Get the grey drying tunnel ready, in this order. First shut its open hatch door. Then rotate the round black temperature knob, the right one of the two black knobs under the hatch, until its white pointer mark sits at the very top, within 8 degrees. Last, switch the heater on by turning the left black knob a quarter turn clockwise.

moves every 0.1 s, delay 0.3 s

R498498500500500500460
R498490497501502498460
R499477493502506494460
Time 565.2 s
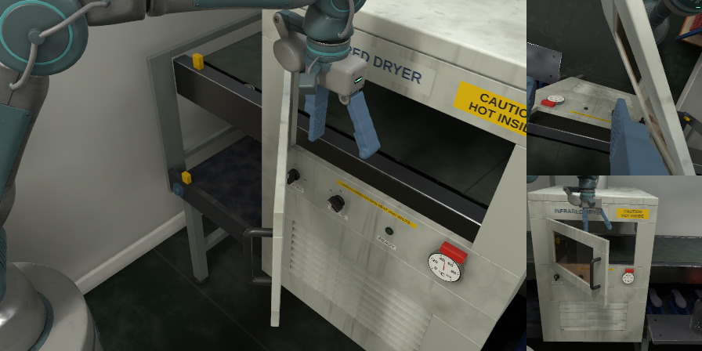C541 R521624414500600499429500570090e432556381

R492465489504509490460
R480459487506510488467
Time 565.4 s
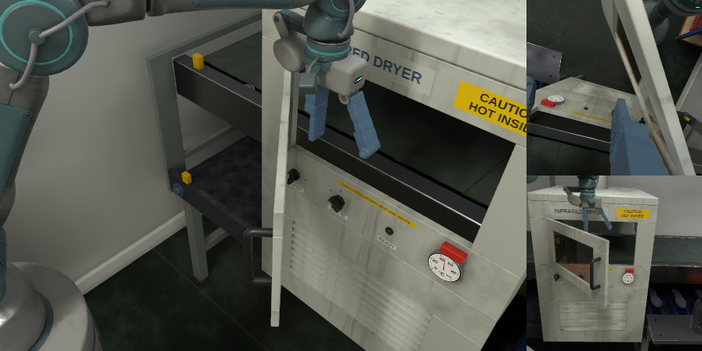C541 R522623414501600500429501571088e432555380

R466463487506510488500
R458471488506509488500
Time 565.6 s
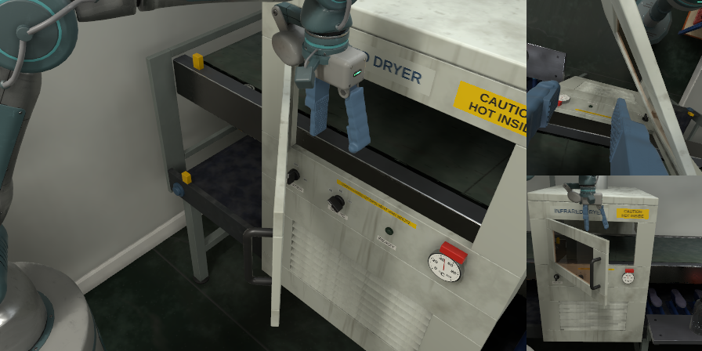C541 R522618412505600501433503574055e430554379

R454483489507508488500
R452493489508508488500
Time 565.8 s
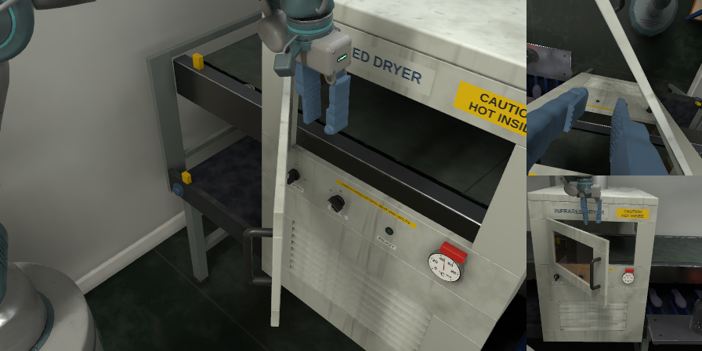C541 R515608409516599505440506580036e414547373

R453507489508508488500
R456519490508508489500
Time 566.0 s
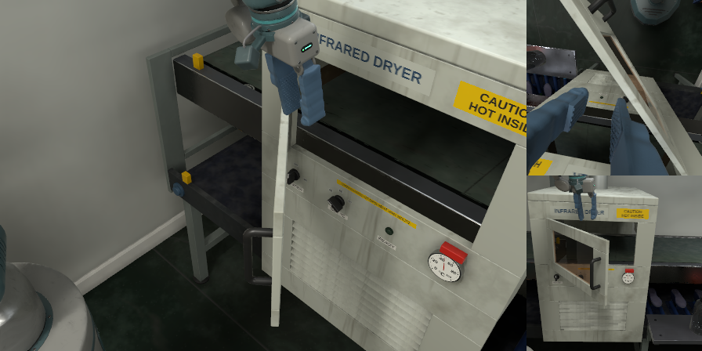C541 R508605407523597508444507583036e407545371

R467530490509508490500
R480537491509508490500
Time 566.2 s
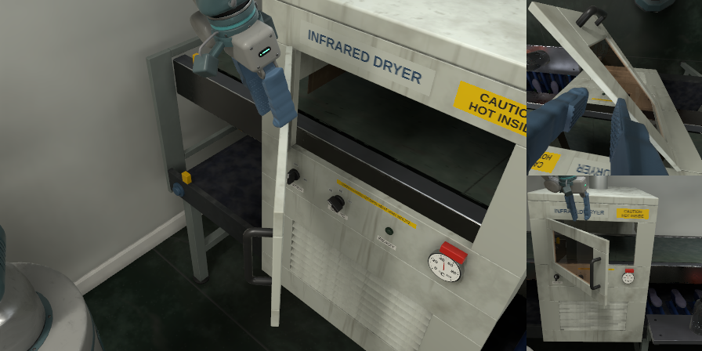C541 R498605405533594512450507586036e392542366

R491537492508508492500
R497531494506506494500
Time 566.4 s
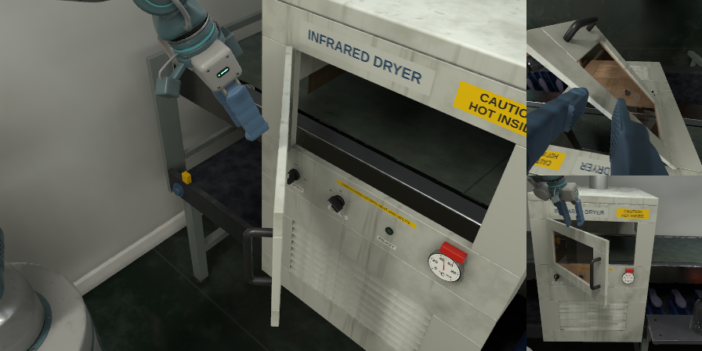C541 R488612403543589516457505590036e373543358

R500519496504504496500
R499508498
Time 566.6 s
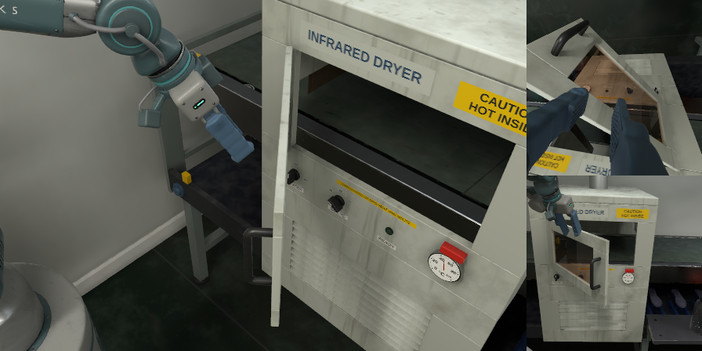C541 R486620401550585519462502593036e368544357

hold
hold
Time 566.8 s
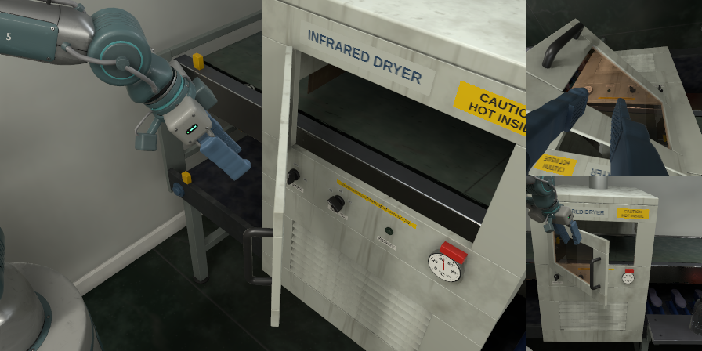C541 R486625400553582520465500594036e367544357

hold
hold
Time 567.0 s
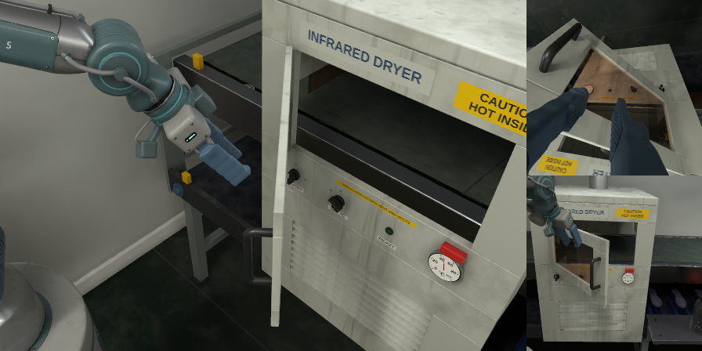C541 R486626400554582520465500594036e367544356

hold
R499498499
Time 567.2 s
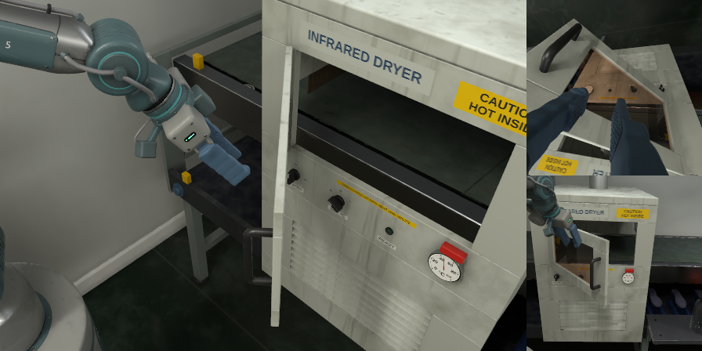C541 R486625400554582520465500594036e367544356

hold
hold
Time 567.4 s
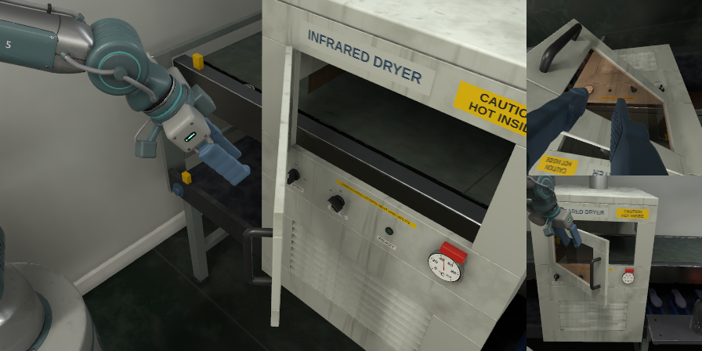C541 R486625400554582520465500594036e367544356

R500499499
R507499499500501499500
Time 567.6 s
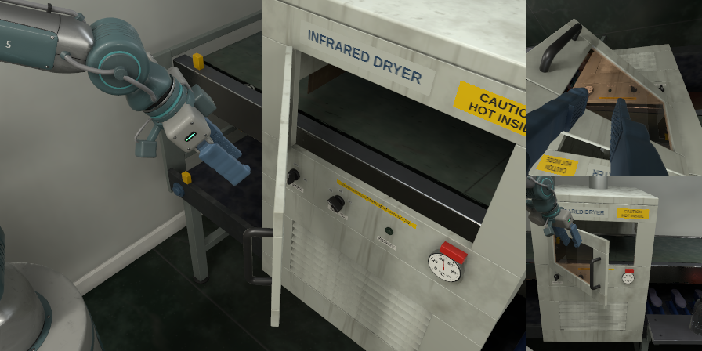C541 R486625400554582520465500594036e367544356

R516499498501502498500
R522500498501503498500
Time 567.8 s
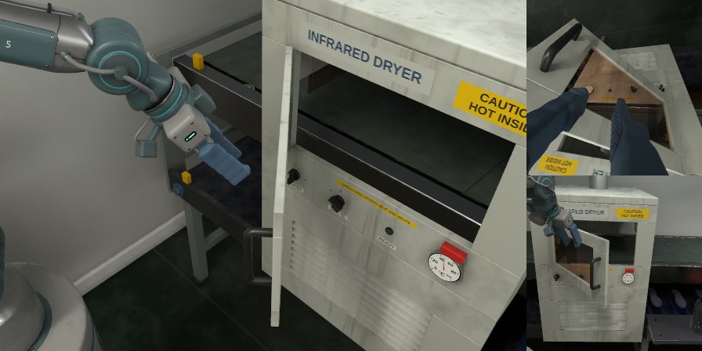C541 R486625400554582520465500594036e367544356

R525500497501503498500
R528500497501503497500
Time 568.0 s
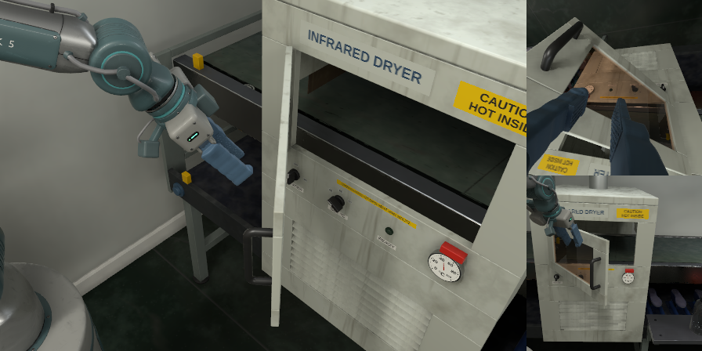C541 R488625400554582519466500594036e368544357

R530499498
R533499499500502497500
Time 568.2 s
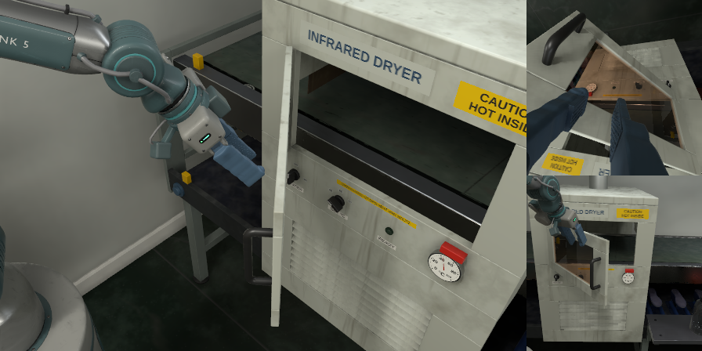C541 R493626400556581519468500595036e371543358

R536499500501503497500
R539499502501503496500
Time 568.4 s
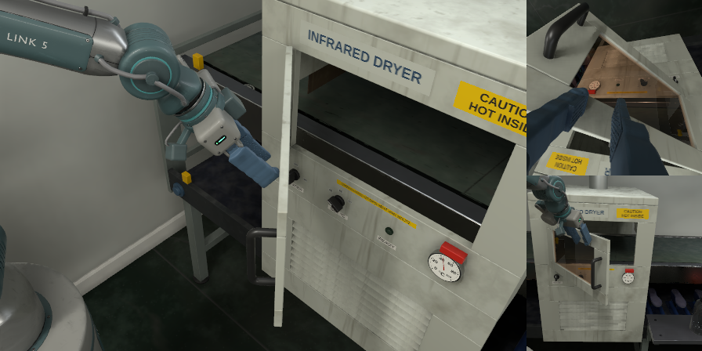C541 R500626399557580518470500595036e376542360

R542499503501502496500
R544499506501501496500
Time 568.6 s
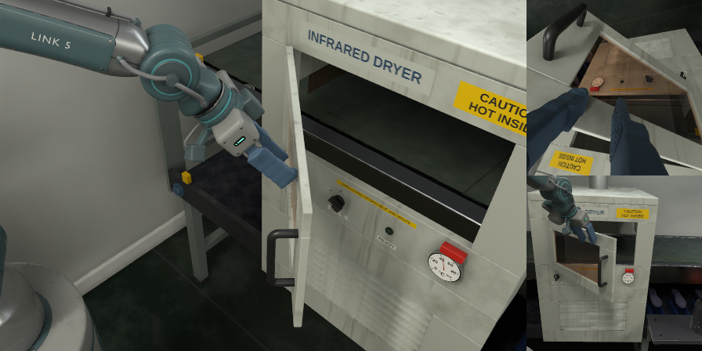C541 R507626399559579518471500596036e382542362

R545499509501501495500
R545499512501500495500
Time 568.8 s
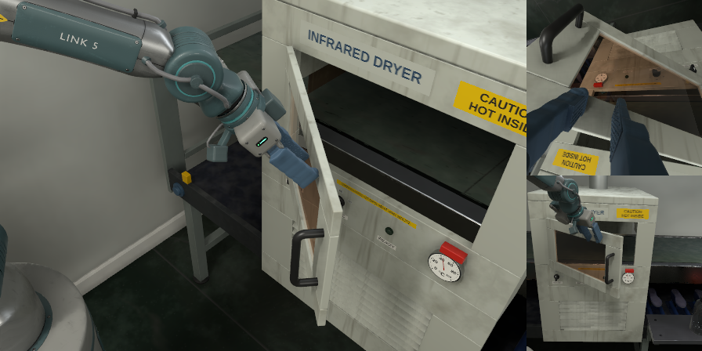C541 R518626400561577517473500596036e393542365

R543498514502500495500
R541498516502500495500
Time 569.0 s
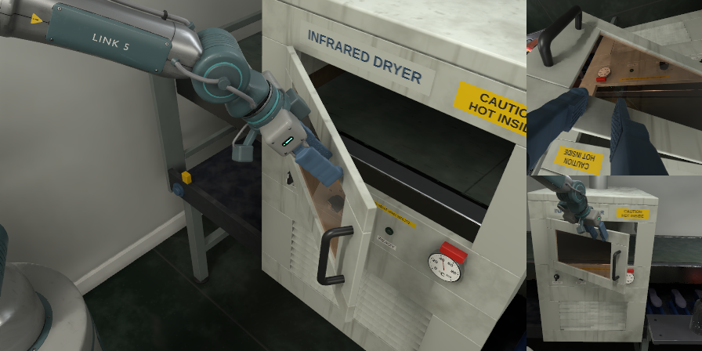C541 R526626401563576517474500596036e397543366

R539498518501499495500
R536498520501498495500
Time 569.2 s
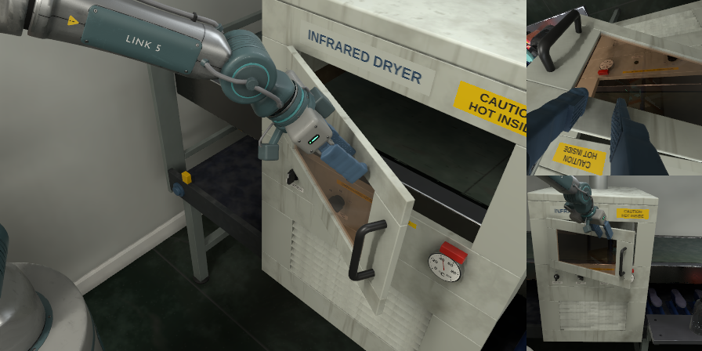C541 R538626404565574518474500596036e409545370

R532498520501498495500
R527498519501499496500
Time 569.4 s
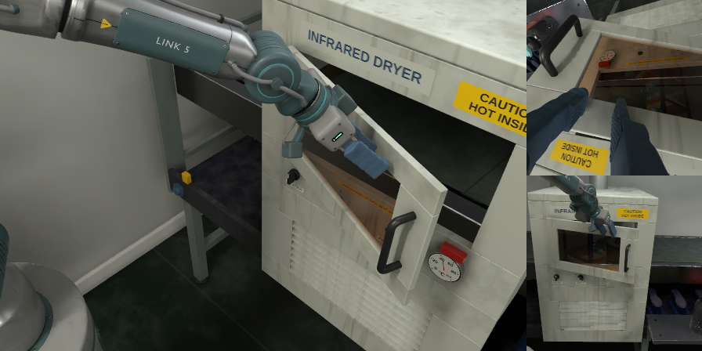C541 R544626407567572519474500596036e413546371

R524498518501499496500
R520498517502498496500
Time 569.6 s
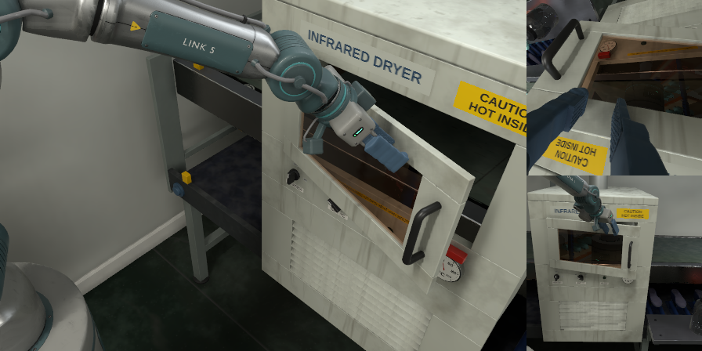C541 R552626411569570520472500596036e420549373

R517498515
R514498513501499497500
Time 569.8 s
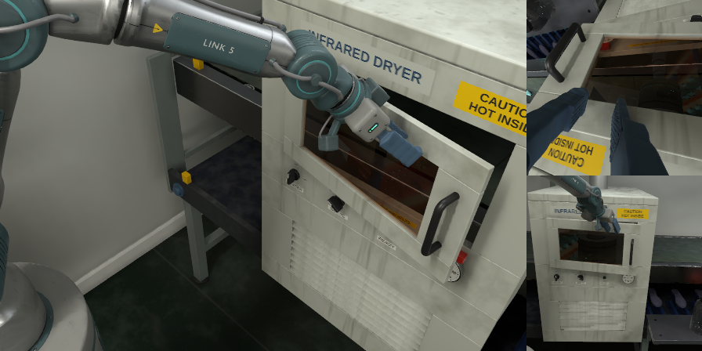C541 R560626416570568521471500596036e427552376

R511498512
R508498509501499498500
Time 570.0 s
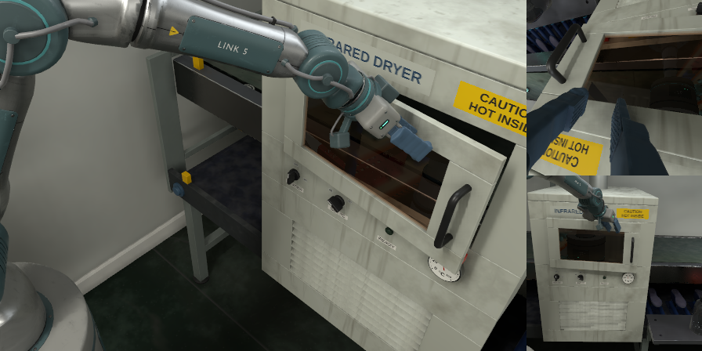C541 R564626419571566522470500595036e431554377

R505498507
R502498503
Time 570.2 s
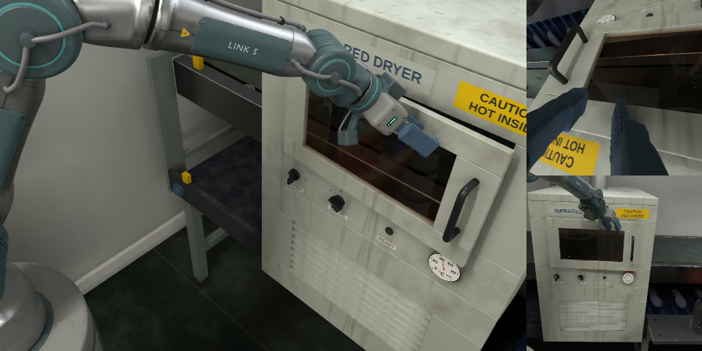C541 R566627421572565523470500595036e432555378

hold
hold
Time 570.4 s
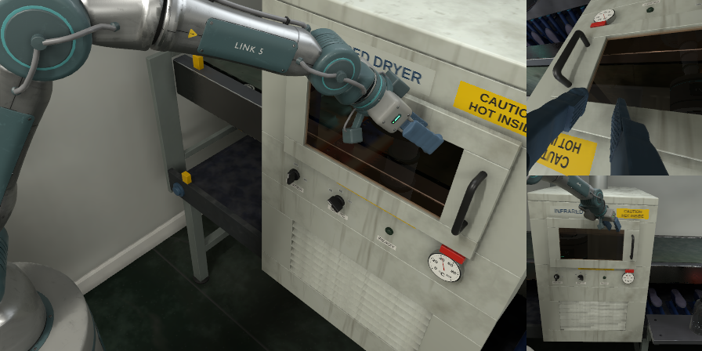C541 R569626423572565524469500595036e435557379

hold
hold
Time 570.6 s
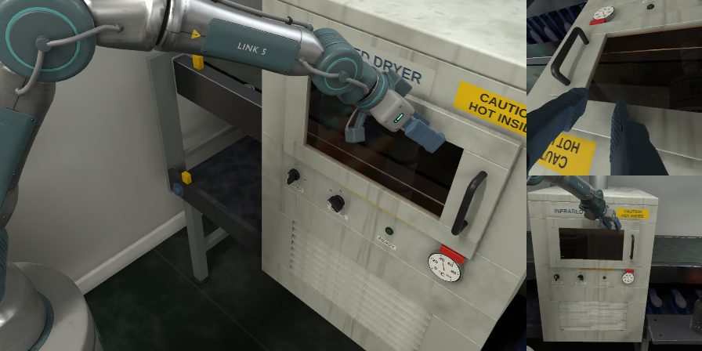C541 R569626423573565524469500595036e435557379

hold
R497498501
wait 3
R489506495498498496500
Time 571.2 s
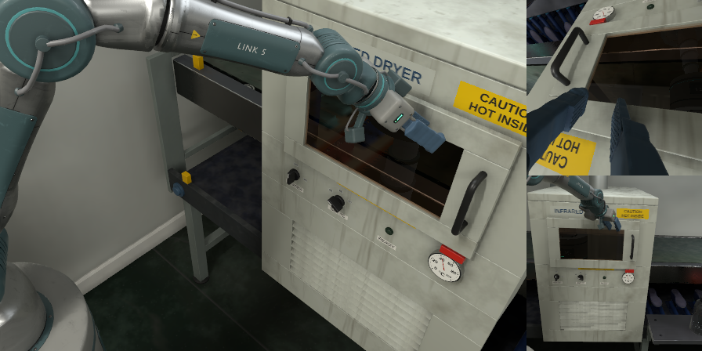C541 R569626423573564524469500595036e435557379

R480514491496495492500
R472523491494493489500
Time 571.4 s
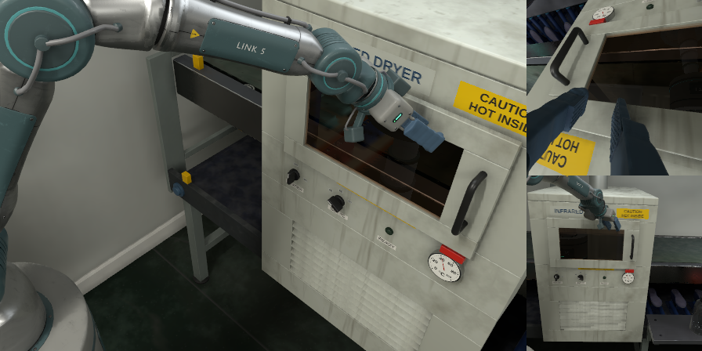C541 R569626423573564524469500595036e435557379

R471530495493492487500
R472536500492491486500
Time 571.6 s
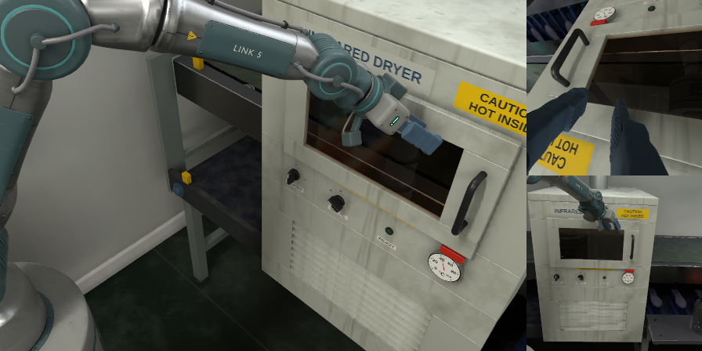C541 R565629422575561525466504594036e432555378

R474538502492491485500
R476538504492490486500
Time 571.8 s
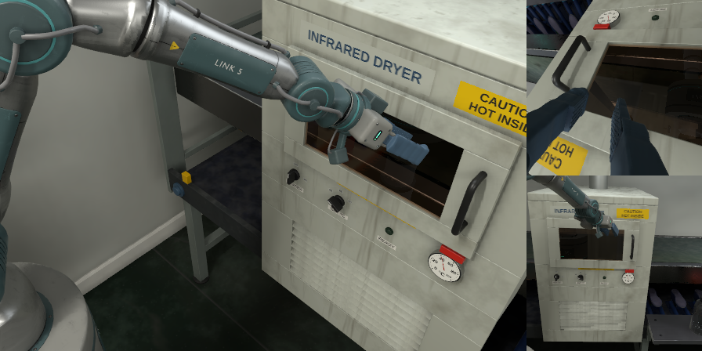C541 R559635421579556526461512591036e429554378

R478537506492490486500
R480534508493489487500
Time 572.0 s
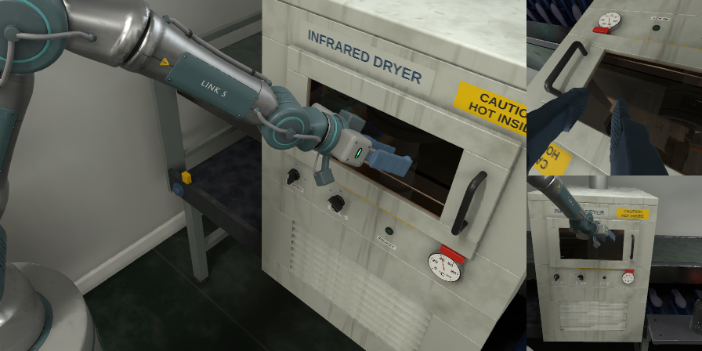C541 R555642421582551528458519589036e429554378

R481533509494488487500
R482531510494487487500
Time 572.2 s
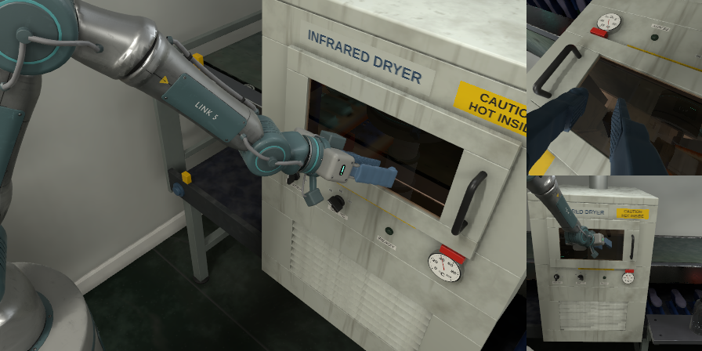C541 R551650422584544531454529584036e431555379

R482531510495487487500
R483531511495487487500
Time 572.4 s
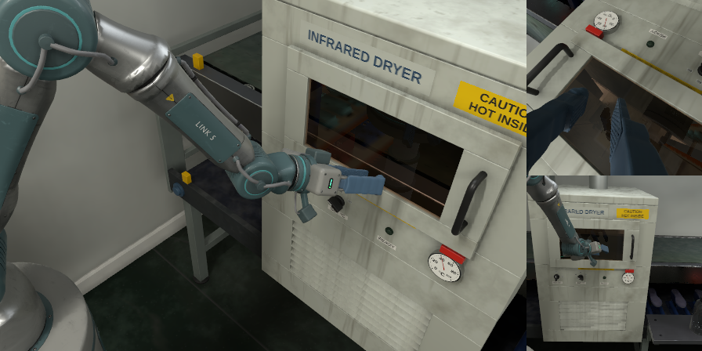C541 R546659425585536537450540577036e438559382

R483532512495487487500
R484532513496487487500
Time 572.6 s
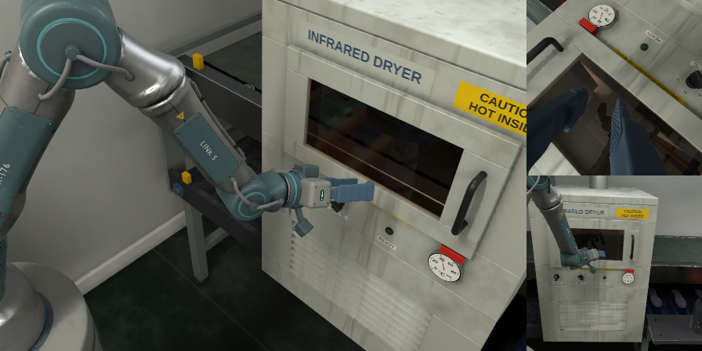C541 R544664427585532542447546571036e441561382

R485532514496487486500
R486533515496488485500
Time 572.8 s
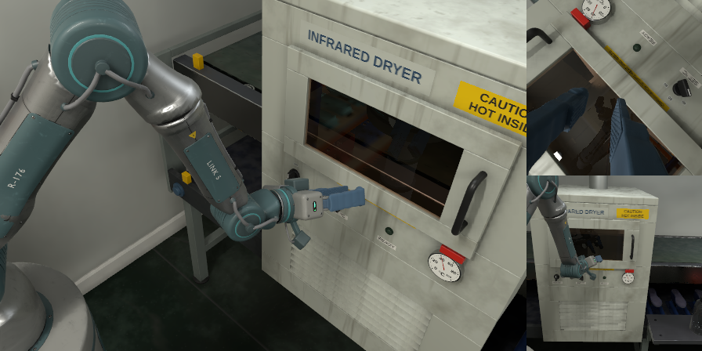C541 R541671429583526549446553565036e447566384

R486535517497489484500
R487536519497490484500
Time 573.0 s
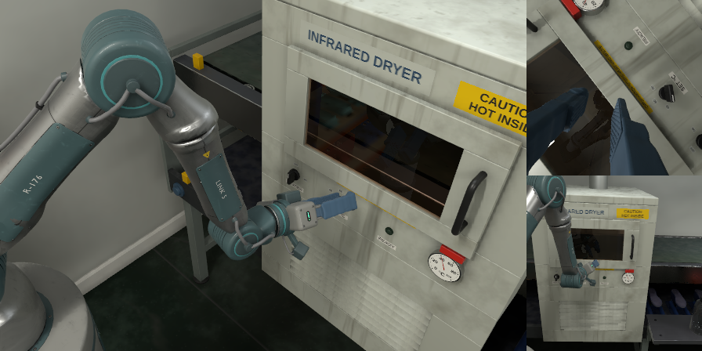C541 R538678432581520556445560558036e454573386

R490537522497491484500
R494535525495493485500
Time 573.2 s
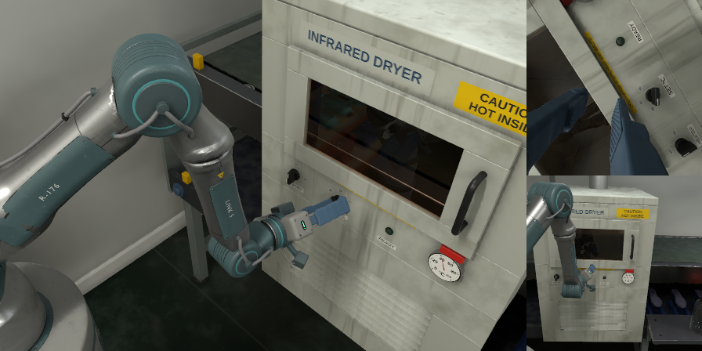C541 R534687436577511563449570550036e465587389

R499533527494495488500
R504523527494497491500
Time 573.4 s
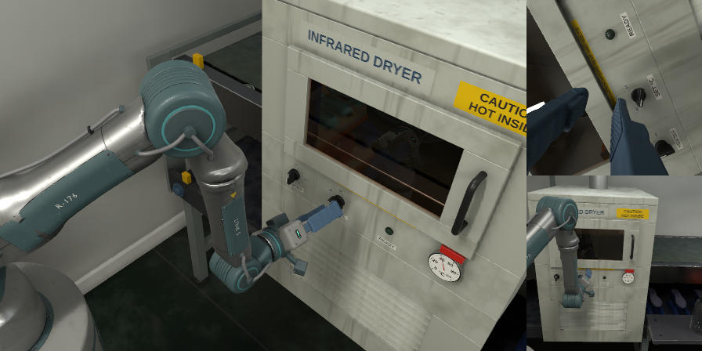C541 R533695441573504568454577545036e471599392

R509514523495499494500
R511505518497500497500
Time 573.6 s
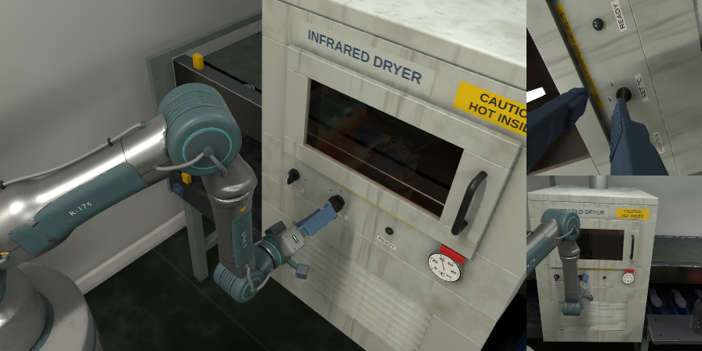C541 R533702446571501571460583540036e474608396

R511500513
R510495509
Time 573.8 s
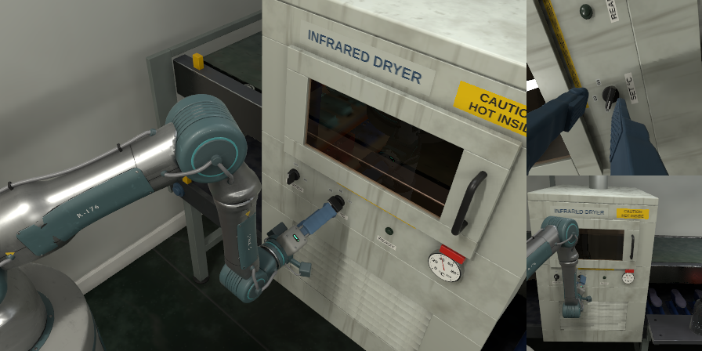C541 R534705450570500572463585537036e474611397

R508494506
R505495503
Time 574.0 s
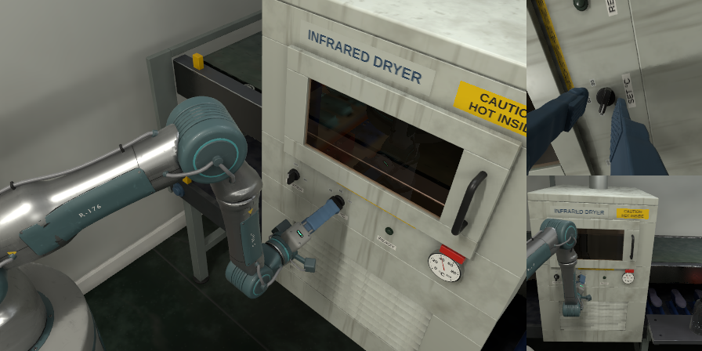C541 R538706454570500571464587535036e474614400

hold
hold
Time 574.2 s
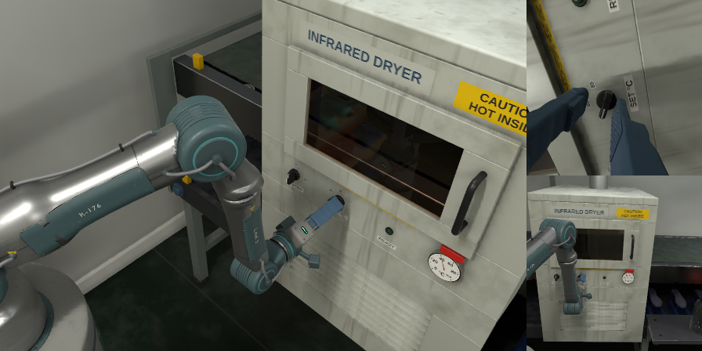C541 R539706456570500571464586535036e474614401

hold
R500497501500500500464
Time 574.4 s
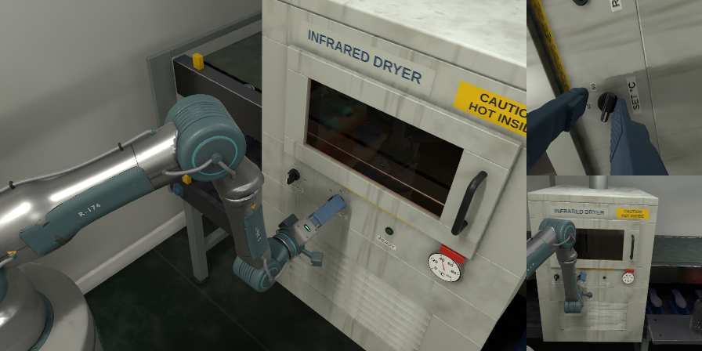C541 R540705456570500571464586535036e474613401

R502496502
R501496501
R499497500501500501500
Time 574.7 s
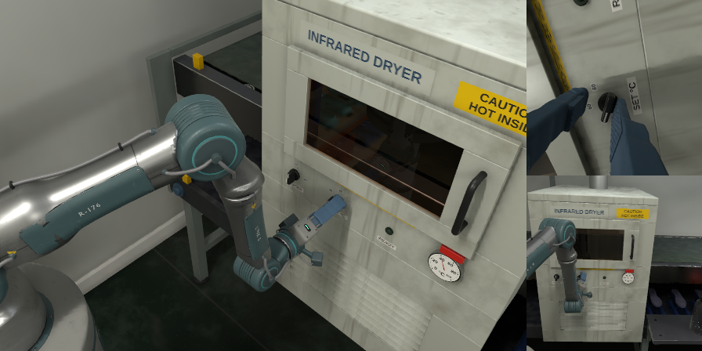C541 R541705456570500571464586535036e474613401

R498498500506500506500
R497498500513500512500
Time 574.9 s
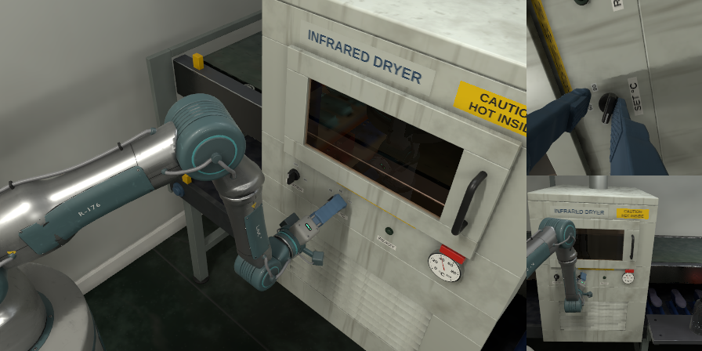C541 R541705457570500571464586535012e474613401

R497497500518500518500
R497497500522500522500
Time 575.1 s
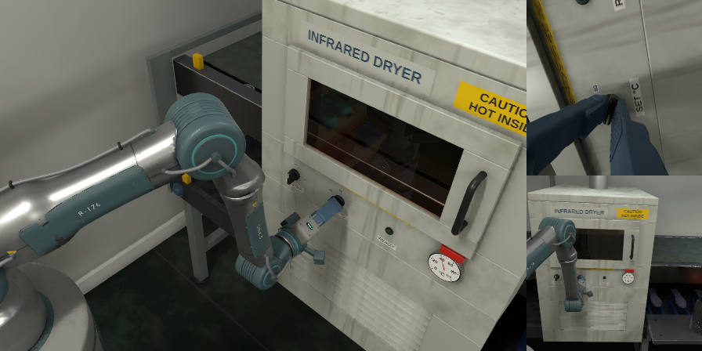C541 R542704457570501572462585536009e474612401

R497497500523500523500
R498497500523500523500
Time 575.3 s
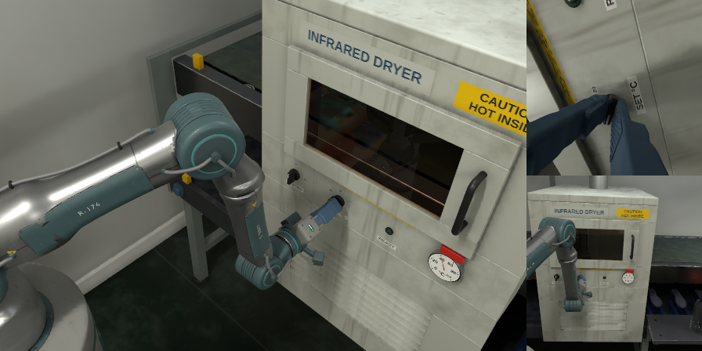C541 R541704457570501572454577545009e474612401

R498496500523500523500
R498496500523501523500
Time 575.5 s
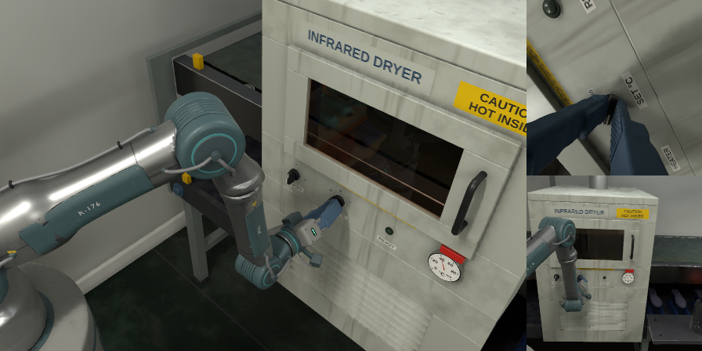C541 R541704457570501572445564553009e474612401

R498496500520501520500
R498496499517501516500
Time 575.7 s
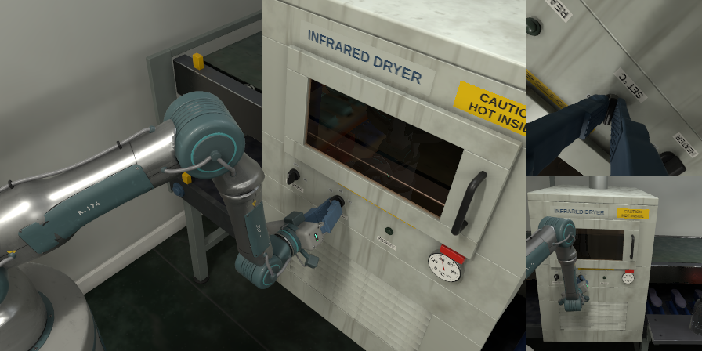C541 R541704457570501572436545562009e473612401

R499497499510501509500
R499497499504501503500
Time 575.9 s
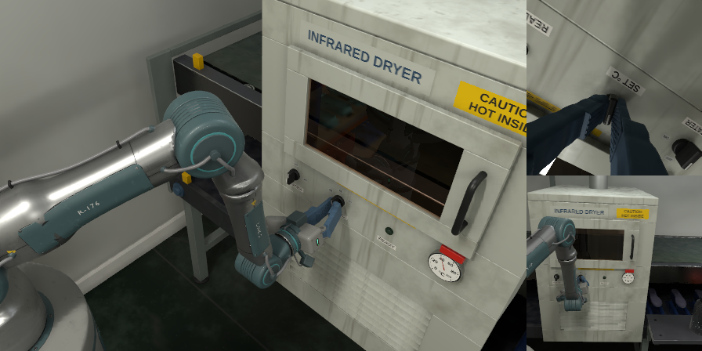C541 R541704457570501572430522568009e473612401

hold
hold
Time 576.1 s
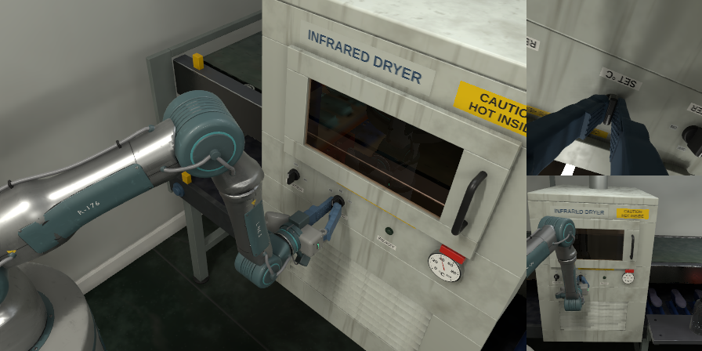C541 R541704457570501572428505569009e473611401

R498497499500501499526
R496497498
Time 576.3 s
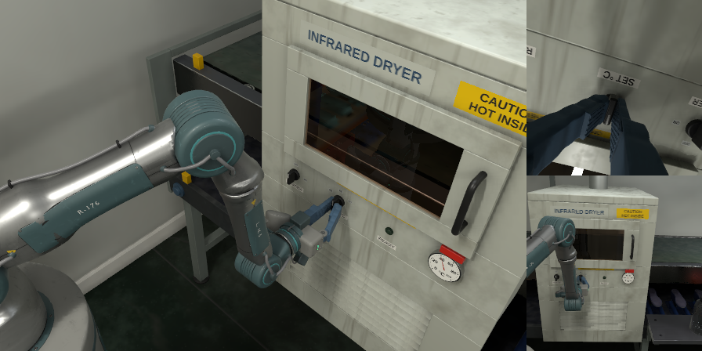C541 R541703457569501572428500569009e473611401

R491498495
R485500493500500500500
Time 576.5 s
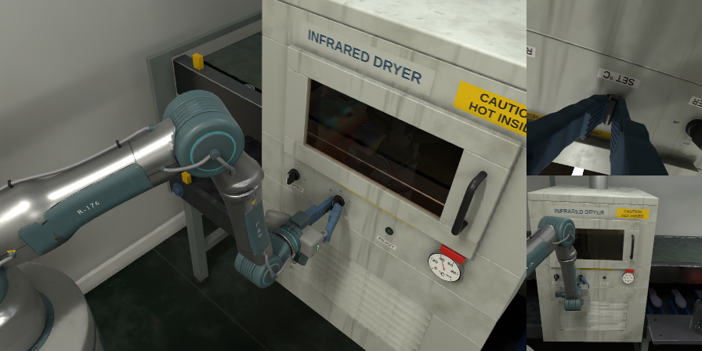C541 R541703457569501572428500569009e473611401

R476500494
R469499499
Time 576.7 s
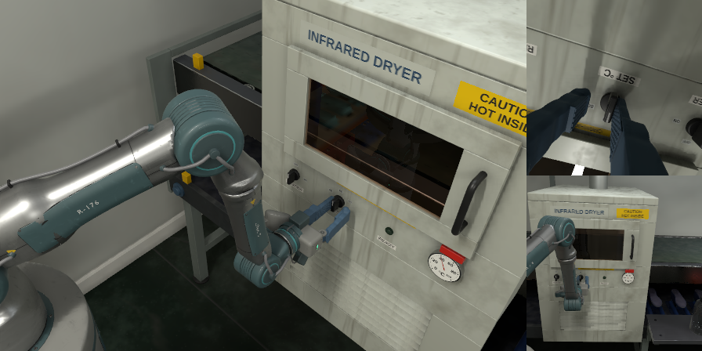C541 R540703457570500571429501570036e473611401

R462498509
R459498519
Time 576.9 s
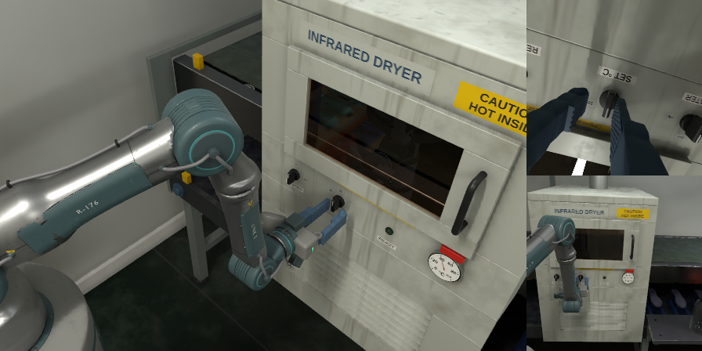C541 R537703455570500572428500570035e473611401

R458499529
R461499535
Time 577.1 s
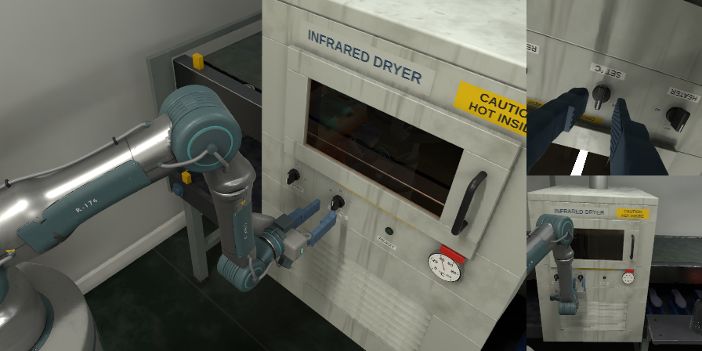C541 R530703455570501571429500570035e472610402

R467499538
R476499538501499500500
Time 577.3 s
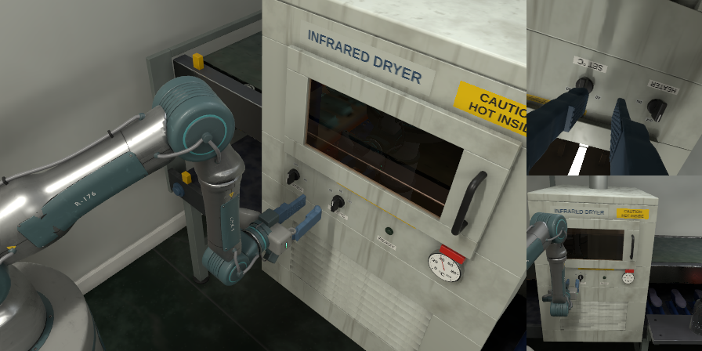C541 R520703462570501572428500570035e467609411

R490499534
R503498526
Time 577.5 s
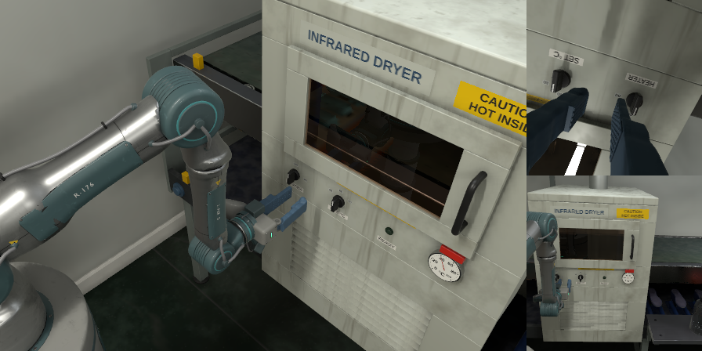C541 R513703470570500572428500570035e462609419

R511498515
R512498506
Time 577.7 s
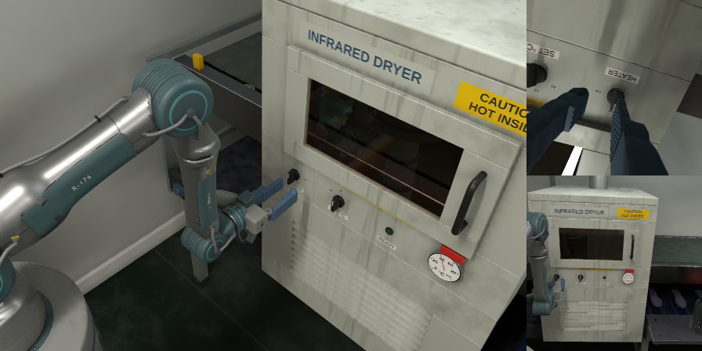C541 R510703478569500572428500569035e458609424

R507499500
R502498499
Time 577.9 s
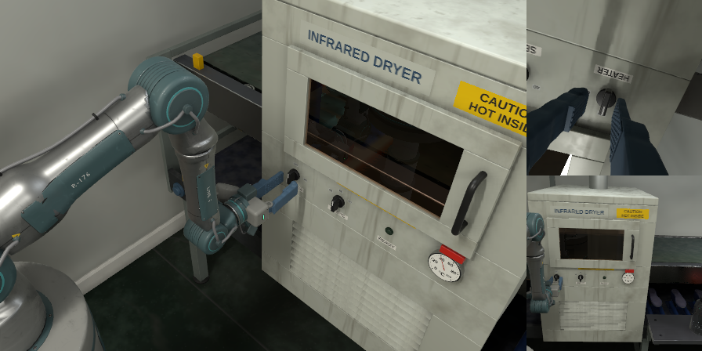C541 R513703482569500572428500569035e457610425

hold
hold
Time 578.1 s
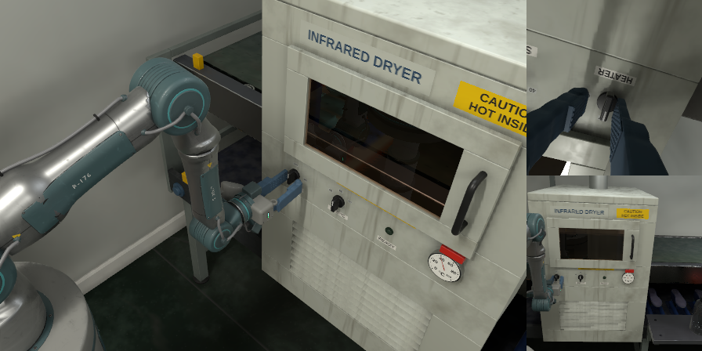C541 R515703482569500572428500569035e458610425

hold
hold
hold
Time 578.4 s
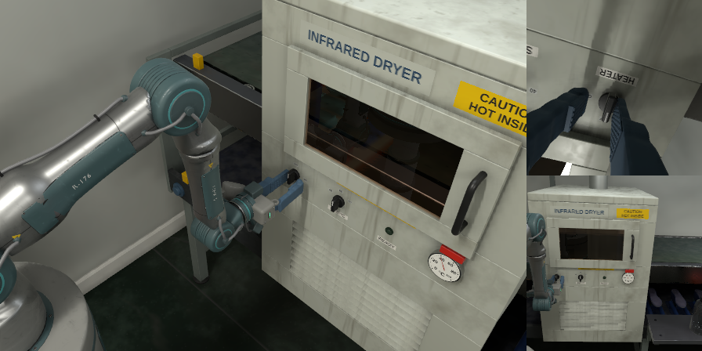C541 R515703482569500572428500569035e458610425

R500499499
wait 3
R499499500500500500464
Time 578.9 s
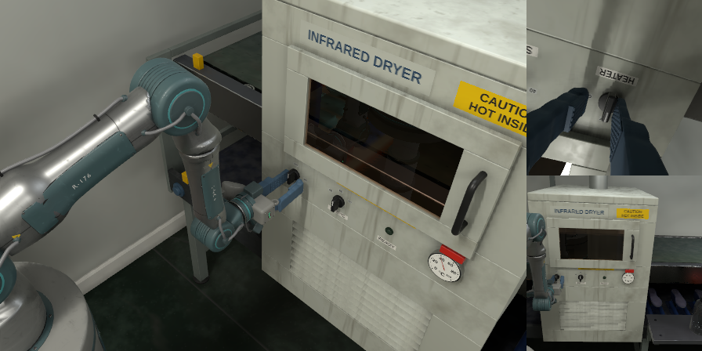C541 R515703482569500572428500569035e458610425

R500499500
hold
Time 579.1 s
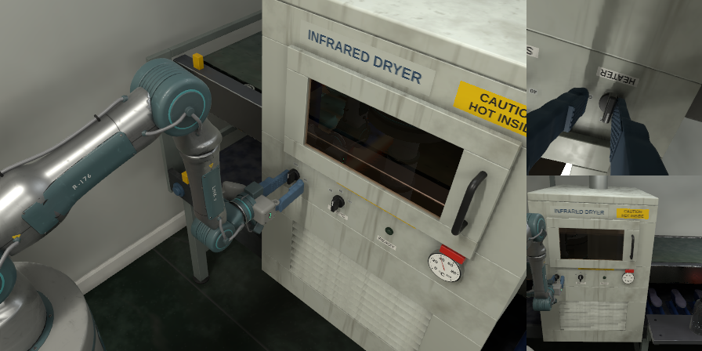C541 R515703482569500572428500569035e458610425

R500499499501500501500
R498498500507500508500
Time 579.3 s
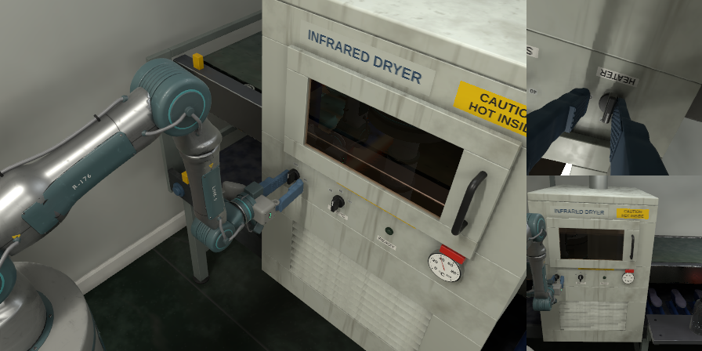C541 R515703482569500572428500569026e458610425

R498498500515500516500
R498497500522500523500
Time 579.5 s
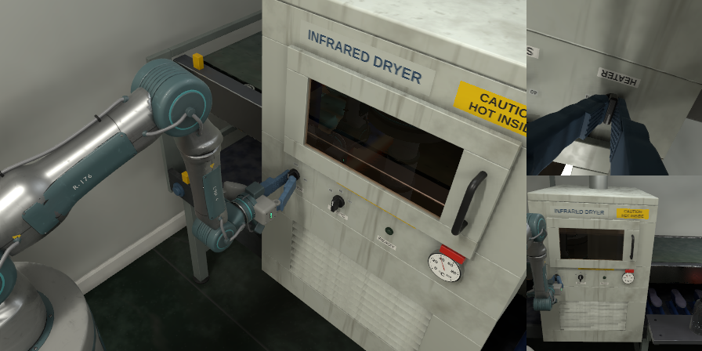C541 R516703482569500572428500569009e458610424

R498497500526500528500
R499497499528500529500
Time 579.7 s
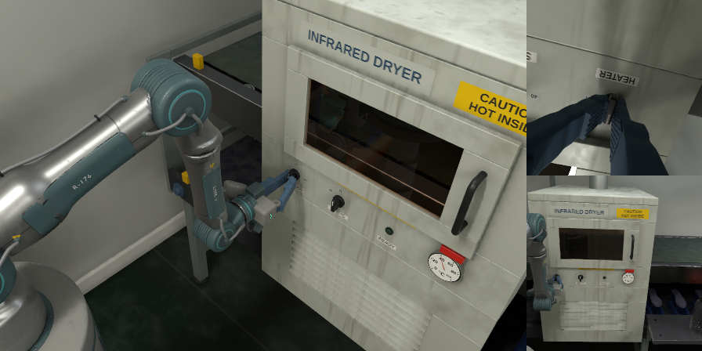C541 R516703482569500572428490569009e458610424

R499497499528500529500
R499497499527500529500
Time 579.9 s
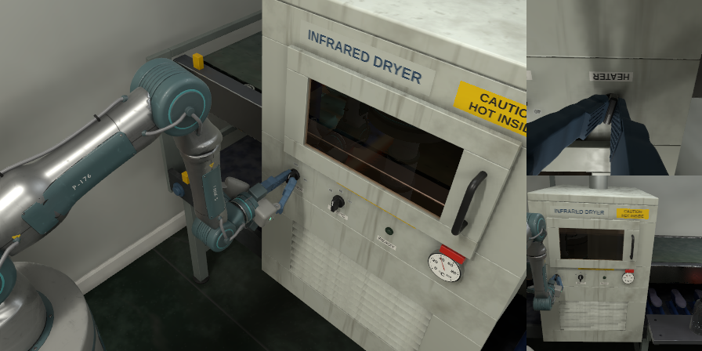C541 R516703482569500572434459563009e458609424

R499498499527499529500
R499498499528499529500
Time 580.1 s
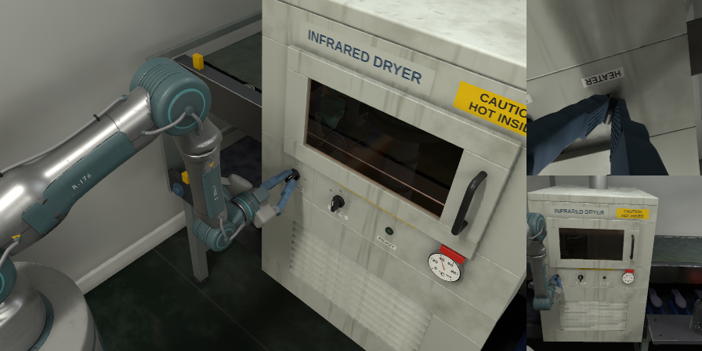C541 R516702481570500572446434552009e458609424

R500498499527500529500
R500499499524500526500
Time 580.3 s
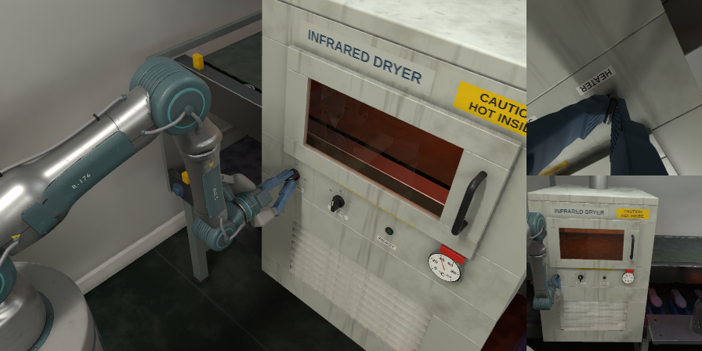C541 R516702481570500572457420542009e458609424

R499499499520499521500
R499499499512499512500
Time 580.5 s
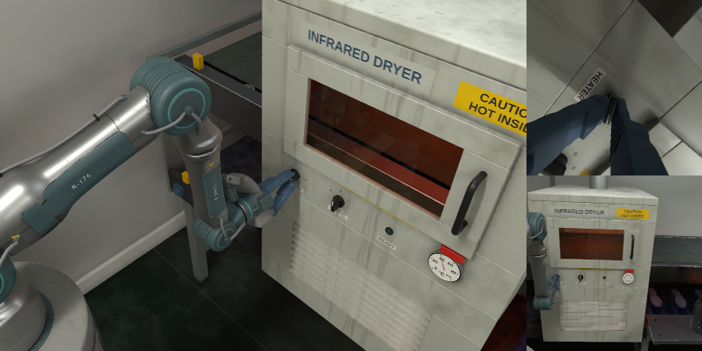C541 R516702481570500572475406524009e458609424

hold
R499499500501500501500
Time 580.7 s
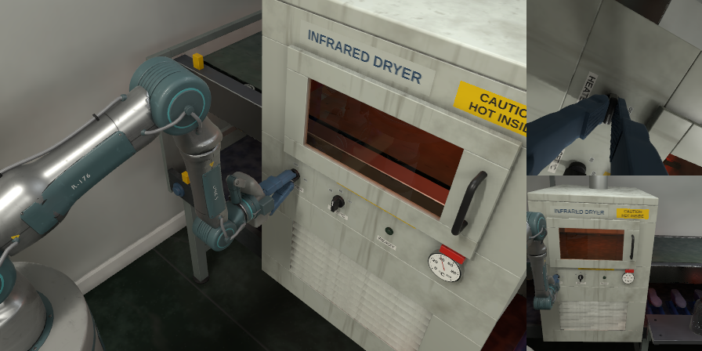C541 R516702481570500572493401507009e458609424

hold
hold
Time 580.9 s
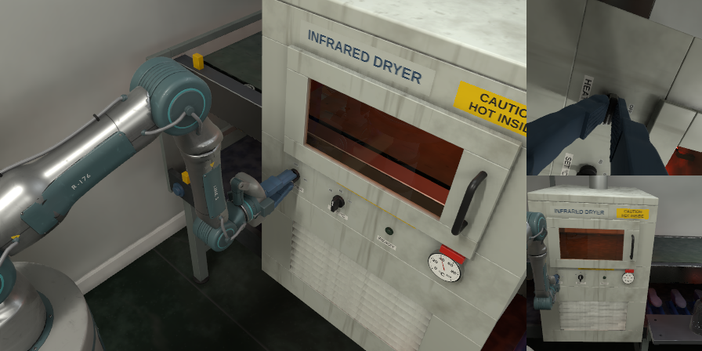C541 R517702481570500572500400500009e458609424

R498499499500500500540
R497498498499500500540
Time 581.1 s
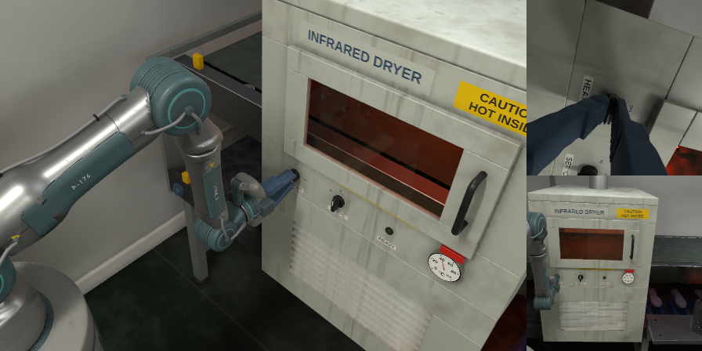C541 R517702481570500572500400500009e458609424

R493497493499500500540
R488496488500500499540
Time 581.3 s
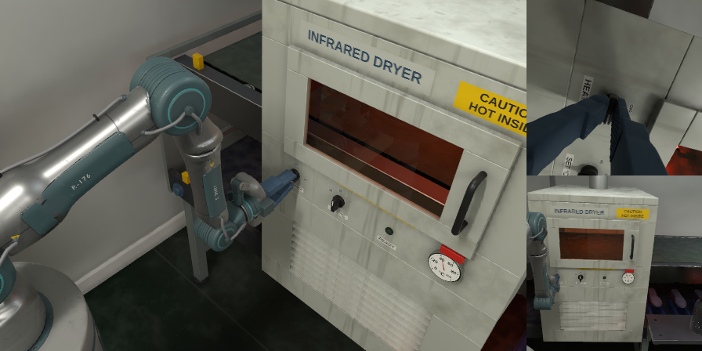C541 R517702481570500572500400500009e458609424

R482495481501500499526
R477495476
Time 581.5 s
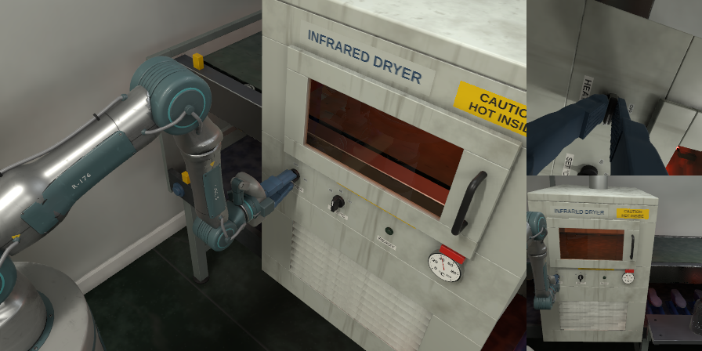C541 R516702480569501572500400501028e458608423

R472496470500500500500
R470497467
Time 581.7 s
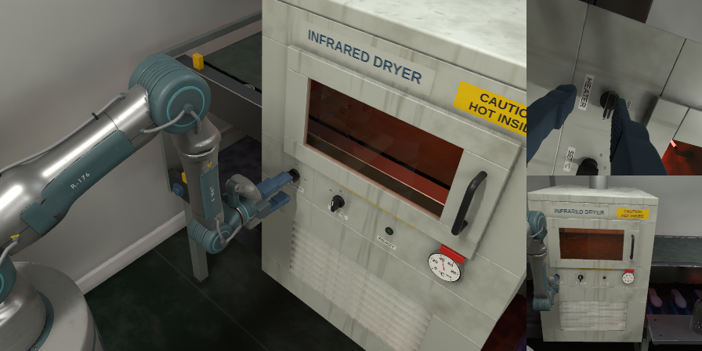C541 R513701478569500572500400500054e458607423

R472498469
R477498476
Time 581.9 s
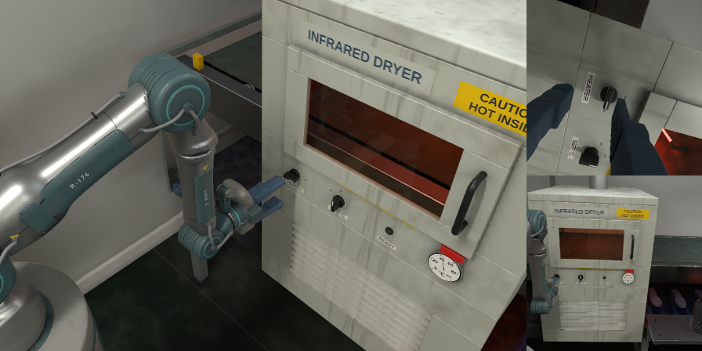C541 R506700471569500572500400500054e458606422

R486499486
hold
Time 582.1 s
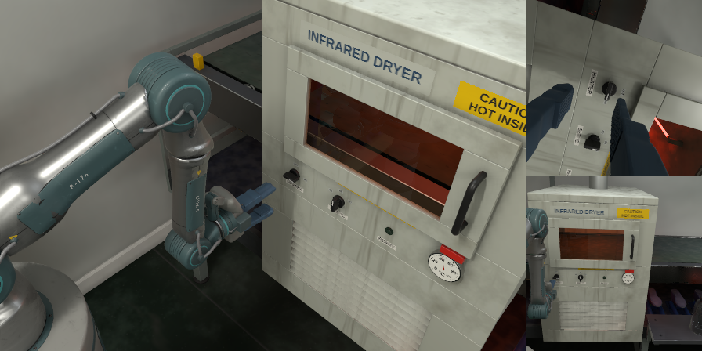C541 R502700465570501572501400501054e459605421

hold
hold
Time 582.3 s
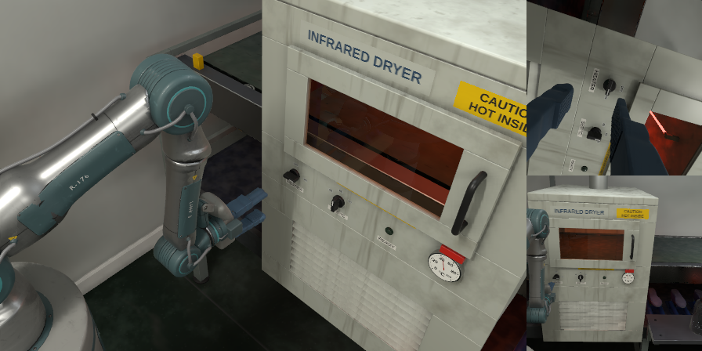C541 R497700461569501572501400501054e460606420

hold
hold
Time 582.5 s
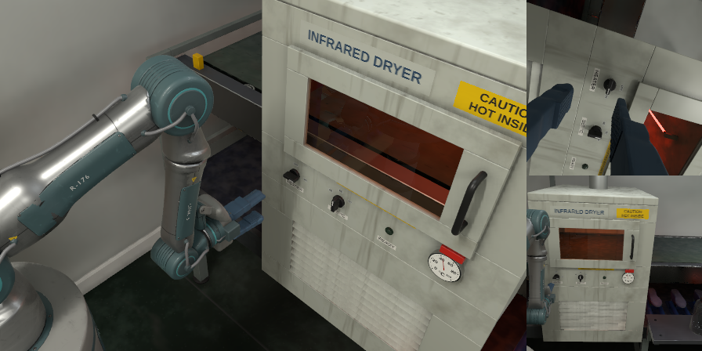C541 R497700461569500572500400500054e460606420

hold
hold
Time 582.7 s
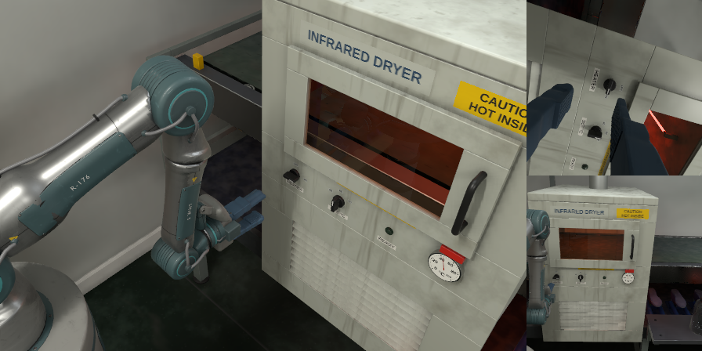C541 R497700461569500572500400500054e460606420

hold
hold
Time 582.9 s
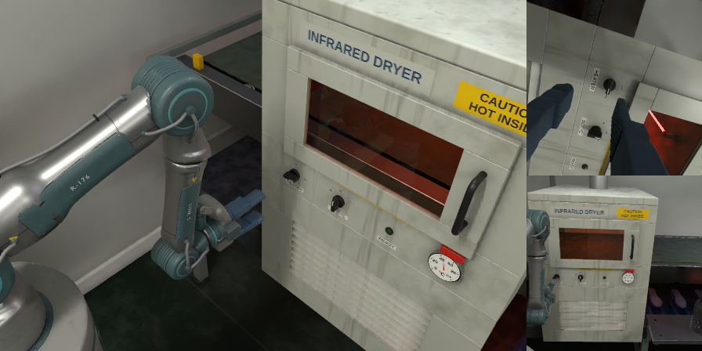C541 R497700461569500572500400500054e460606420

hold
hold
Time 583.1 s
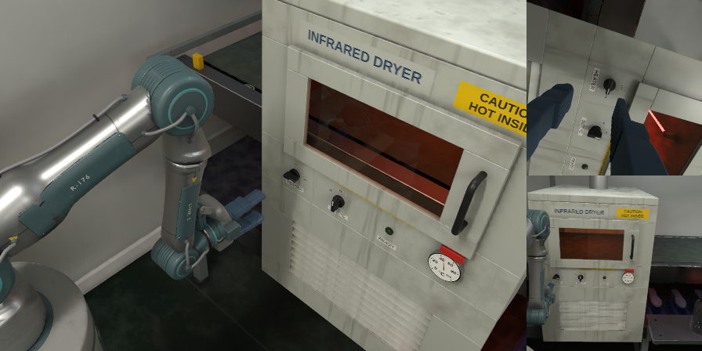C541 R497700461569500572500400500054e460606420

hold
hold
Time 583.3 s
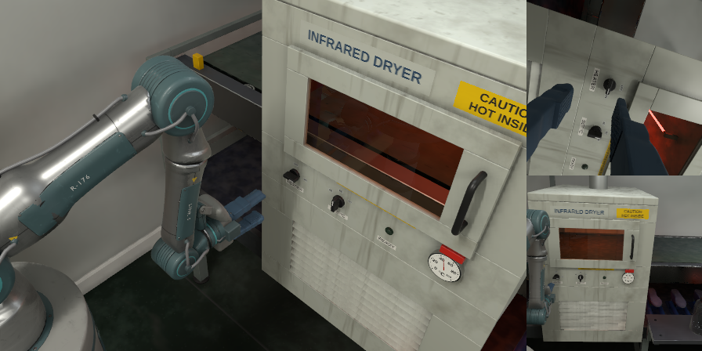C541 R497700461569500572500400500054e460606420

hold
hold
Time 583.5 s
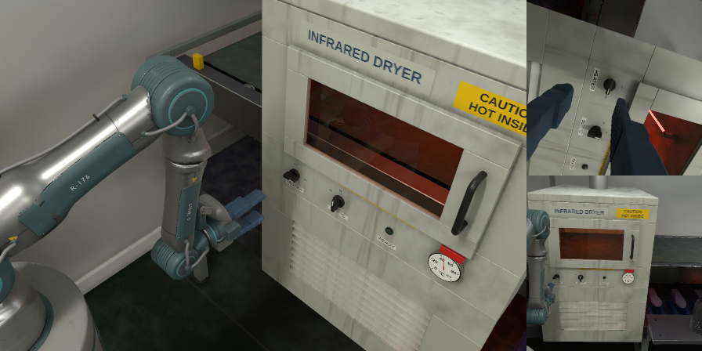C541 R497700461569500572500400500054e460606420

hold
hold
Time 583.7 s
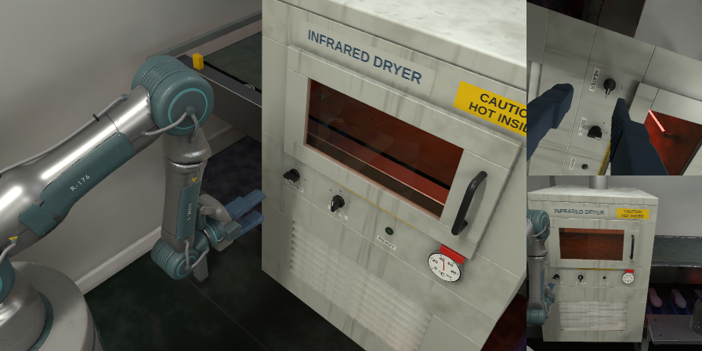C541 R497700461569500572500400500054e460606420

done
